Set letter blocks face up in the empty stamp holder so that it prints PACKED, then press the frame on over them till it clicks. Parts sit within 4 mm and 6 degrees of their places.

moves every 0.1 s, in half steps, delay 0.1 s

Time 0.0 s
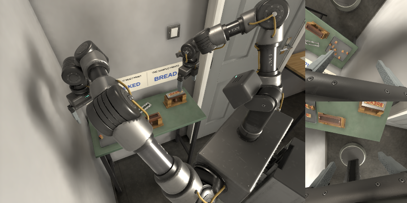C547 R538668436500600500570500571110e602573423 L431648374500600500430500429110e472587326

hold
B500500497
B500500490
B500500479
R502500502 B500500468
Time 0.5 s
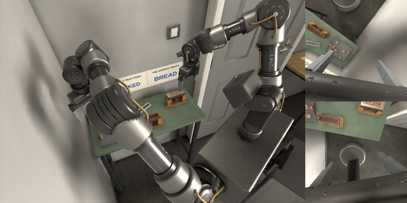C547 R541667437500600500572500569110e605573423 L432648378500600500428500431110e472587329

L504498506 B500500458
B500500449
R504500502 B500500441
B500500435
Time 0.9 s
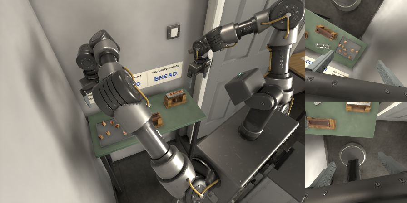C547 R558668442500600500582500558110e618573419 L441648401500600500418500442110e473587346

L502500500 B500500430
B500500425
B500500421
R502500500 B500500419
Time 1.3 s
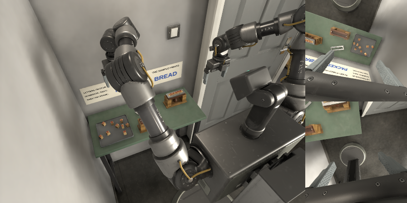C547 R583668445500600500592500538110e637573409 L460648430500600500408500462110e479587369

L502498502 B500500419
B500500421
B500500423
B500500427
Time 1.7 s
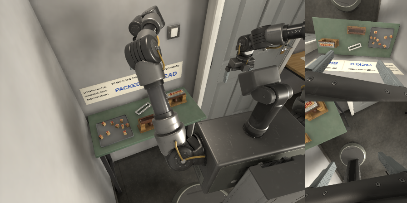C547 R611668442500600500599500515110e654573394 L488648457500600500401500485110e492588394

L498500498 B500500432
L498500498 B500500438
L498500498 B500500446
B500500454
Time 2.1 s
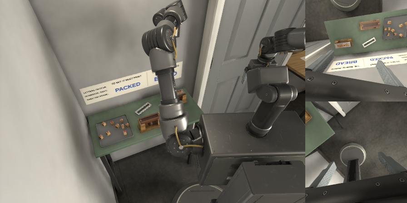C547 R631668435500600500600500497110e665573380 L513648473500600500400500503110e505588410

L496500498 B500500463
R496500500 B500500474
L496500498 B500500483
L496500498
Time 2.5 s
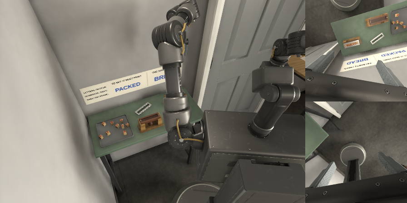C547 R640668430500600500599500488110e669573373 L526648478500600500401500512110e512587416

hold
R498498500
hold
hold
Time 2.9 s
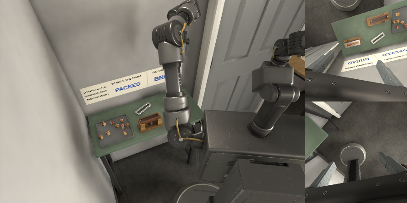C547 R639667430500600500599500488110e669573373 L525648478500600500401500512110e512587416

hold
hold
R500496500
R500492500e500492500 Le490496503
R500486500e500486500 L500502500e482490503
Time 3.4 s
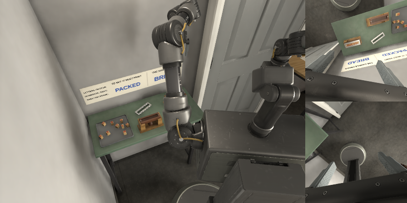C547 R639667431500600500599500488110e668572372 L525648478500600500401500512110e511587416

R500482498e500480502 Le476486504
R500478498e500476502 Le474486506
R500472500e500472500 Le473484508
R500468500e500468500 Le471482508
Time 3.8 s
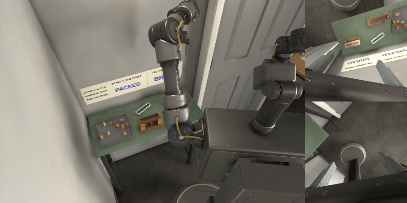C547 R639663430500600500599500488110e668568373 L525648478500600500401500512110e506584417

R500462500e500464500 Le469478509
R500460500e500458500 Le469476511
R500456500e500456502 Le469476513
R500456500e500454502 Le469476513
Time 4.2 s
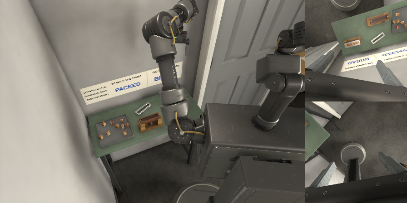C547 R639656431500600500599500488110e668562372 L526648478500600500401500512110e502581419

R500454500e500454500 Le471476512
R500454500e500454498 Le475476512
R500452500e500454498 Le477476512
R500452500e500454498 Le479476512
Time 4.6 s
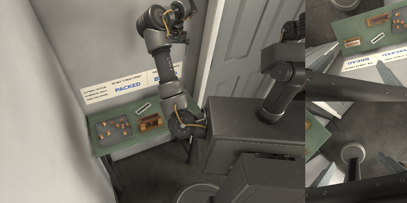C547 R639646431500600500599500488110e668551372 L525648478500600500401500512110e496575422

R500452498e500454498 Le481478514
R500454498e500456500 Le481478514
R500458500e500456502 Le483478513
R500460500e500456504 Le485476511
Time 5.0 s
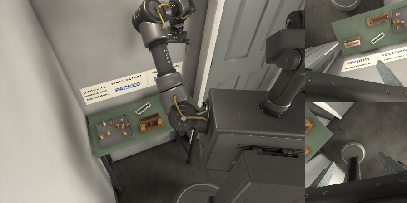C547 R639637430500600500599500488110e668542372 L525648478500600500401500512110e492570425

R500464500e500460502 Le487480511
R500468500e500466500 Le489484509
R500472500e500472500 L500498500e493486507
R500476500e500476500 Le495488506
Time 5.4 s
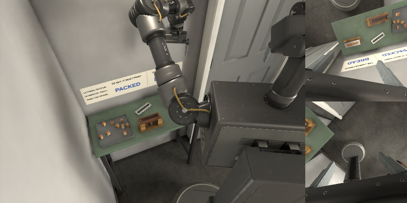C547 R639630431500600500599500488110e668535373 L526648478500600500401500512110e490567427

R500480500e500482500
R500488500e500488500 L500498498
R500492500e500492500
hold
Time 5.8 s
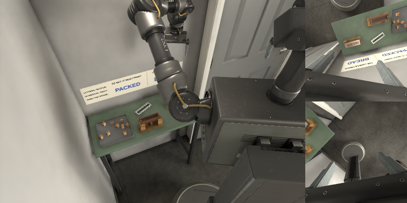C547 R639626431500600500599500488110e668532373 L525648478500600500401500512110e490565428

hold
hold
L498504498500504500500
L495510492500506500494
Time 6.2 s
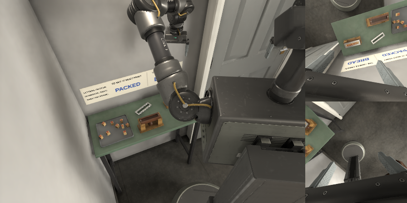C547 R639626431500600500599500488110e668532373 L525648478500600500401500512110e489565428

L489520485500512500500
L482528479500516500488
L476538472500522500500
L473548464500528500493
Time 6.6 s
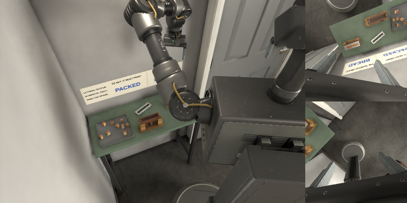C547 R639626431500600500599500488110e668532373 L522654474500600500403500523098e484568427

L473556460500532500500
L472560458500534500493e447542494
L470560458500534500500
L468560458500534500493e447548494
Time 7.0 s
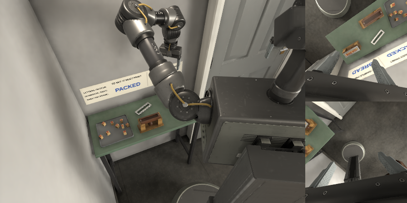C547 R639626431500600500599500488110e668532373 L517665466500600500411500545084e474575426

L467558461500534500500
L469560460500532500493e453548492
L469560460500532500500
L468560458500534500493e457550488
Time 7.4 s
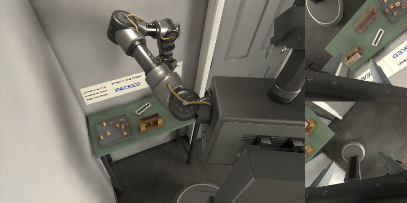C547 R639626431500600500599500488110e668532373 L510677458500600500423500564070e465584424

L468560458500534500500e461548487
L468558458500532500493e461552485
L468560458500534500500
L470560458500534500493e464552483
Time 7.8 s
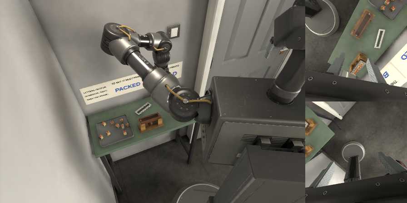C547 R639626431500600500599500488110e668532373 L504689450500600500440500580056e457594421

L472560458500534500500e464554481
L470560458500532500493e460562475
L470558458500532500500e466556475
L470558458500532500495e468548473
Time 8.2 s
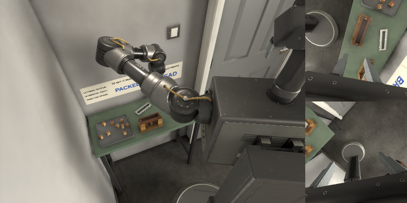C547 R639626431500600500599500488110e668532373 L498701442500600500460500592042e450605417

L473554460500532500500e472548472
L473548462500528500496e473546470
L477540470500524500500
L482532477500518500500
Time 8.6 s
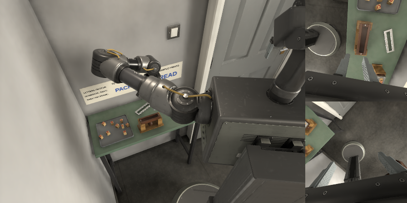C547 R639626431500600500599500488110e668532373 L492712435500600500480500598033e444614411

L489522485500512500500
L493514491500508500500
hold
hold
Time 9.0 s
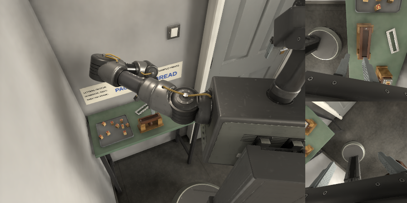C547 R639626431500600500599500488110e668532373 L491715432500600500486500599033e443616409

hold
B504500500
B516500500
B532500500
B545500499
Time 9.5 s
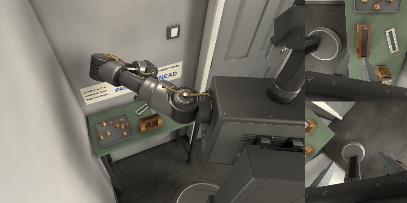C547 R639625433500600501599500488110e669532379 L491714435500600501486499599033e444616416

B550500499
B547500500
L500500498 B539500500
B523500500
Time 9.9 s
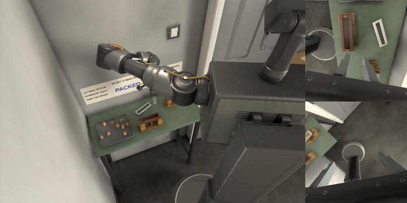C547 R643627457500600499599500488110e672532399 L494715459500600499486501599033e446616436

B509500504
B506500516
B511500533
L498502502 B518501549
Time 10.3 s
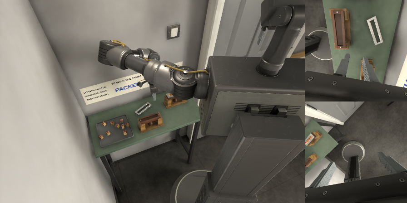C547 R640626460500600501600500491110e670532407 L492714458500600500483500599033e443616433

L497506512 B523501559
R494506519 L495506510 B525501563
B524501563
B520501556
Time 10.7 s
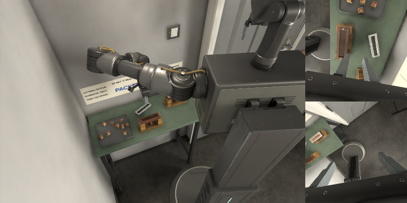C547 R621627481500600499600500508110e660532431 L475715452500600500466500594033e432616416

B516501542
L504496496 B509500523
R508500499
L506498505
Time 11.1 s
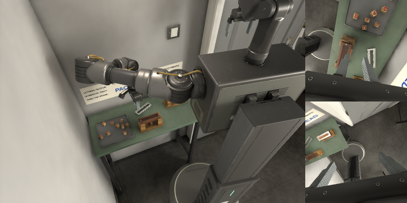C547 R608626488500600500598500519110e654532442 L466715444501600500456500590033e428616407

R508500499
hold
hold
hold
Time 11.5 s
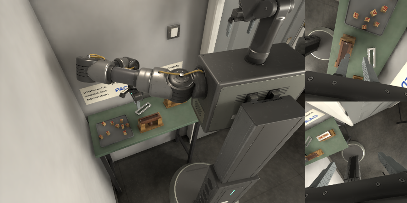C547 R610626488500600500598500519110e655532441 L467715444500600500456500590033e429616408

hold
hold
hold
hold
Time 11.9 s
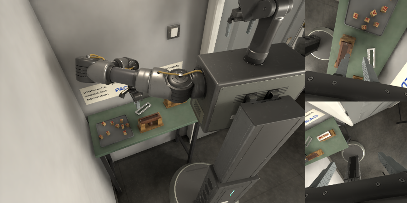C547 R609626488500600500598500518110e655532441 L467715444500600500456500590033e429616408

hold
L492506503500502500500
L484512503500504500500e497512492
L470522504500506500500e495522482
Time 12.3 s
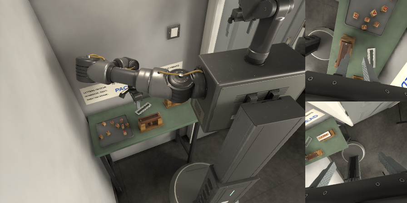C547 R609626488500600500598500518110e655532441 L466715445500600500457500590033e428617407

L460528505500510500500e492522479
L444538505500512500500
L434546507500516500500
L428556508500518500500
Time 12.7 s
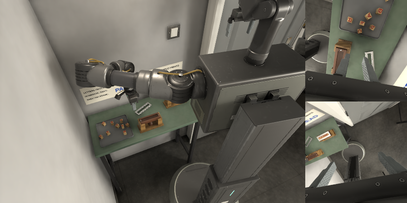C547 R609626488500600500598500518110e655532441 L457722446500600500464500593033e427621403

L429560512502518500500
L433566510502516502500e502534498
L438568507500514502500
L444572505500514502500
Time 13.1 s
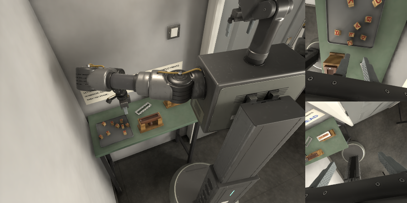C547 R609626488500600500598500518110e655532441 L444734448500600500475500597033e428627403

L452572506502512500500
L470564504
L484554503500504500500
L494538502500502502500
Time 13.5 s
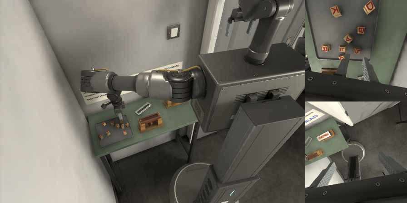C547 R609626488500600500598500518110e655532441 L435748449501600500482500598033e430634408

L498522502
L500510502
hold
hold
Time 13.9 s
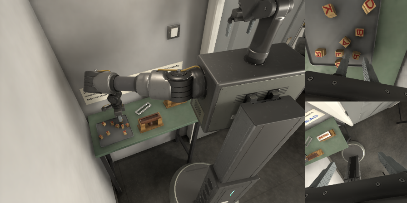C547 R609626488500600500598500518110e655532441 L435752449500600500482500598033e431636409

L502506498
L502512498
L502516500
L502518502
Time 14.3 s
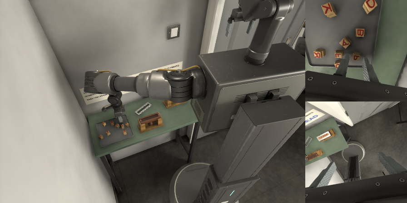C547 R609626488500600500598500518110e655532441 L435754449500600500482500598033e431637410

L502518500
L502516498
L500510498
L500506502
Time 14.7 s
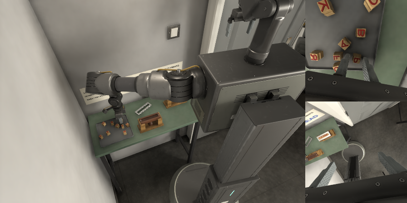C547 R609626488500600500598500518110e655532441 L435758449500600500482500598033e432639411

hold
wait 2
L500500498500500500496
hold
hold
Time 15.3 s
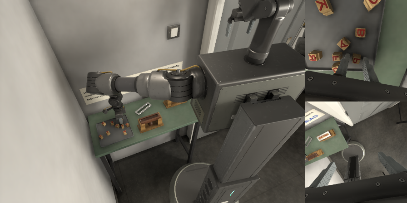C547 R609626488500600500598500518110e655532441 L435758449500600500482500598033e432639411

hold
L502500500500500500496
hold
L500498500500500500496
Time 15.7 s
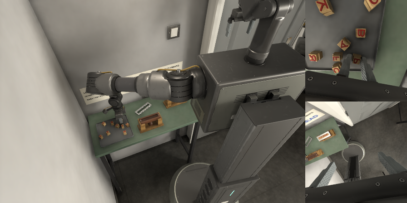C547 R609626488500600500598500518110e655532441 L435758449500600500482500598025e432639411

hold
L500500500500500500496
hold
L500500500500500500496
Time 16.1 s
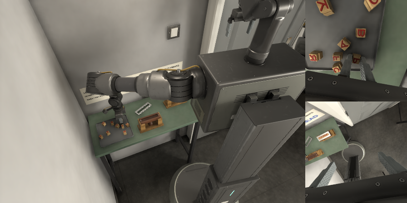C547 R609626488500600500598500518110e655532441 L435758449500600500482500598021e432639411

hold
L500498500500500500505
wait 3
L500500500500500500514
L500500500500500500504
hold
L500496500
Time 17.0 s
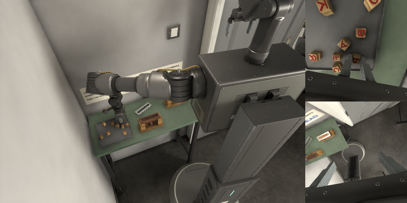C547 R609626488500600500598500518110e655532441 L435758449500600500482500598025e432639411

hold
L500496500
hold
L500498500500500500496
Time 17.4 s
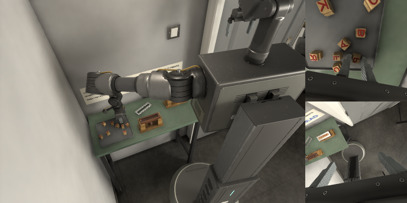C547 R609626488500600500598500518110e655532441 L435757449500600500482500598025e432639411

hold
L502500500500500500496
hold
L500500500500500500496
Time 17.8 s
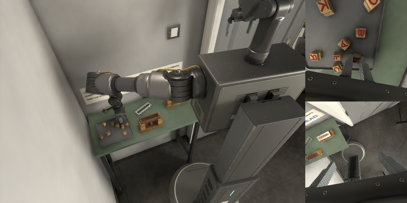C547 R609626488500600500598500518110e655532441 L435757449500600500482500598017e432639411

hold
L500500500500500500496
L500500500500500500505
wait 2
L502492500
L502482500
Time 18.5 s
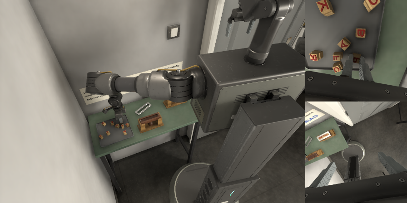C547 R609626488500600500598500518110e655532441 L435757449500600500482500598016e432639411

L502468500500504500500
L502458498500510500500e491468491
L506446498500518500500e489462485
L510440497500526500500e488468477
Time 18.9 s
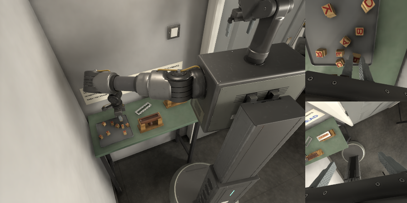C547 R609626488500600500598500518110e655532441 L436749449500600500489500599016e430633408

L512442499500532500500e487476469
L512446499500536500500
L514454499498540500500
L516460501498540500500
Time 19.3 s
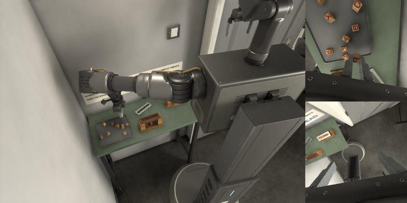C547 R609626488500600500598500518110e655532441 L438738449500600500513500599016e428628403

L518468499500540500500
L518470499500540500500
L520474498500540500500
L522478500500540500500
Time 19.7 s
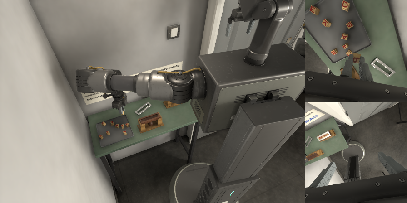C547 R609626488500600500598500518110e655532441 L441732448499600500537500593016e427626402

L524482500500540500500
L526482500500542500500
L528482498498540498500
L528484498498540498500
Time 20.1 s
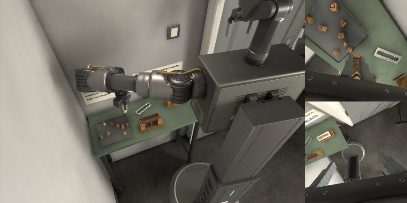C547 R609626488500600500598500518110e655532441 L447728448500600500564500577016e427624402

L530486498500540500500
L530490498500540500500
L532492497500540500500e503488516
L532492497500540500500e503490514
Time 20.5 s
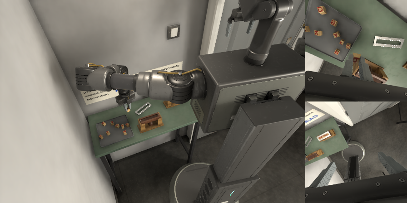C547 R609626488500600500598500518110e655532441 L453726448500600500583500556016e428623404

L534492499500540500500
L536494497500540500500
L534494497500542500500
L534494497500540500500
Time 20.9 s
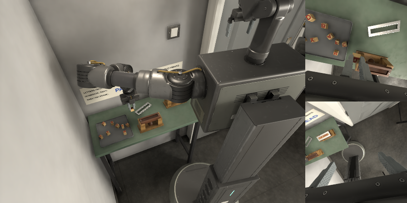C547 R609626488500600500598500518110e655532441 L459725447500600500595500531016e428622407

L536494499500540498500
L536496499500540498500
L536496499500540500500
L534498499500540500500
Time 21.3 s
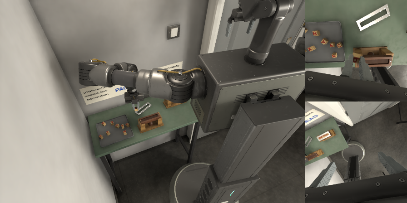C547 R609626488500600500598500518110e655532441 L466724447500600500600500503016e429622410

L534498497500540500500e510496527
L536500497500540500500
L536498499500540500500
L538500499500540500500
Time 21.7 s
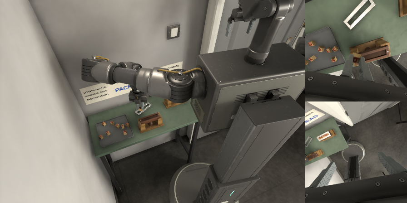C547 R609626488500600500598500518110e655532441 L473724446500600500597500475016e431622416

L536500499500540500500
L534502497500540500500
L534502497500540500500
L534504495500540500500
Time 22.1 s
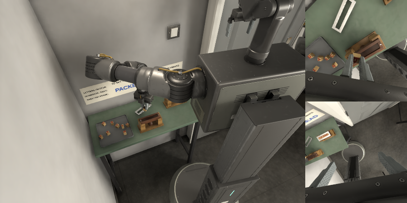C547 R609626488500600500598500518110e655532441 L480724446500600500586500449016e434623422

L536504497500540500500
L536504497500540500500e519502537
L536506497500542500500
L534506497500540500500
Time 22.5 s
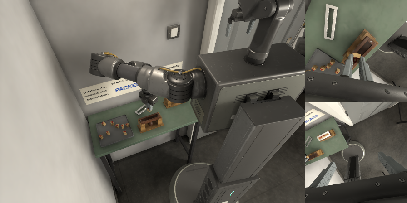C547 R609626488500600500598500518110e655532441 L487725445499600500569501427016e438624429

L536508497498540498500
L534512499500540498500
L532520497500538500500
L528526498500532500500
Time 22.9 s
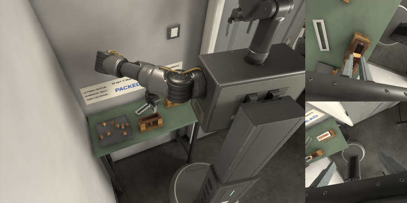C547 R609626488500600500598500518110e655532441 L494727445500600500546500411016e442627435

L520534498500522500500
L512536501500512500500
L504530500
L500518500
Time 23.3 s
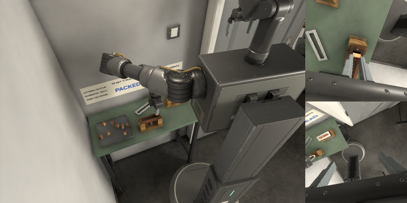C547 R609626488500600500598500518110e655532441 L497734445500600500537500407016e445633438

L500508498
hold
hold
L500500500
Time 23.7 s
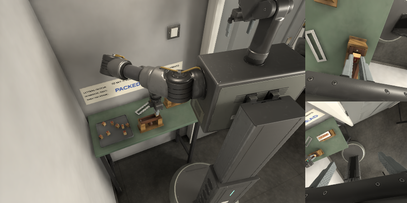C547 R609626488500600500598500518110e655532441 L497735445500600500537500407016e445634437

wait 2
L500502500
L500504500
L500506500
L500506500
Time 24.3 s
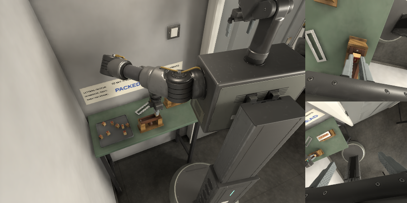C547 R609626488500600500598500518110e655532441 L497736445500600500537500407016e445634437

L500506500
L500506502
L500506502
L502506500
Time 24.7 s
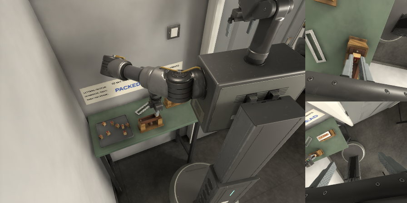C547 R609626488500600500598500518110e655532441 L497737445500600500537500407016e445635437

L502504500
L502504500
hold
L500502500
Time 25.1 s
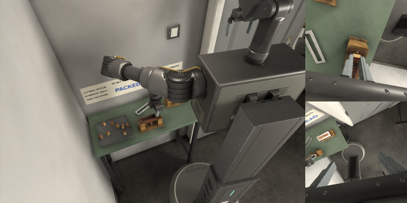C547 R609626488500600500598500518110e655532441 L497738445500600500537500407016e445636437

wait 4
L500500498500500500514
L500500498500500500511
hold
hold
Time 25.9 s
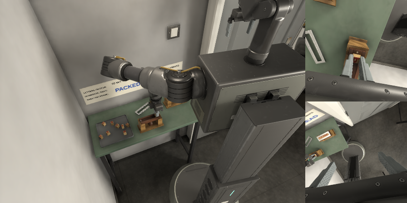C547 R609626488500600500598500518110e655532441 L497738445500600500537500407026e445636437

hold
L500494500
L500488500
L500476500e498478504
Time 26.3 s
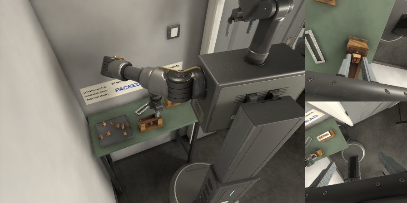C547 R609626488500600500598500518110e655532441 L497738445500600500537500407027e445635437

L500470498e498474504
L502478498e498480504
L500490498
hold
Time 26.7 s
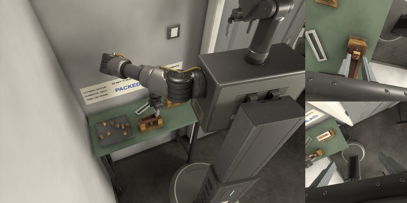C547 R609626488500600500598500518110e655532441 L497733445500600500537500407027e445632438

hold
hold
L498492500
L492486501500498500500
L478480500500492500500
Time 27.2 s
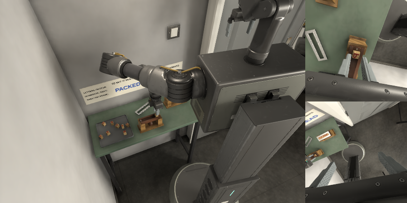C547 R609626488500600500598500518110e655532441 L496732444500600500537500407027e444631437

L462480499500486500500
L441484495500482500500
L425490492500478500500
L415494491500474500500
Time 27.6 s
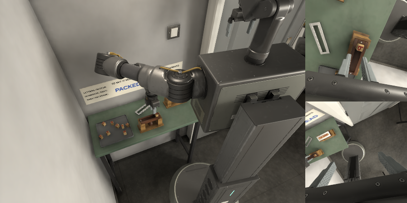C547 R609626488500600500598500518110e655532441 L488729444500600500546500411027e437627426

L411496489500472500500
L407500492500472500500
L407502494500472500500e474488424
L407504494500470500500e478486432
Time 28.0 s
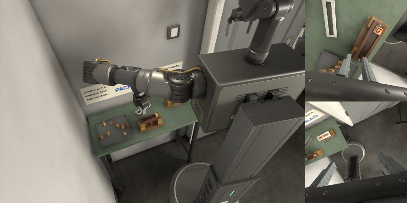C547 R609626488500600500598500518110e655532441 L470728442500600500562499421027e429625409

L409506493500472502500e480498431
L409510492500472502500e487512437
L409514492500472502500e490506449
L411518495500470500500
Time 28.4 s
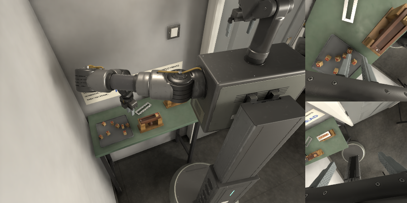C547 R609626488500600500598500518110e655532441 L451730441500600500576500435027e426625397

L415524495500470500500
L421538494500472500500
L429552494502472502500
L451564494502476502500
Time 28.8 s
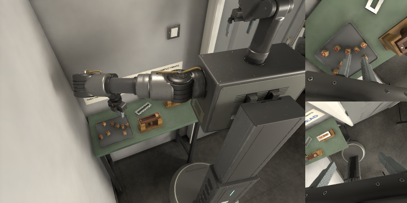C547 R609626488500600500598500518110e655532441 L437735440501600499587499450027e426626394

L473570494500482502500
L490566497500488500500
L498554498
L502536498
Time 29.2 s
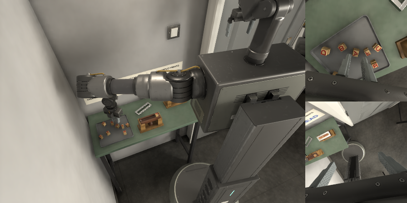C547 R609626488500600500598500518110e655532441 L429749439500600500593499463027e428633399

L502522498
L500510500
L500504500500498500500
hold
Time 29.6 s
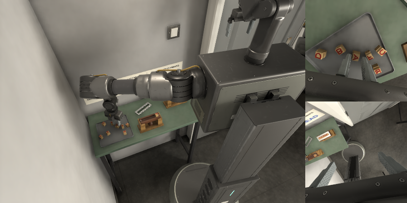C547 R609626488500600500598500518110e655532441 L429754439500600500593500463027e428635401

hold
L500502500500500502496
L500506500
L500510500
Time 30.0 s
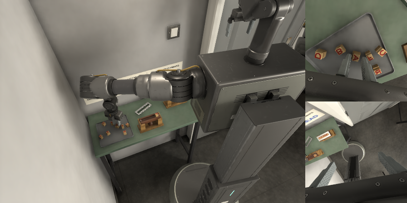C547 R609626488500600500598500518110e655532441 L429754439500600500593500464027e428636401

L498512500
L500512500
L500510500
L502508502
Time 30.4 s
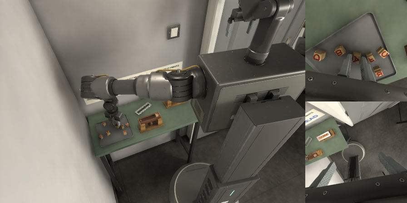C547 R609626488500600500598500518110e655532441 L429756439500600500593500464023e429637402

hold
hold
hold
L500500500502500500496
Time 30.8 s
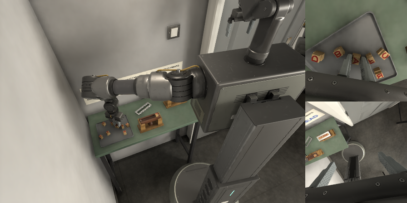C547 R609626488500600500598500518110e655532441 L429757439500600500593500464023e429638402

hold
hold
L500500500500500500496
hold
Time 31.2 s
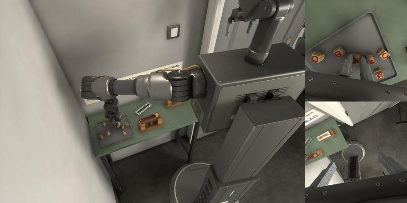C547 R609626488500600500598500518110e655532441 L429757439500600501593501464017e429638402

L500500500500500500496
hold
L500500498500500500496
hold
L500500500500500500505
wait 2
L500492500
L500482500500498500500
L502468500500496500500
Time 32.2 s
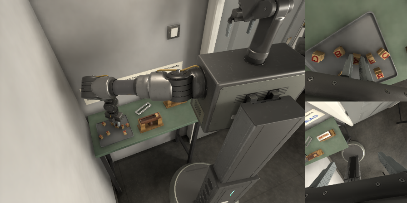C547 R609626488500600500598500518110e655532441 L429756439500600501593501464016e429637401

L504458502500492500500
L506446500498486500500
L508438501498478500500
L512436503500470500500
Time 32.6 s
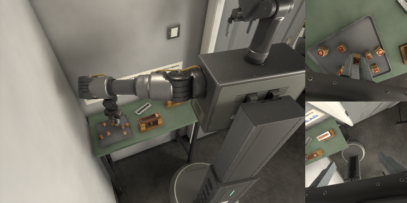C547 R609626488500600500598500518110e655532441 L430747439499600500596501471016e427632397

L516442503500464500500e495474482
L518450501498462500500e495474488
L522458500498460500500
L524464500500460500500
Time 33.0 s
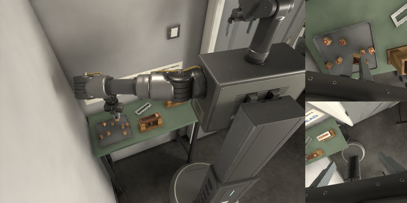C547 R609626488500600500598500518110e655532441 L433736440499600500600501495016e426627393

L528466502500460498500
L530474502500462498500
L532478501500460500500
L534480501500460500500
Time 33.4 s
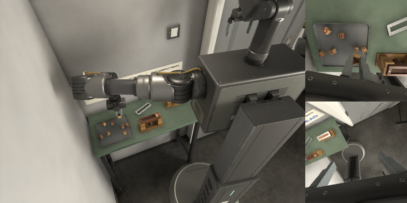C547 R609626488500600500598500518110e655532441 L438731440500600500598500519016e425626392

L536480501500460500500
L536484503500460500500
L539488505500460500500
L540490503500460498500
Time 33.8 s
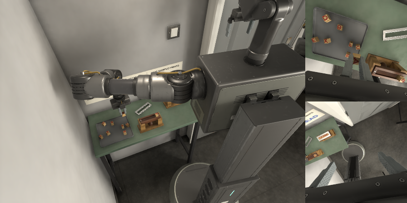C547 R609626488500600500598500518110e655532441 L446727440499600500587500549016e426625393

L542490503500460498500
L542492503498460500500
L542494503498460500500
L542496501500460500500
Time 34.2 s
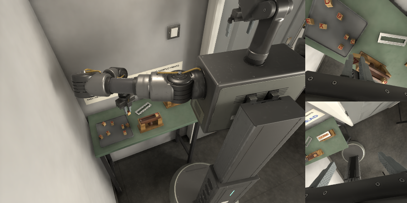C547 R609626488500600500598500518110e655532441 L453725441500600500573500568016e426626396

L542496503500460500500
L542496503500460500500
L542496503500462500500
L542498501500460500500e509502531
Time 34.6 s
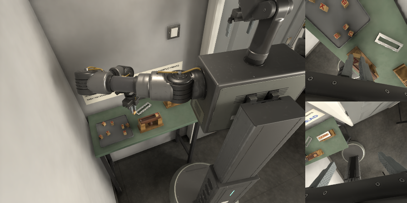C547 R609626488500600500598500518110e655532441 L462724441500600500549500587016e427627402

L542500503500460498500e509500531
L542502503500460498500e511504533
L542504501500460500500e511508535
L544504500500460500500e513508539
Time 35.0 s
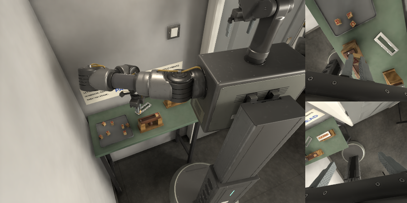C547 R609626488500600500598500518110e655532441 L471724442500600500523500597016e429627409

L544504502500460500500
L544504502500460500500
L542504503500460500500
L542506503500460500500
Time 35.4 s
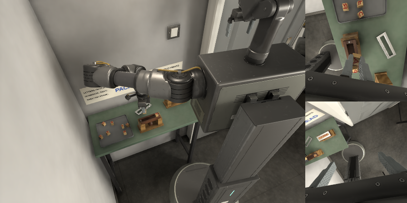C547 R609626488500600500598500518110e655532441 L479725442500600500495500600016e432629417

L540512503500460500500
L538520501500464500500
L534528501500470500500
L526534502500480500500
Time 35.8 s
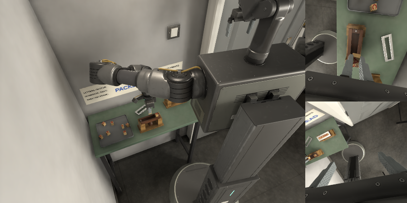C547 R609626488500600500598500518110e655532441 L487728442500600500470500595016e437634424

L516536503500488500500
L510530503
L506520501
hold
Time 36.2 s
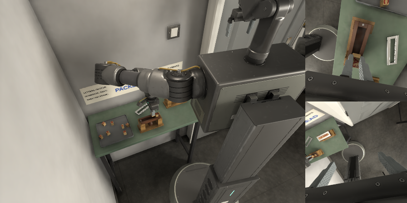C547 R609626488500600500598500518110e655532441 L490734443500600500463500593016e439638427

L502502500
hold
hold
L502502500
L504504500
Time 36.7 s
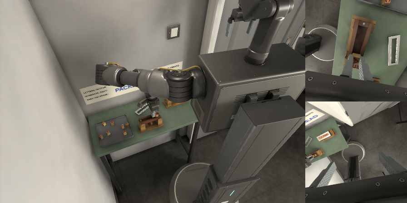C547 R609626488500600500598500518110e655532441 L491735443500600500463500593016e439639427

L504504500
L502504500
hold
hold
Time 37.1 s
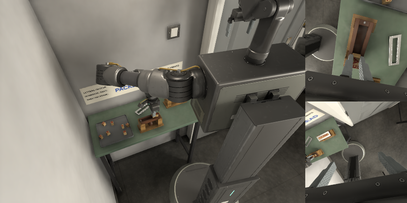C547 R609626488500600500598500518110e655532441 L491736443500600500463500593016e439639427

hold
L500500498
hold
L500502498
L500504498
L500506500
L502508502
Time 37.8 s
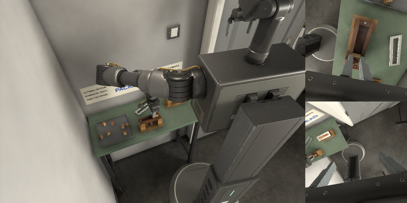C547 R609626488500600500598500518110e655532441 L491737443500600500463500593016e439640427

L502508502
L502506502
hold
L502500500
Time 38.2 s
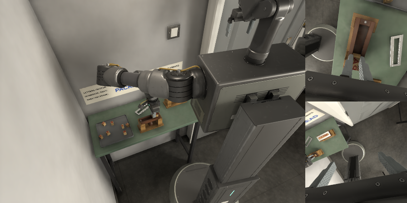C547 R609626488500600500598500518110e655532441 L492738443500600500463500593016e440641427

hold
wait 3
L502500500500500500515
L502500500500500500511
hold
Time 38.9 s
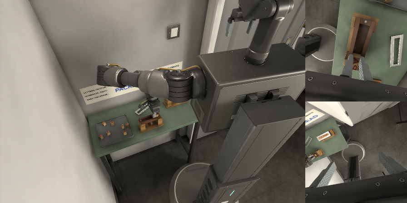C547 R609626488500600500598500518110e655532441 L492738443500600500463500593020e440641428

hold
hold
L500496500
L500490500
L500478500
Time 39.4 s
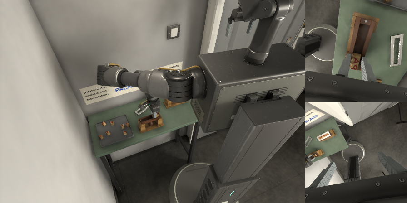C547 R609626488500600500598500518110e655532441 L492738443500600500463500593027e440640428

L500470500
L500478500
hold
hold
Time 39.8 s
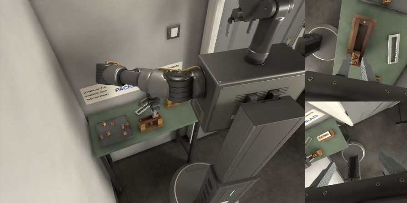C547 R609626488500600500598500518110e655532441 L492733443500600500463500593027e439638428

L500500500
hold
L500494500e500490504
L498488500
L488480499500498500500
L474476496500494500500
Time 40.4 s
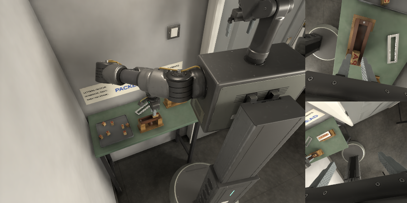C547 R609626488500600500598500518110e655532441 L491731443500600500462500593027e439636427

L453476496502490500500
L435482495500486500500
L421488496500484500500
L415496495500484500500
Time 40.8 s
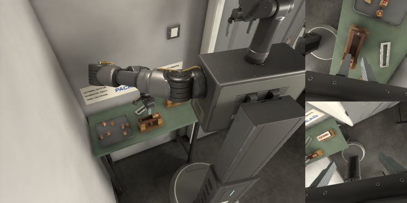C547 R609626488500600500598500518110e655532441 L479728442500600500455500589027e432631416

L413504493500482500500
L415510493500482500500
L415516495500482500500
L415524495500482500500
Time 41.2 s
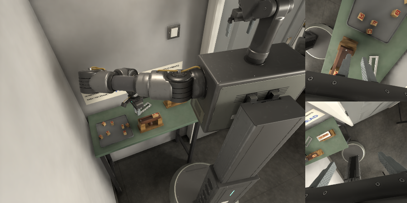C547 R609626488500600500598500518110e655532441 L462729441500600500444500583027e428629402

L421538494500482500500e493502466
L435556495502484500500e499510486
L454568500502486502500
L472574500500490502500
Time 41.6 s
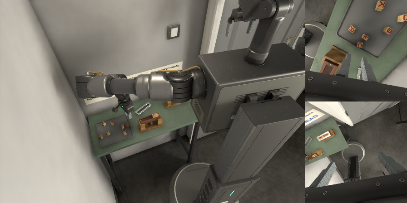C547 R609626488500600500598500518110e655532441 L449740440500600500435500576027e427631398

L488568501500494500500
L496556498500496500500
L498540498
L498526498
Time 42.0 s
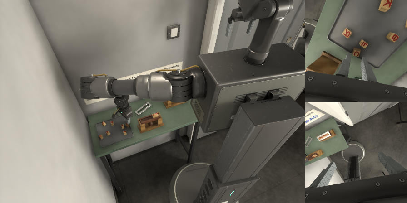C547 R609626488500600500598500518110e655532441 L447751440500600500433501574027e429637402

L500514498
L500506500
hold
hold
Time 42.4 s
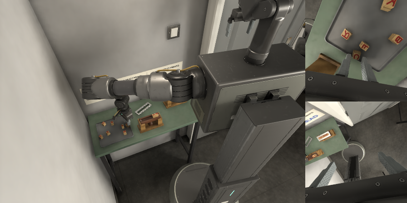C547 R609626488500600500598500518110e655532441 L447753440500600500433500574027e429638402

hold
L502502500
L502506500
L502512500
L500514500
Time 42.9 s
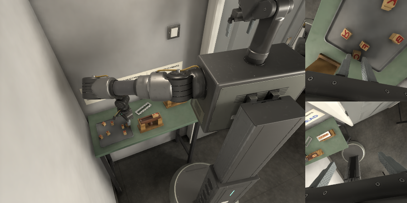C547 R609626488500600500598500518110e655532441 L447754440500600500433500574027e429639403

L500514500
L500512500
L500508500
L500504500
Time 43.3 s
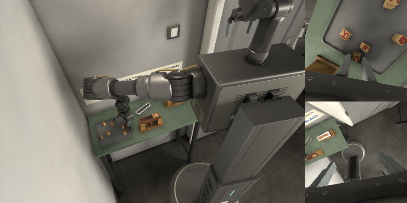C547 R609626488500600500598500518110e655532441 L447757440500600500433500574027e430640404

hold
hold
L500500500500500500496
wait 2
L500500500500500500496
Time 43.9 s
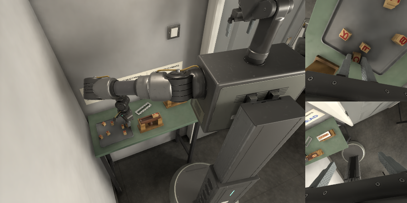C547 R609626488500600500598500518110e655532441 L447757440500600500433500574023e430641404

hold
L500500500500500500496
hold
L502498500500500500496
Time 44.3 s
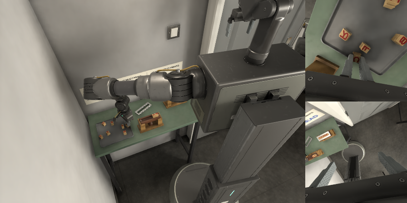C547 R609626488500600500598500518110e655532441 L447757440500600500433500574017e430641404

hold
L500500500500500500496
hold
L500500500
L500498500500500500505
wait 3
L502494500
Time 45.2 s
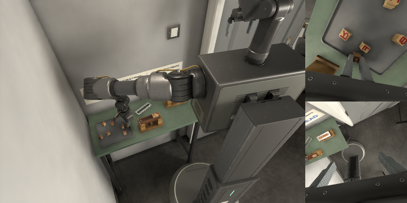C547 R609626488500600500598500518110e655532441 L447757440500600500433500574016e430640404

L502484500
L500470502500504500500
L500458502500510500500
L502448500500520500500
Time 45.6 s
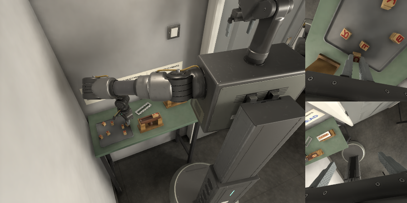C547 R609626488500600500598500518110e655532441 L447752441500600500435500576016e429638402

L504444498500528500500
L506448498500534500500e493470487
L508454497500538500500e493470489
L510460499500540500500
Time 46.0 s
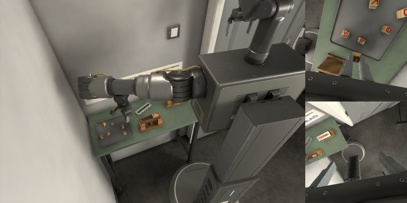C547 R609626488500600500598500518110e655532441 L448743440500600500450500587016e427633399

L510464501500540500500
L512468501500540500500
L512472499500540500500
L512476499500540500500
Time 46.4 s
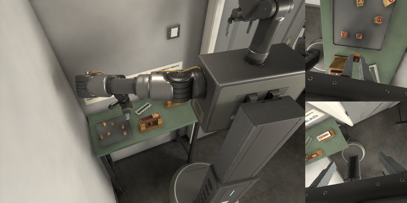C547 R609626488500600500598500518110e655532441 L450735440500600501479499598016e426629397

L510480499498540500500
L510482501498540500500
L512482501500540500500
L514482501500540500500
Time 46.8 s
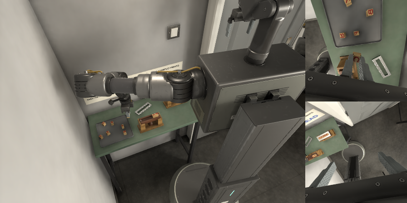C547 R609626488500600500598500518110e655532441 L452731440500600500508500600016e426627397

L514484501500538500500
L514486501500540500500
L514488501500540500500
L516490501500540500500
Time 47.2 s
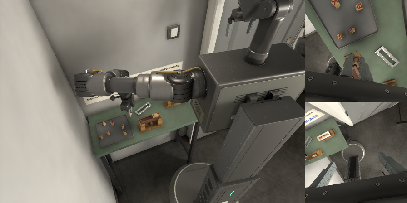C547 R609626488500600500598500518110e655532441 L455728440500600500535500594016e426627397

L516490503500540500500e501492510
L516490501500540500500e501490510
L516492501500540500500
L518494499500540500500
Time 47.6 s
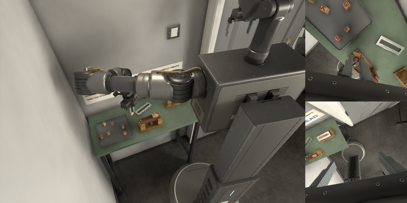C547 R609626488500600500598500518110e655532441 L458726441500600500556500583016e427626399

L518492501500540500500
L518492501500540500500
L518494501500540500500
L518496501500540500500
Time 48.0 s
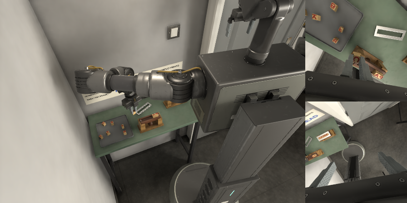C547 R609626488500600500598500518110e655532441 L462725441500600500579500561016e427625401

L520496498500540500500
L520496498500540500500
L520498498500540500500
L518498499500540500500
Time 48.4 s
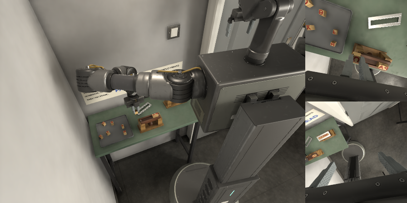C547 R609626488500600500598500518110e655532441 L466724440500600500593500537016e428626403

L518498499500540500500e503498514
L518498501500540500500e503496516
L518498501500540500500e503496516
L518496501500540500500
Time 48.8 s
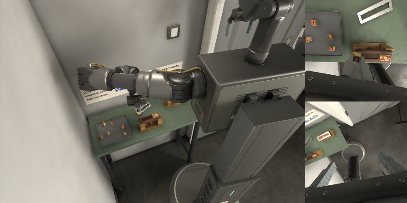C547 R609626488500600500598500518110e655532441 L469724440500600500600500510016e428625406

L518496501500540500500
L518498501500540500500
L518500499500540500500
L518500499500540500500
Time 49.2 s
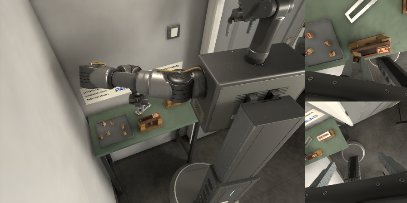C547 R609626488500600500598500518110e655532441 L473724440500600500598500482016e429626409

L518502501500540500500
L518502501500540500500
L518502501500540500500
L518502501500540500500e506498520
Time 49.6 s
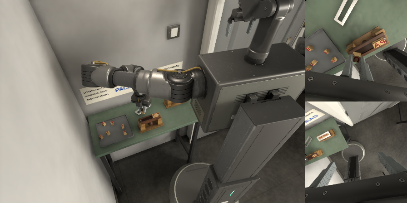C547 R609626488500600500598500518110e655532441 L476724440500600500589500455016e430627412

L518504501500540500500
L518504501500538500500
L518504499500540500500
L518504499500540500500
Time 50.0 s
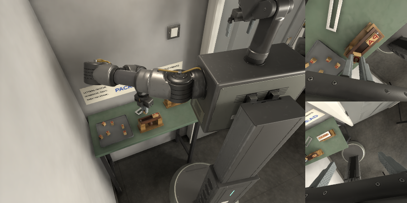C547 R609626488500600500598500518110e655532441 L480725440500600500574500433016e432627416

L518506499500540500500
L518510501500540500500
L516514501500540500500
L516520501500538500500
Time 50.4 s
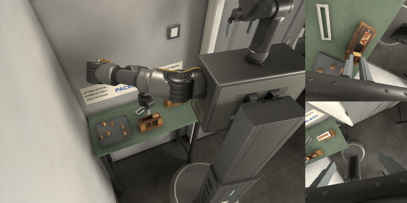C547 R609626488500600500598500518110e655532441 L483727440500600500552500415016e434629420

L514528501500532500500
L512534501500522500500
L512536503500512500500
L510528503e509514515
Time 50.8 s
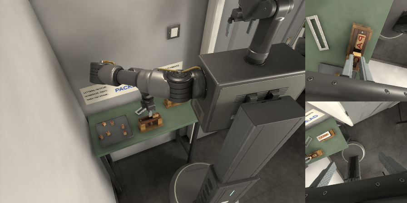C547 R609626488500600500598500518110e655532441 L486733441500600500537500407016e436634423

L506518501
hold
hold
L500500500
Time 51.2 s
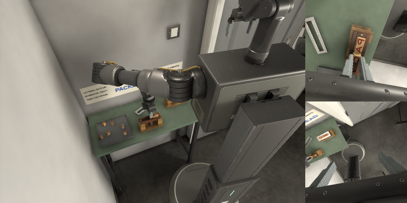C547 R609626488500600500598500518110e655532441 L487735441500600500537500407016e437635424

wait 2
L502500500
L504502498
hold
L502502498
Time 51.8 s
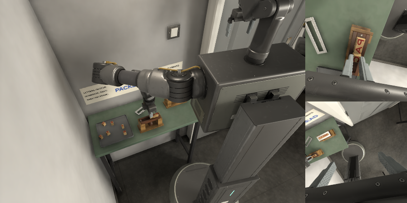C547 R609626488500600500598500518110e655532441 L487736441500600500537500407016e437635424

L500504500
L500506500
L500508500
L502508500
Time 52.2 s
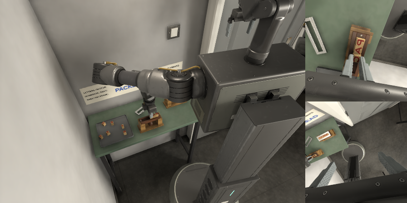C547 R609626488500600500598500518110e655532441 L487737441500600500537500407016e437636424

L502508500
L502506502
L502504502
hold
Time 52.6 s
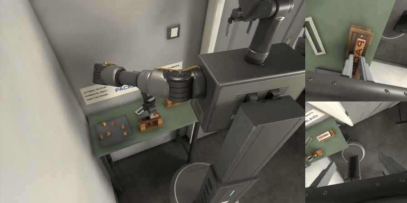C547 R609626488500600500598500518110e655532441 L487738441500600500537500407016e437637425

L502500500
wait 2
L502500500500500500515
L502500500500500500511
hold
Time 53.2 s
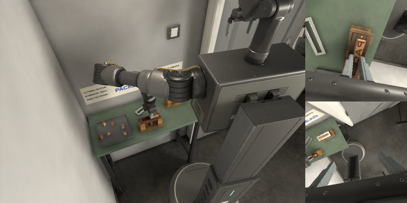C547 R609626488500600500598500518110e655532441 L488738441500600500537500407029e438637425

hold
L500496500
L500492498
L500484498
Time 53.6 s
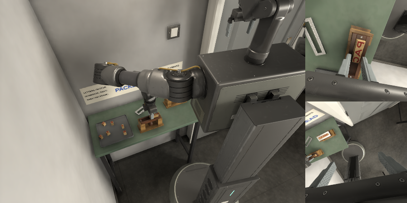C547 R609626488500600500598500518110e655532441 L488738441500600500537500407027e437636425

L500474500
L500474500
hold
L500496500
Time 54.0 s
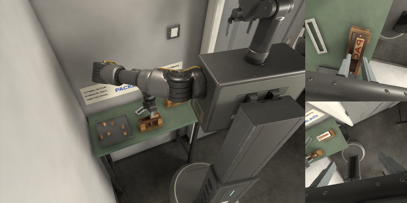C547 R609626488500600500598500518110e655532441 L488734441500600500537501407027e437634425

hold
hold
L496494500500498500500
L492488499500494500500
L482488496500488500500
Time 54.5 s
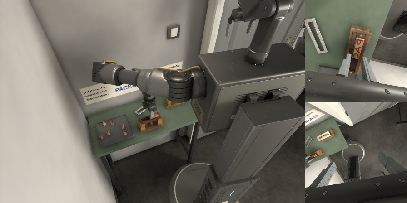C547 R609626488500600500598500518110e655532441 L487733441500600500538501407027e436633424

L471490492500482500500
L459492491500474500500
L451494490500468500500
L447500488500464500500
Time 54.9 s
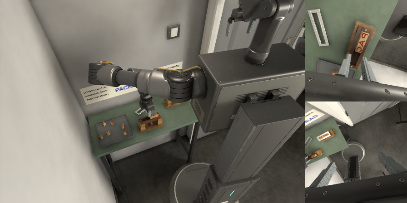C547 R609626488500600500598500518110e655532441 L481731440500600500551500414027e432631416

L445504487500462500500
L445510485500462500500
L443512485500462500500
L445514487500462500500
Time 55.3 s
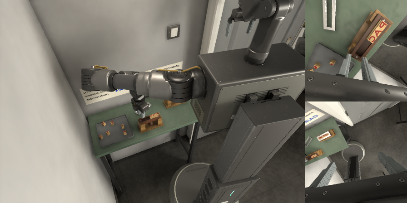C547 R609626488500600500598500518110e655532441 L470732437500600500571500430027e428630404

L447516488500460500500
L449520488500460500500e491494465
L449522488500460500500
L449522488500462500500
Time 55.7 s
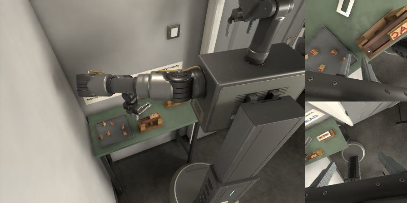C547 R609626488500600500598500518110e655532441 L459736435500600500588500452027e427629397

L453520486500462500500
L451520488500462500500
L451522488500460500500
L451524490500460502500
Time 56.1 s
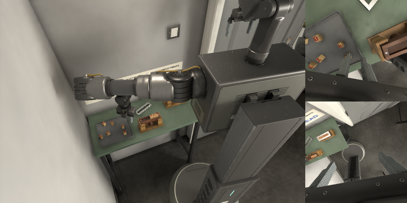C547 R609626488500600500598500518110e655532441 L449740432500600500597499477027e426630392

L451522490500460502500
L451520490500460500500
L453516488502460500500
L455512488502462500500
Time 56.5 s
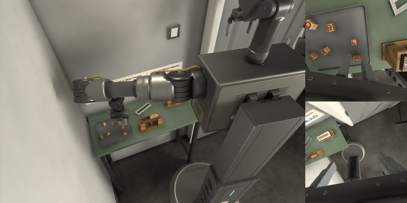C547 R609626488500600500598500518110e655532441 L439744430500600500600500504027e426631389

L453510486500462500500
L455510488500462500500
L453512490500460502500
L453512490500460500500
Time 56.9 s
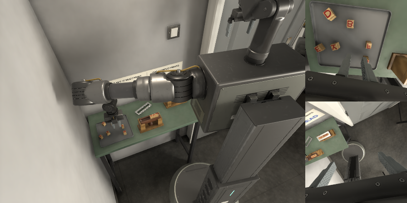C547 R609626488500600500598500518110e655532441 L430747428501600500595499531027e426631387

L451512488500460500500
L455512490500462500500
L459514489500466502500
L467516493500474500500
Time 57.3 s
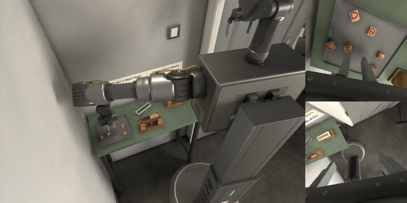C547 R609626488500600500598500518110e655532441 L421749426501600500583499555027e426632386

L473518494500480500500
L486516497500488500500
L494514500500492502500
L498508500
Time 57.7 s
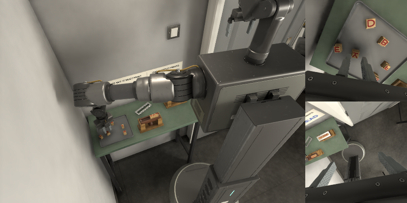C547 R609626488500600500598500518110e655532441 L416753425501600500576499565027e426634388

hold
hold
hold
L500502498e500494504
L500506496
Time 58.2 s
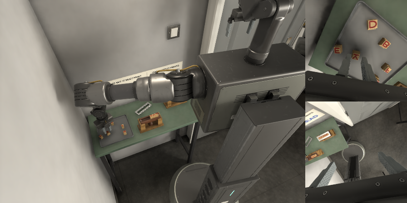C547 R609626488500600500598500518110e655532441 L416753425500600500575500566027e426634388

L500510498
L500514498
L500512498
L502510498
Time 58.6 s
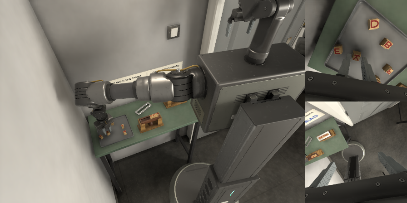C547 R609626488500600500598500518110e655532441 L416756424500600500575500566027e426635390

L500508498
hold
L500502500
hold
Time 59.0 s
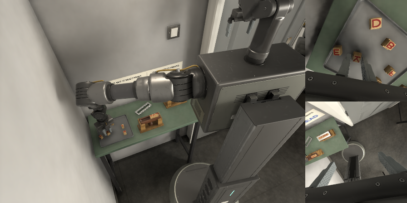C547 R609626488500600500598500518110e655532441 L416757424500600500575500566027e427636390

L500500500500500500496
hold
hold
L502498500500500500496
hold
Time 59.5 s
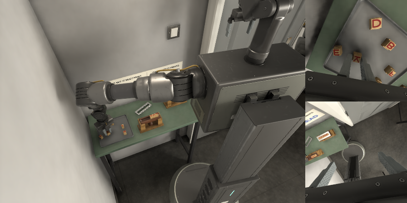C547 R609626488500600500598500518110e655532441 L416757424500600500575500566019e427636390

L500500500500500500496
hold
L500500500500500500496
hold
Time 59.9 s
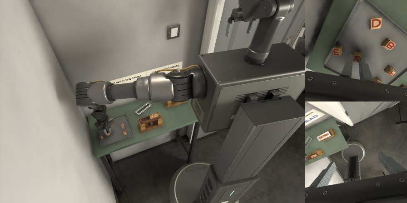C547 R609626488500600500598500518110e655532441 L416757424500600500575500566016e427636390

L500500500500500500496
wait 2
L502492502
L502484502500502500500
L504470502500504500505
L508460501500510500500
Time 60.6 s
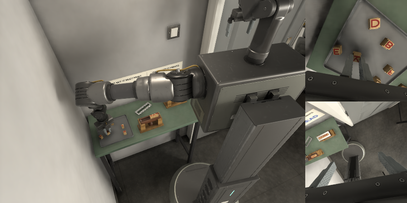C547 R609626488500600500598500518110e655532441 L416755424500600500575500566016e426634389

L516456503500520500500
L522458504500528500500
L531468507500534498500
L535478509500538498500
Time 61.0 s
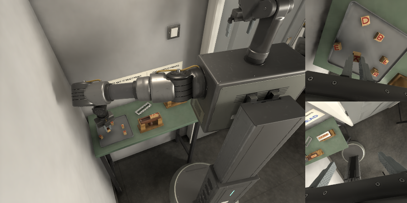C547 R609626488500600500598500518110e655532441 L419747425500600500584500554016e425630384

L539486509500540500500
L541490511500542500500
L543490510500540500500
L545490510500540500500
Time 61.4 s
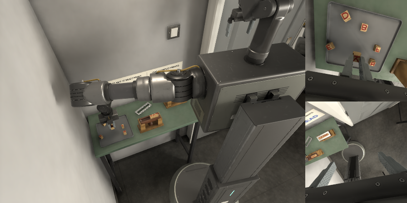C547 R609626488500600500598500518110e655532441 L427744427500600500596500528016e425629384

L545488508500540500500
L545484508500540500500
L543480510500540500500
L543478508500540498500
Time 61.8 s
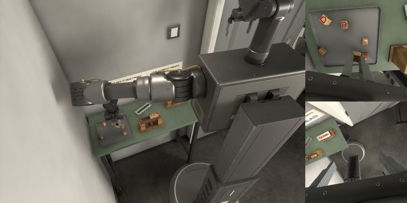C547 R609626488500600500598500518110e655532441 L436741429500600501600500501016e425629385

L541474509498540498500
L543472508498540500500
L541470511500540500500e499488514
L543468510500540500500
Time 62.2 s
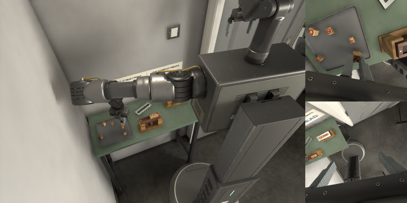C547 R609626488500600500598500518110e655532441 L443737430500600500597500477016e425628386

L543468510500538500500
L545468510500538500500
L547472510500538500500
L549476512500540500500
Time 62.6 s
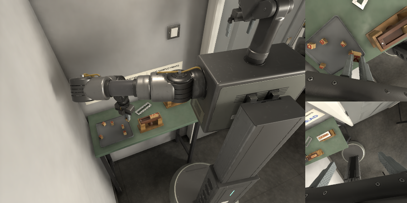C547 R609626488500600500598500518110e655532441 L453730432500600500586500449016e425626390

L553482512500540500500
L555486513500538498500
L559490513500538498500
L559496513500538500500
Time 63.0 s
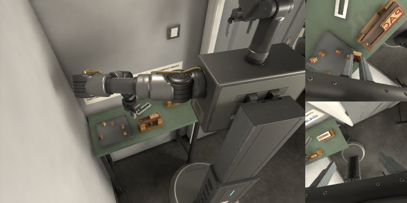C547 R609626488500600500598500518110e655532441 L464726435500600500569500427016e427626398

L561502513500538500500
L561506513498538500500
L557516511500534500500e524514568
L551526508500528500500
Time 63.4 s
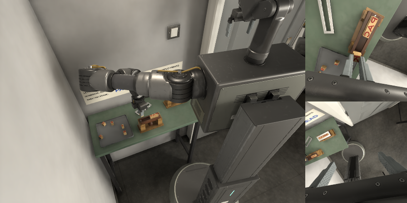C547 R609626488500600500598500518110e655532441 L476727437500600500547500412016e430629411

L535534507500518500500
L520536504500510500500
L510530503
L506520501
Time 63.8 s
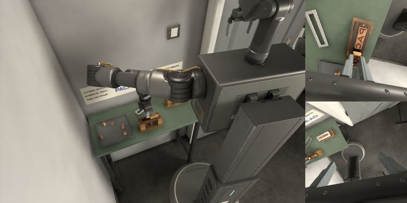C547 R609626488500600500598500518110e655532441 L482733439500600500537500407016e433634418

hold
L500502500
hold
hold
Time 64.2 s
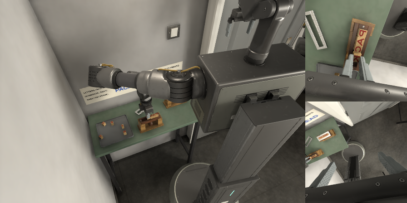C547 R609626488500600500598500518110e655532441 L482735439500600500537500407016e434634418

hold
L502502502
L502504502
L502504502
L502504502
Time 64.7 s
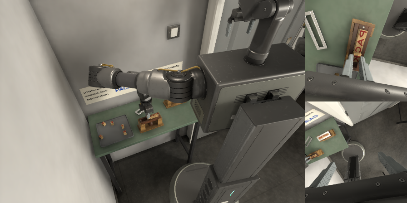C547 R609626488500600500598500518110e655532441 L483736439500600500537500407016e434635419

L500504500
L500504500
L500506500
L502508502
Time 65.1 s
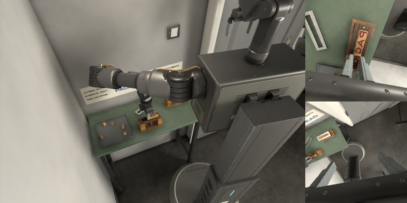C547 R609626488500600500598500518110e655532441 L483737439500600500537500407016e434635419

L502508500
L502504500
hold
L502500500
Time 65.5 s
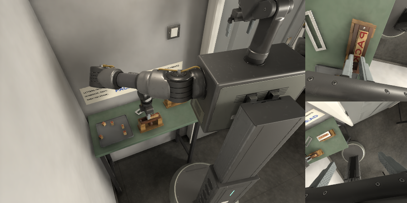C547 R609626488500600500598500518110e655532441 L483738439500600500537500407016e434636419

hold
hold
hold
L502500502500502500515
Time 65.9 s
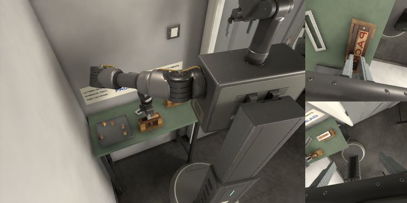C547 R609626488500600500598500518110e655532441 L483738439500600500537500407016e434636419

L502500502500502500511
L502500502500500500500
L500500500
hold
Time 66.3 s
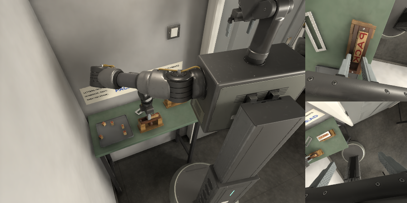C547 R609626488500600500598500518110e655532441 L483738440500600500537500407027e435636420

L500496498
L500490498
L500478500
L498470500
L498476500
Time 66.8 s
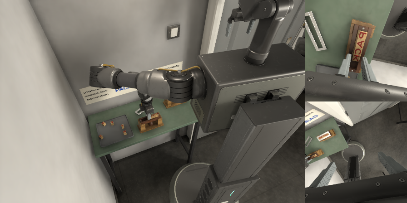C547 R609626488500600500598500518110e655532441 L483735439500600500536500407027e434634419

L500490498
hold
hold
hold
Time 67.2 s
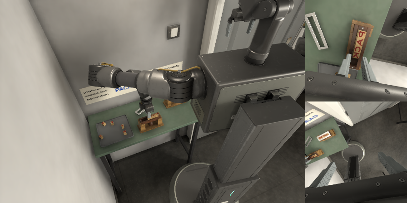C547 R609626488500600500598500518110e655532441 L483733439500600500537500407027e434633419

L496494498
L488490497500498500500
L475488492500494500500
L461494487500490502500
L447500484498486502500
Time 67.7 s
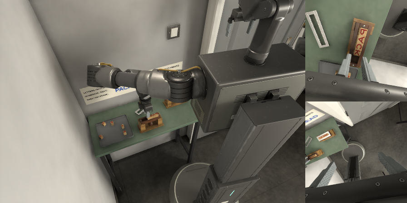C547 R609626488500600500598500518110e655532441 L480731438500600500539500408027e431632414

L436506483498484502500
L430514482498482504500e484490447
L424520480498482504500e485492445
L424526480498482504500e488494453
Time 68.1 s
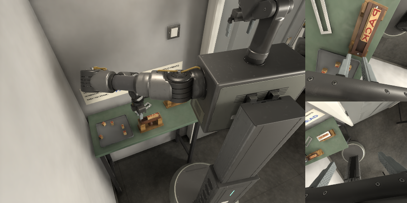C547 R609626488500600500598500518110e655532441 L469733435498600499548500412027e429630405

L426530480498482504500
L426534482498482504500
L426536480498482504500
L426534480498484502500
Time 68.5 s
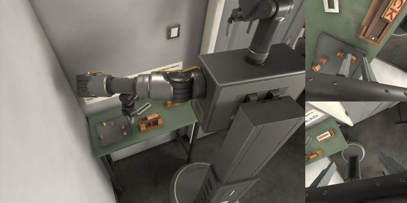C547 R609626488500600500598500518110e655532441 L452739431496600497560500420027e426630396

L426528478498484502500
L426522478498486502500
L426520474498486504500
L422516476498486502500
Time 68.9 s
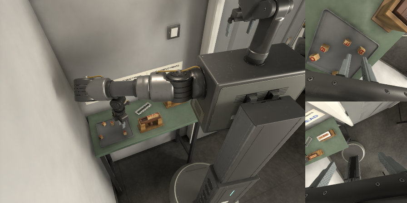C547 R609626488500600500598500518110e655532441 L437745427495600495568500427027e426631390

L420514479498484502500
L418512481498484502500
L420514481500486502500
L424516480500488502500
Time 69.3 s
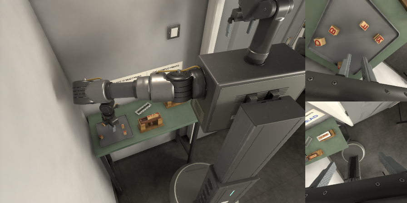C547 R609626488500600500598500518110e655532441 L421748423494600493575499434027e426632388

L432516480498488502500
L447516484498490502500
L459516487500494500500
L475516492500496500500
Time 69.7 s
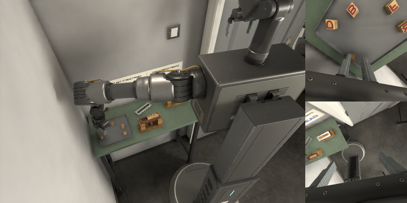C547 R609626488500600500598500518110e655532441 L408751419494599492580500440027e426634389

L488512497e503504512
L496508500e501502514
hold
hold
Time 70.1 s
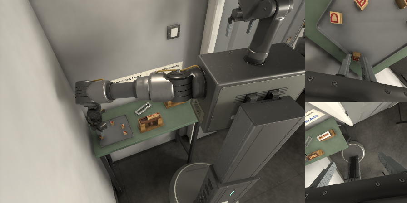C547 R609626488500600500598500518110e655532441 L406754419494599491581499441027e427635391

hold
hold
L500502500
L500506500
L500510500
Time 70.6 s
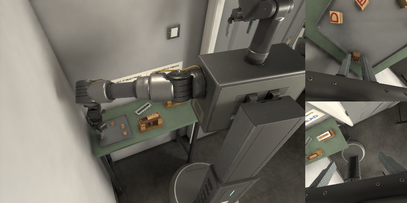C547 R609626488500600500598500518110e655532441 L405754419494599491581500441027e427635392

L500512500
L502510500
L502508500
L502506498
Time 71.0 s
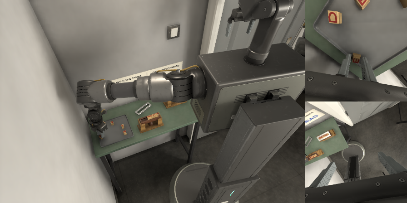C547 R609626488500600500598500518110e655532441 L406756419494599491581500441027e427636393

hold
L500502500
hold
L500500500500500500496
hold
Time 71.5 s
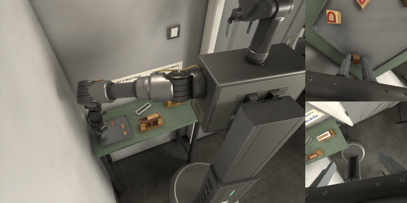C547 R609626488500600500598500518110e655532441 L406757418494599491581500441027e427637393

hold
L500498500500500500496
hold
L500500500500500500496
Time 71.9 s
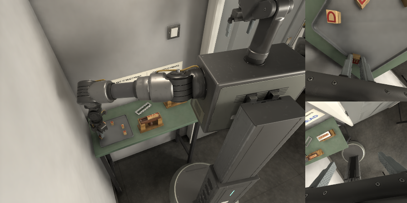C547 R609626488500600500598500518110e655532441 L406757418494599491581500441019e427637393

hold
L500500500500500500496
hold
L500500500500500500496
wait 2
L502492500
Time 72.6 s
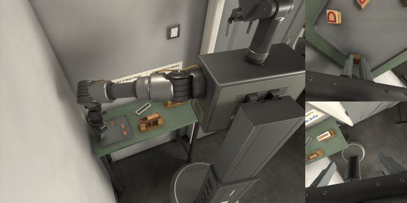C547 R609626488500600500598500518110e655532441 L406757418494599491581500441016e427637393

L502484500500498500500
L504470502500494500500
L508460501500490500500
L516458503500480500500
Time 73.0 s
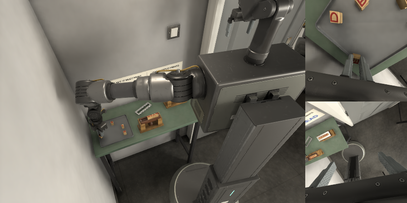C547 R609626488500600500598500518110e655532441 L406752419494599491583500444016e426633390

L524462504500470500500
L531472507500462500500
L537480509500460500500
L541488509500458500500
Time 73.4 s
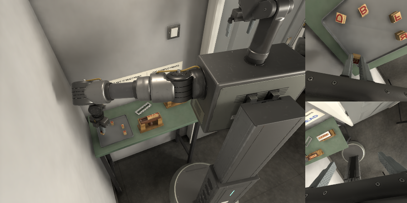C547 R609626488500600500598500518110e655532441 L412746420496599491594500465016e425630387

L543490510500460500500
L545494512500460500500
L547494512500460498500
L547494512500460498500
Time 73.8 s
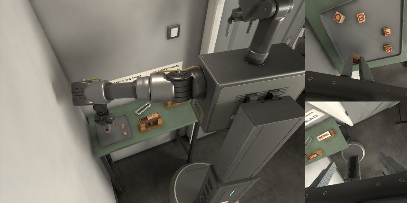C547 R609626488500600500598500518110e655532441 L421744422499600490600500493016e425630387

L545492512500460500500
L545492514500460500500
L547490512500460500500
L549488510500460498500
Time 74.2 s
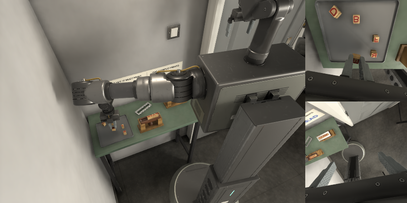C547 R609626488500600500598500518110e655532441 L430743424502599490598500520016e426631388

L547486512500460498500
L545484512500458500500
L543482512500458500500
L541480509500460500500
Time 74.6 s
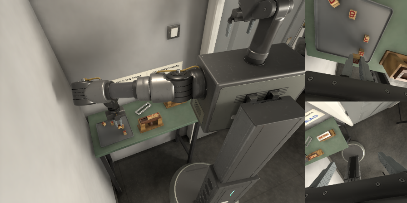C547 R609626488500600500598500518110e655532441 L439740427505600491588500547016e426630388

L537478507500460498500e500492504
L535474507500460500500
L535472509500460500500
L535474509500460500500
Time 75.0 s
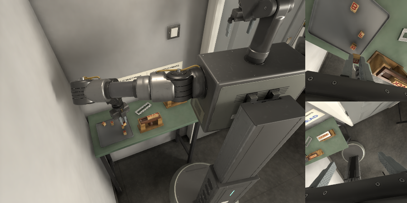C547 R609626488500600500598500518110e655531442 L445735428507600493574500567016e425629388

L535474509498458498500
L535476509498458498500
L535476509500458500500
L535478509500460500500
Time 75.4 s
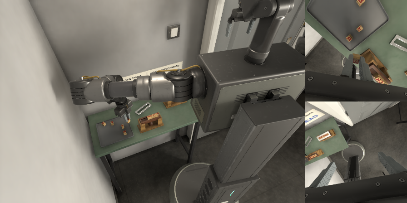C547 R609626488500600500598500518110e655531442 L453730430509599495549500587016e425628387

L535480511500460500500
L537486511500460500500
L539490511500458500500
L539492511500458498500
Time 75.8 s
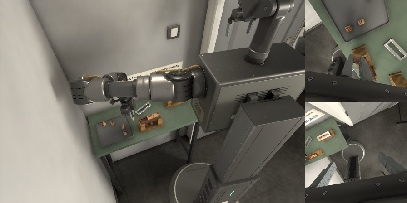C547 R609626488500600500598500518110e655531442 L461727432510599498523500597016e425628389

L539492511500460498500
L539496511500460500500
L539500511500460500500e504502530
L541504511500458500500
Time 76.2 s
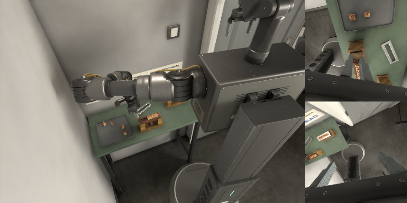C547 R609626488500600500598500518110e655531442 L468726434510599501495500600016e426629393

L541506511500460500500
L539516509500462500500
L535526509500468500500
L525534508500478500500
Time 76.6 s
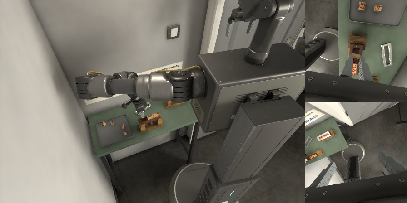C547 R609626488500600500598500518110e655532441 L476729436510599503469500595016e427632399

L517536507500488498500
L508530505
L504518504500498500500
L502508500
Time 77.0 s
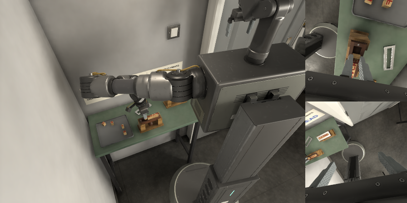C547 R609626488500600500598500518110e655532441 L478735438510599504464500593016e429635402

L502502500
hold
hold
L500502500
L502504500
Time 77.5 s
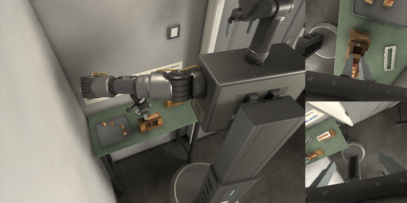C547 R609626488500600500598500518110e655532441 L478735437510599504464500593016e429636403

L502504500
L500504500
L498504500
L500506498
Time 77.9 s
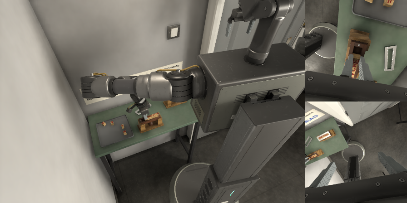C547 R609626488500600500598500518110e655532441 L478736438510599504464500593016e429636403

L502506498
L502508498
L502506500
L502504500
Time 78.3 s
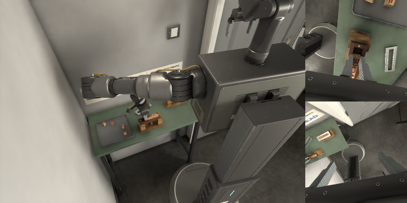C547 R609626488500600500598500518110e655532441 L479738437510599504464500593016e429637403

L502502502
L502502502
hold
hold
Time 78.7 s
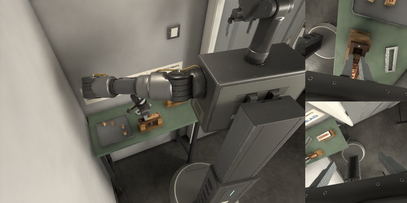C547 R609626488500600500598500518110e655532441 L479738438510599504464500593016e429637404

hold
L502500502
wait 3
L502500500502500500515
L502500500502500500511
L502500500500500500500
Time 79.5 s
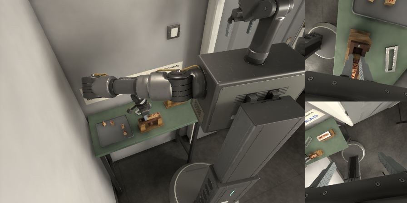C547 R609626488500600500598500518110e655532441 L479738438510599504464500593026e429637404

L500500500
hold
hold
L500498500
L500492500
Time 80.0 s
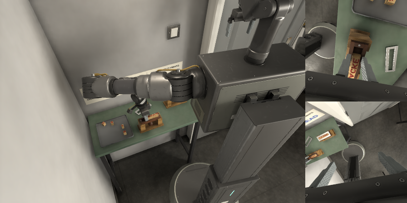C547 R609626488500600500598500518110e655532441 L479738438510599504464500593027e429637404

L500482500
L500470498
L500472498
L500484498
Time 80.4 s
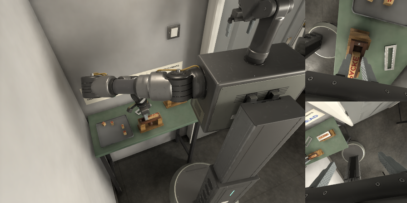C547 R609626488500600500598500518110e655532441 L479734438510599504464500593027e429635403

hold
hold
hold
L498496500500502500500
L494492500500506500500
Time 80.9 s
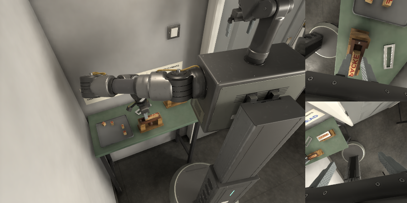C547 R609626488500600500598500518110e655532441 L479733438510599504464500593027e429635403

L490490501500514500500
L484492501500520502500
L478496502500526502500
L470498504500532502500
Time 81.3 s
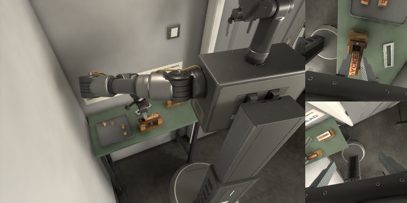C547 R609626488500600500598500518110e655532441 L477731438510600503474500596027e428633401

L468498505500536502500
L466500503500538502500
L466504501498540502500
L464506501500540502500
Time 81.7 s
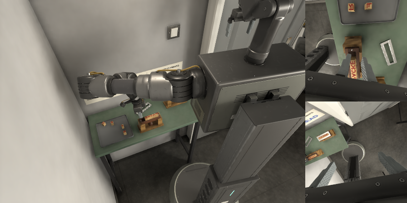C547 R609626488500600500598500518110e655532441 L470731438509600501498500600027e427632399

L464508503500540502500e498492496
L464508501500538502500e498492496
L464510503500538502500e500494502
L464512503500538502500
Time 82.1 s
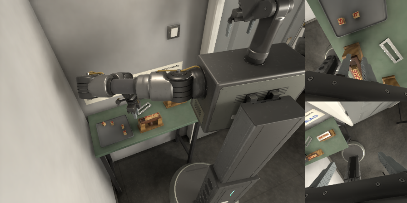C547 R609626488500600500598500518110e655532441 L463733439508600498526500597027e427631398

L464514503502540504500
L464516503502540504500
L462518503500540502500
L462518503500538502500
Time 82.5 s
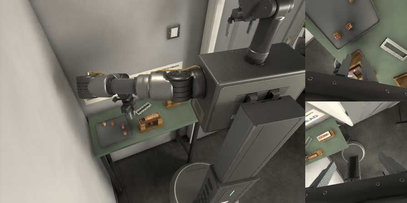C547 R609626488500600500598500518110e655532441 L456736440505600497551500586027e427631398

L460518501502538502500
L458518501502538502500
L458518503502538502500
L458518505502538502500
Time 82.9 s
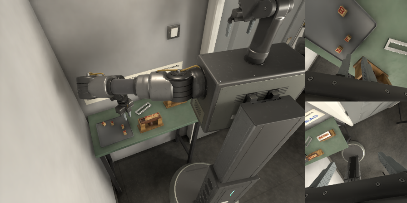C547 R609626488500600500598500518110e655532441 L447740440503600497572500570027e427632398

L458518503502540502500
L458516505502540502500
L458516505502538502500
L456514506502538502500
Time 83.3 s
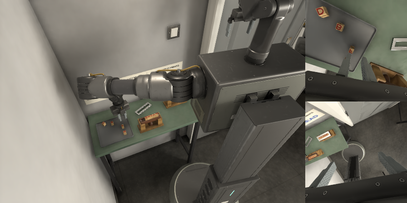C547 R609626488500600500598500518110e655532441 L440743441502600497586500551027e427633398

L454514504502538502500
L454512502502538500500
L454510502502538500500
L456508504502540502500
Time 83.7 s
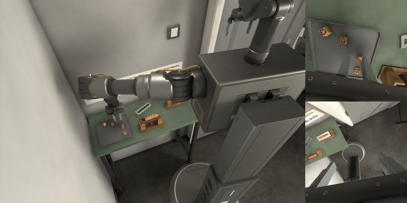C547 R609626488500600500598500518110e655532441 L430746442501600498597499523027e428634399

L456508504502540502500
L454506504500538502500
L454506506500538500500e503498518
L454506508502538500500
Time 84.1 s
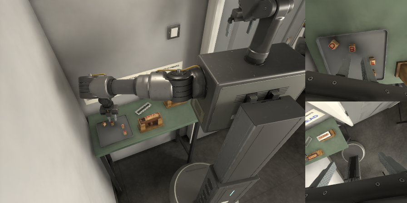C547 R609626488500600500598500518110e655532441 L421748443500600499600500496027e428634401

L452508506502538500500
L454508504502538500500
L458510503500536500500
L462512503500532502500
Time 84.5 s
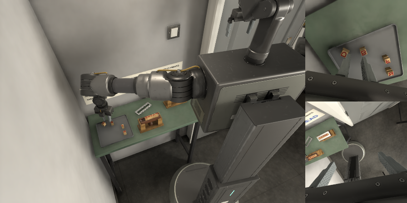C547 R609626488500600500598500518110e655532441 L412749444500600500595500470027e429635405

L468514505500528502500
L476516504502522500500
L484516501502514500500
L492514499500506500500
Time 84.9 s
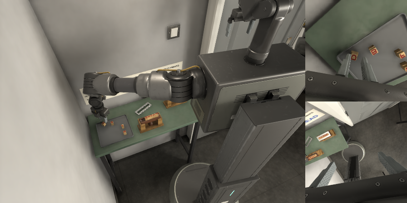C547 R609626488500600500598500518110e655532441 L406752445500600500588500453027e431638408

hold
L500502500
hold
hold
L500504498
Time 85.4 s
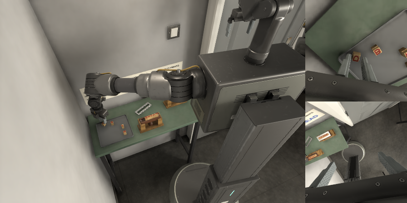C547 R609626488500600500598500518110e655532441 L405754445500600500588500452027e431639409

L500508498
L502512498
L502514500
L500514500
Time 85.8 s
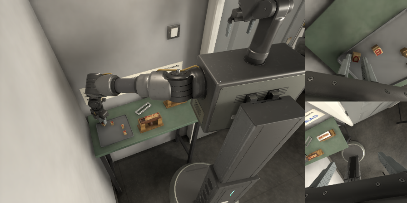C547 R609626488500600500598500518110e655532441 L405756444500600500588500452027e432640409

L500510500
L500506498
hold
L500502500
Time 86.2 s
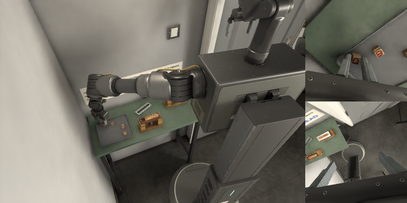C547 R609626488500600500598500518110e655532441 L405757444500600500588500452027e432642410

L500500500500500500496
L500500500
hold
hold
L500500500500500500496
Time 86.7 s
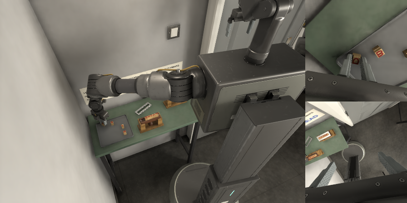C547 R609626488500600500598500518110e655532441 L405758444500600500588500452023e432642410

hold
L500500500500500500496
hold
L500498500500500500496
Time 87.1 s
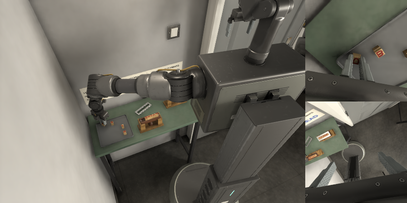C547 R609626488500600500598500518110e655532441 L405758444500600500588500452016e432642410

hold
L500500500500500500496
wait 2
L502498500500500500505
hold
L500500500
L500496500
L500488500
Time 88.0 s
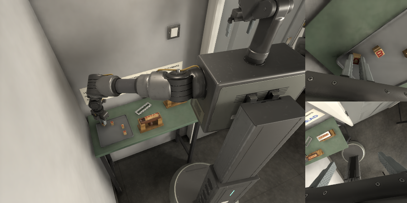C547 R609626488500600500598500518110e655532441 L405758444500600500588500452016e432642410

L502476500500498500500
L504464500500494500500
L510458501500486500500
L520460498500476500500
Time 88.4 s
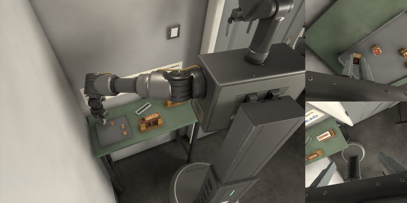C547 R609626488500600500598500518110e655532441 L406751444500600500590500456016e430637407

L528468496500468500500
L532476495500462500500
L534484497500460500500
L536488495500460500500
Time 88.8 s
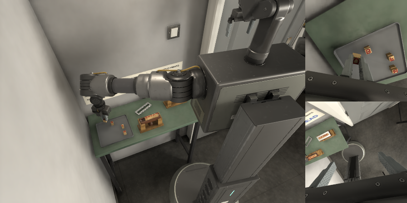C547 R609626488500600500598500518110e655532441 L412746444500600500598500479016e428633402

L538492495500462500500
L540492493500462498500
L542492495500462498500
L544492494500462500500
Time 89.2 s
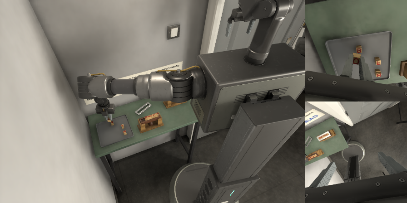C547 R609626488500600500598500518110e655532441 L419744442500600500600500506016e427633398

L544492496500462500500
L542490497500462500500
L540488497500460498500e498492494
L542486495500460498500e498490494
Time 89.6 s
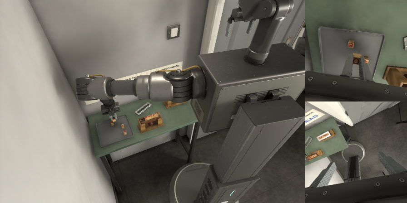C547 R609626488500600500598500518110e655532441 L428743442500600500595500532016e427632396

L540484495500460500500
L540482493500462500500
L540480495500462500500
L540478495500462500500
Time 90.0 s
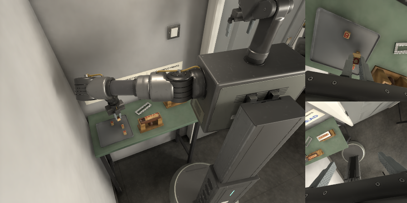C547 R609626488500600500598500518110e655532441 L436739440500600501583500556016e426630394

L540476497500460500500
L538474497498460498500
L536474497498462498500
L534476495500462500500
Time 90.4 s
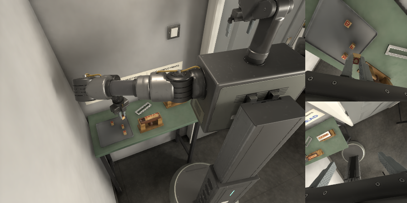C547 R609626488500600500598500518110e655532441 L443734440500600500565500576016e426629393

L534478495500462500500
L536478493500460500500
L538480493500460500500
L538480495500462500500
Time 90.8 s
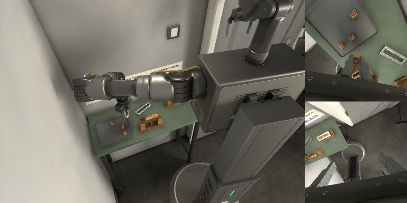C547 R609626488500600500598500518110e655532441 L450730438500600501542500591016e426629392

L538482497500462498500
L538486495498462498500
L538490495500460500500
L538494495500460500500
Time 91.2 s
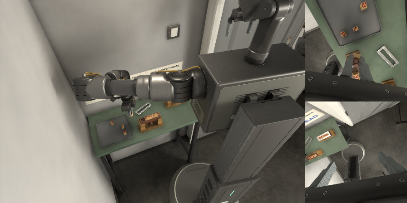C547 R609626488500600500598500518110e655532441 L458727438500600500516500599016e426629394

L540496495500462500500e504498524
L542498495498462500500
L542502497500462500500
L542506493500460500500
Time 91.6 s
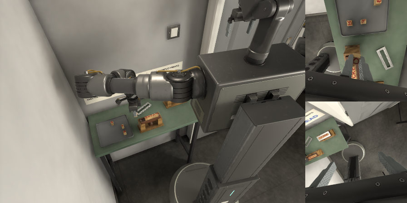C547 R609626488500600500598500518110e655532441 L465726437500600500492500600016e427629398

L540514493500464498500
L536522495500466498500
L528530498500474500500
L520534500500484500500
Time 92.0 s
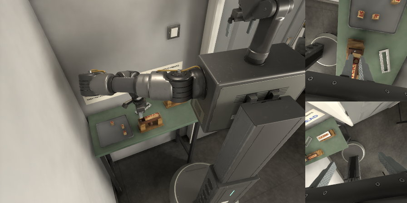C547 R609626488500600500598500518110e655532441 L473731436500600500467500594016e429633404

L514532503
L508524503500498500500
L506514500
hold
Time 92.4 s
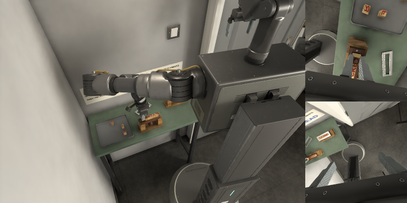C547 R609626488500600500598500518110e655532441 L475735436500600500464500593016e430636407

hold
hold
hold
L500500502
L500502504
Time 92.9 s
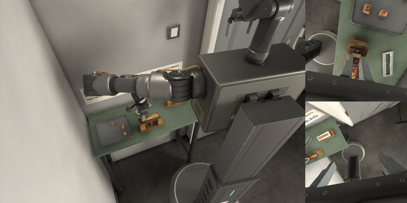C547 R609626488500600500598500518110e655532441 L475736436500600500464500593016e430636407

L500504504
hold
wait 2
L502500500
L504502500
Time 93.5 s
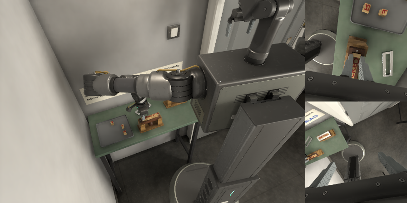C547 R609626488500600500598500518110e655532441 L475736436500600500464500593016e430637407

L502504500
L500506500
L500508500
L502508500
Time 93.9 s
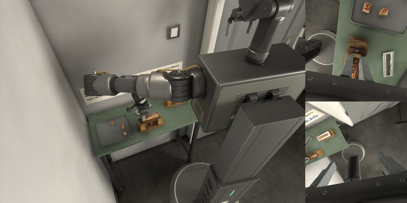C547 R609626488500600500598500518110e655532441 L475738436500600500464500593016e430637408

L502506500
hold
L502502500
hold
hold
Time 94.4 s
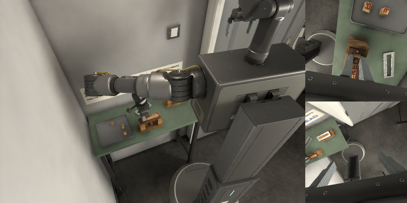C547 R609626488500600500598500518110e655532441 L475739436500600500464500593016e431638408

hold
hold
L500500500500500500515
L500500500500500500511
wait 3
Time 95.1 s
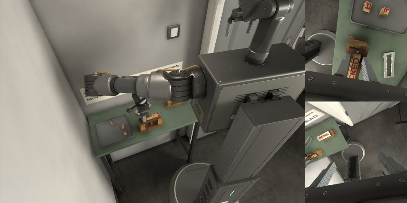C547 R609626488500600500598500518110e655532441 L475739436500600500464500593027e431638408

hold
hold
L500496500
L500490500
L500478500
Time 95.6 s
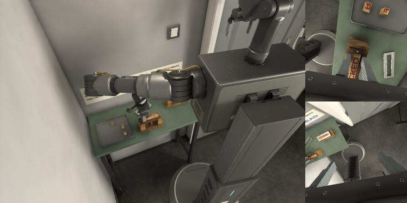C547 R609626488500600500598500518110e655532441 L475738436500600500464500593027e430638408

L500470500
L500478500
hold
hold
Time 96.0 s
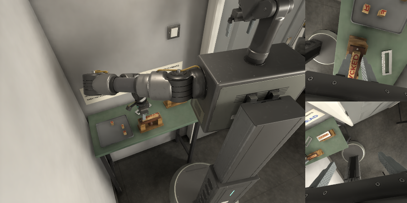C547 R609626488500600500598500518110e655532441 L475734436500600500464500593027e430636407

hold
L500492504500498500506
L499484508500496500515
L498480522500492500500
L497484538500488500508
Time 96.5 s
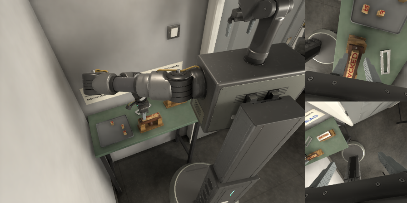C547 R609626488500600500598500518110e655532441 L475731438500600500461500592042e430635408

L497494560500484500500
L494504575500480500505e518498551
L495514583500476500500e523504556
L495522585500474500500e527510558
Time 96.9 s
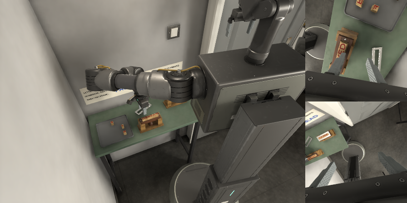C547 R609626488500600500598500518110e655532441 L474732452500600500449500586054e433634417

L497532583500476500500e531520558
L495540583500476500504e533524555
L494550577502478500500e537530553
L496558571502480500500
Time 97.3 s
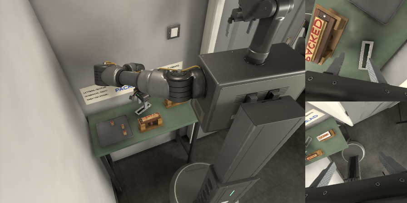C547 R609626488500600500598500518110e655532441 L473740468500600500436500577058e440639428

L499564556502484502500
L500566544500488502500
L498562528500492500500
L497552516
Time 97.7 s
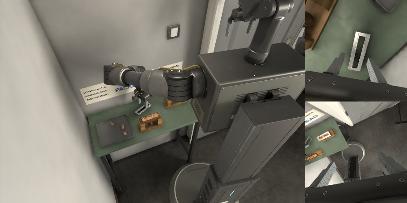C547 R609626488500600500598500518110e655532441 L473752478500600499429501570058e447647436

L497536508502498500500
L498522502
L500510500
hold
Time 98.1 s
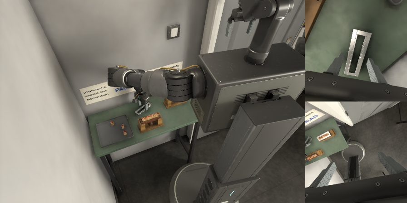C547 R609626488500600500598500518110e655532441 L472758479500600500428500570058e449650436

hold
hold
L500504498500500500495
L500508498
L500512498
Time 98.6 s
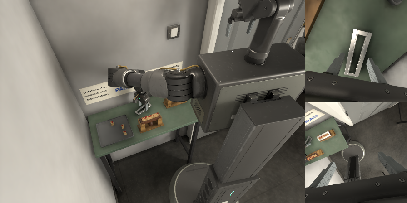C547 R609626488500600500598500518110e655532441 L472758479500600500428500570053e450651436

L500512500
L500512498
L500512498
hold
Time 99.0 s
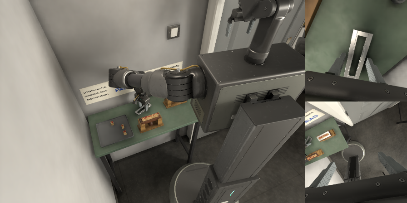C547 R609626488500600500598500518110e655532441 L472761478500600500428500570053e450653436

L500504500
hold
L500500500500500500460
L500500500500500500460
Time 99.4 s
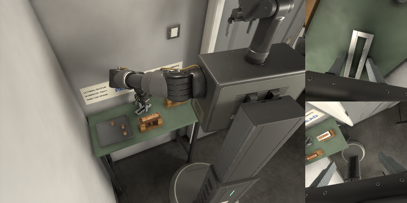C547 R609626488500600500598500518110e655532441 L472762478500600500428500570053e451653436

L500500500500500500460
L500500500500500500460
L500500500500500500490
L500500500500500500490
L500500500500500500490
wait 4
L500494500
L502486500
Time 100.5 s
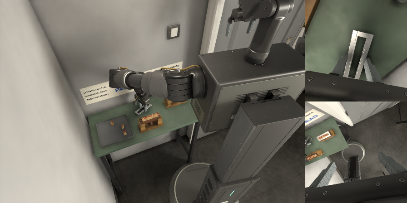C547 R609626488500600500598500518110e655532441 L472762478500600500428500570043e451653436

L500472500
L500462498
L500450496500502502500
L501440494500504502500
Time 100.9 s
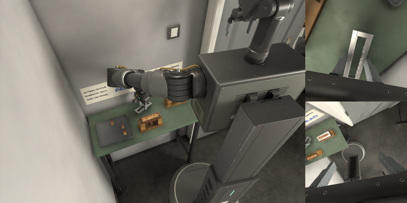C547 R609626488500600500598500518110e655532441 L472756478500600500428500570043e449650436

L501434494500506500500e480456496
L501432494500508498500
L505432488500510500500
L506432481500514500500
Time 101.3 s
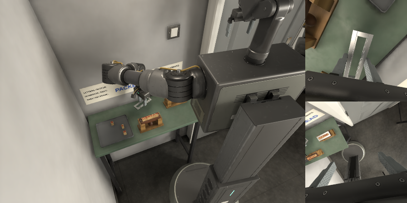C547 R609626488500600500598500518110e655532441 L473741476500600501432499574043e443640433

L510436473498516500500
L513444465498518500500
L518456456498520500500
L522468450500522500500
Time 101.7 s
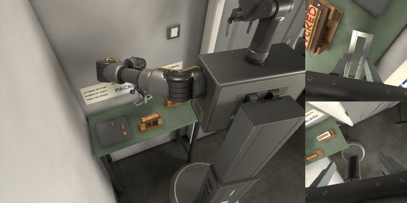C547 R609626488500600500598500518110e655532441 L475730470499600500442499581043e439634429

L523480442500520500500
L523488438500518498500
L523494434498516498500e486496475
L522500432498514500500e488498479
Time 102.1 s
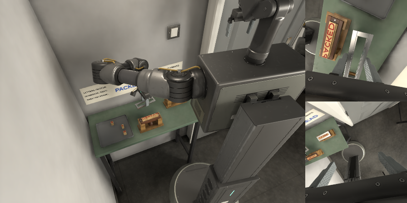C547 R609626488500600500598500518110e655532441 L480727458500600500453500588043e436633424

L523504434500514500500e492504481
L525506434500512500500e492510481
L523512438500510500500e495514484
L520520448498508500500
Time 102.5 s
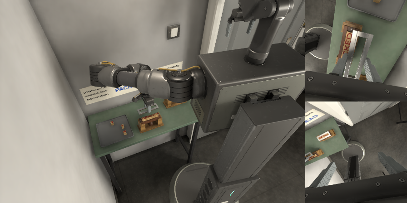C547 R609626488500600500598500518110e655532441 L484728445500600501461499592043e435635420

L513528467498506500500
L507530483
L504524496
L502514500
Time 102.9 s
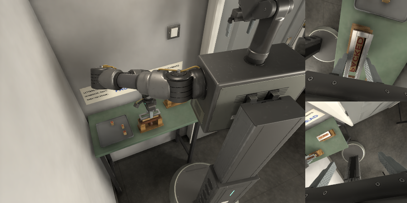C547 R609626488500600500598500518110e655532441 L486734440499600500463500593043e435639420

L500506500
hold
hold
hold
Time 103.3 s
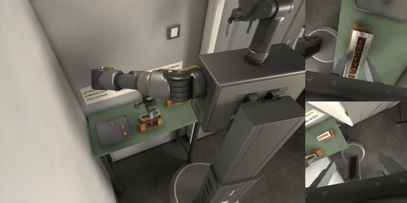C547 R609626488500600500598500518110e655532441 L486735440500600500463500593043e435639420

hold
L500502502
L500504500
L500508500500502500500
L498510500
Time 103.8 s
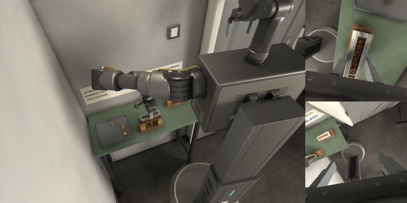C547 R609626488500600500598500518110e655532441 L486736440500600500463500593043e435640420

L500510500
L500506500
hold
L500502500
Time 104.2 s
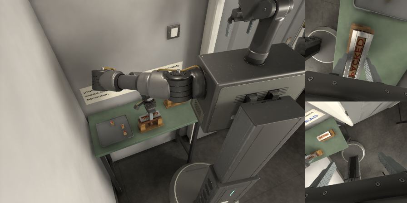C547 R609626488500600500598500518110e655532441 L486737440500600500464500593043e436641420

hold
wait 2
L502498500
L502498498
hold
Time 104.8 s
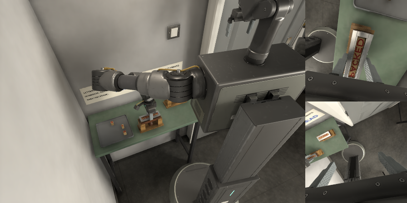C547 R609626488500600500598500518110e655532441 L486737440500600500464500593043e436641420

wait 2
L500500500
L500502500
hold
L500502500
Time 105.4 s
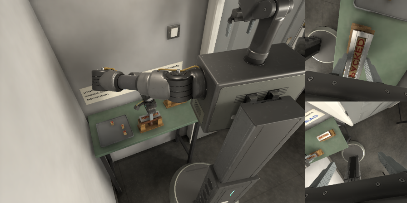C547 R609626488500600500598500518110e655532441 L486738440500600500464500593043e436641419

L502504500
hold
L500504500
L500504500
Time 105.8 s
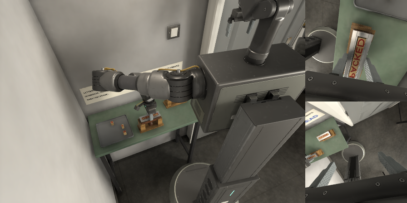C547 R609626488500600500598500518110e655532441 L486738440500600500464500593043e436641420

L500504500
L500504500
L500504500
L500504500
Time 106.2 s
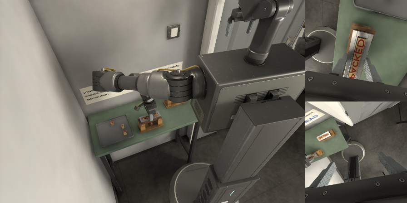C547 R609626488500600500598500518110e655532441 L486739440500600500464500593043e436642419

hold
hold
hold
L498504500
L498506500
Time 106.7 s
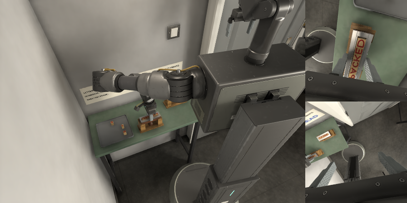C547 R609626488500600500598500518110e655532441 L486739440500600500464500593043e436642419

L498506500
L498508500
L498510500
L500512500
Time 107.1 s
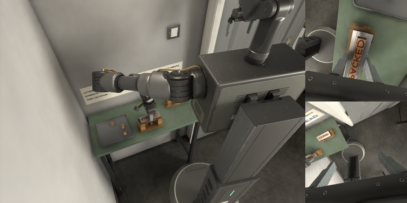C547 R610626488500600500598500518110e655532441 L486740440500600500464500593043e436642419

L500514500
hold
L498516500500500500500
hold
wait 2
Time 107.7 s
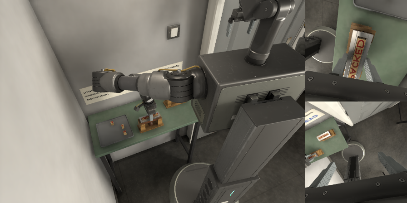C547 R610626487500600500598500518110e655532441 L486740440500600500464500593043e436642419

hold
L500518500
hold
L500522500
L500524498
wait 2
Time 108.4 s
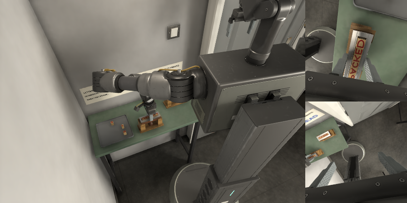C547 R610626487500600500598500518110e655532441 L486740440500600500464499593043e436642419

hold
L500520498
L500514498
L500510498
L500504498
L500500498
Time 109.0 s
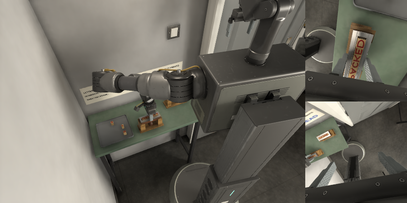C547 R610626488500600500598500518110e655532441 L486740440500600500464500593043e436642419

L500498500
L500496500
L500494500
hold
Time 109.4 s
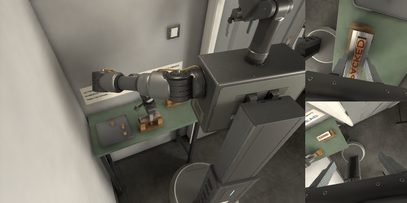C547 R609626488500600500598500518110e655532441 L486739440500600500464500593043e436642419

L502496500
hold
hold
hold
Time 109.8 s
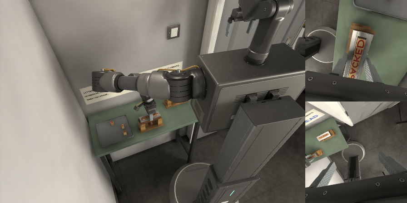C547 R609626488500600500598500518110e655532441 L486739440500600500464500593043e436642419

L500500500
L500502500
L500504500
L500504500
hold
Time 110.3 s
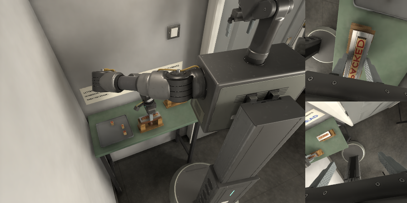C547 R609626488500600500598500518110e655532441 L486739440500600500464500593043e436642419

hold
L500500498500500500517
hold
hold
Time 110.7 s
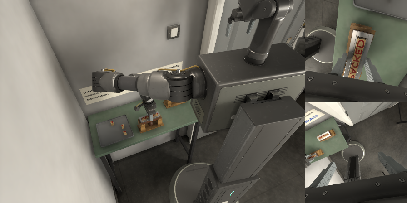C547 R609626488500600500598500518110e655532441 L486740440500600500464500593060e436642419

hold
hold
L500492500
L502484500500500500515
L502468500
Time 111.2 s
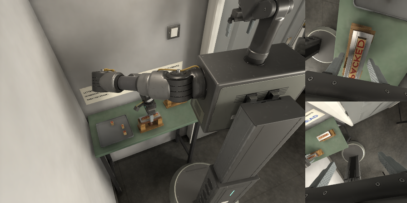C547 R609626488500600500598500518110e655532441 L486738440500600500464500593060e435642419

L502454500500500500535
L500438500e492456505
L502430500500500500540
L500428502500500500540e497442510
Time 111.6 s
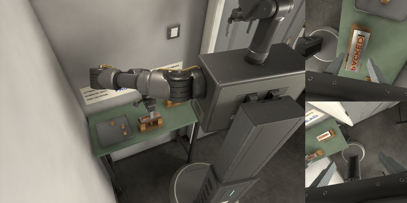C547 R609626488500600500598500518110e655532441 L486727440500600500464500593071e434634419

L500432500500500500539e497436510
L498440500e501436510
L500452500e503450508
L500468500e500472502
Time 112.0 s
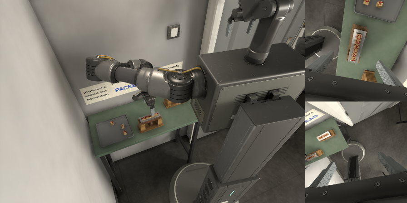C547 R609626488500600500598500518110e655532441 L486715440500600501464499593110e433622421

L500482500
hold
hold
hold
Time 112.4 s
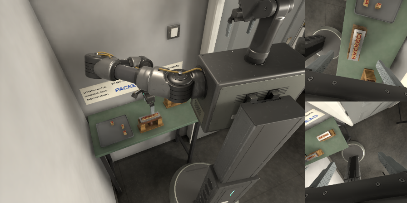C547 R609626488500600500598500518110e655532441 L486713440500600500464500593110e433621420

hold
L500498500
hold
hold
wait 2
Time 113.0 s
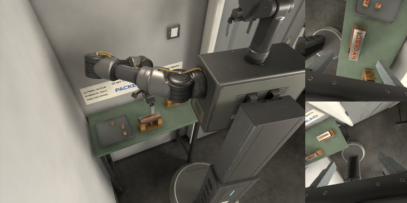C547 R609626488500600500598500518110e655532441 L486712440500600500464500593110e433621420

hold
hold
hold
hold
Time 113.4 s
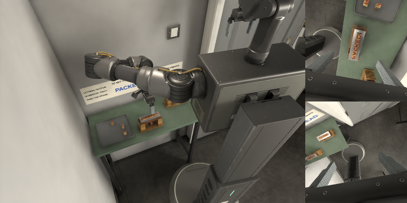C547 R609626488500600500598500518110e655532441 L486712440500600500464500593110e433621420

hold
hold
hold
hold
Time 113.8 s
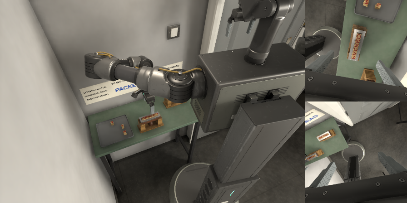C547 R609626488500600500598500518110e655532441 L486712440500600500464500593110e433621420

done
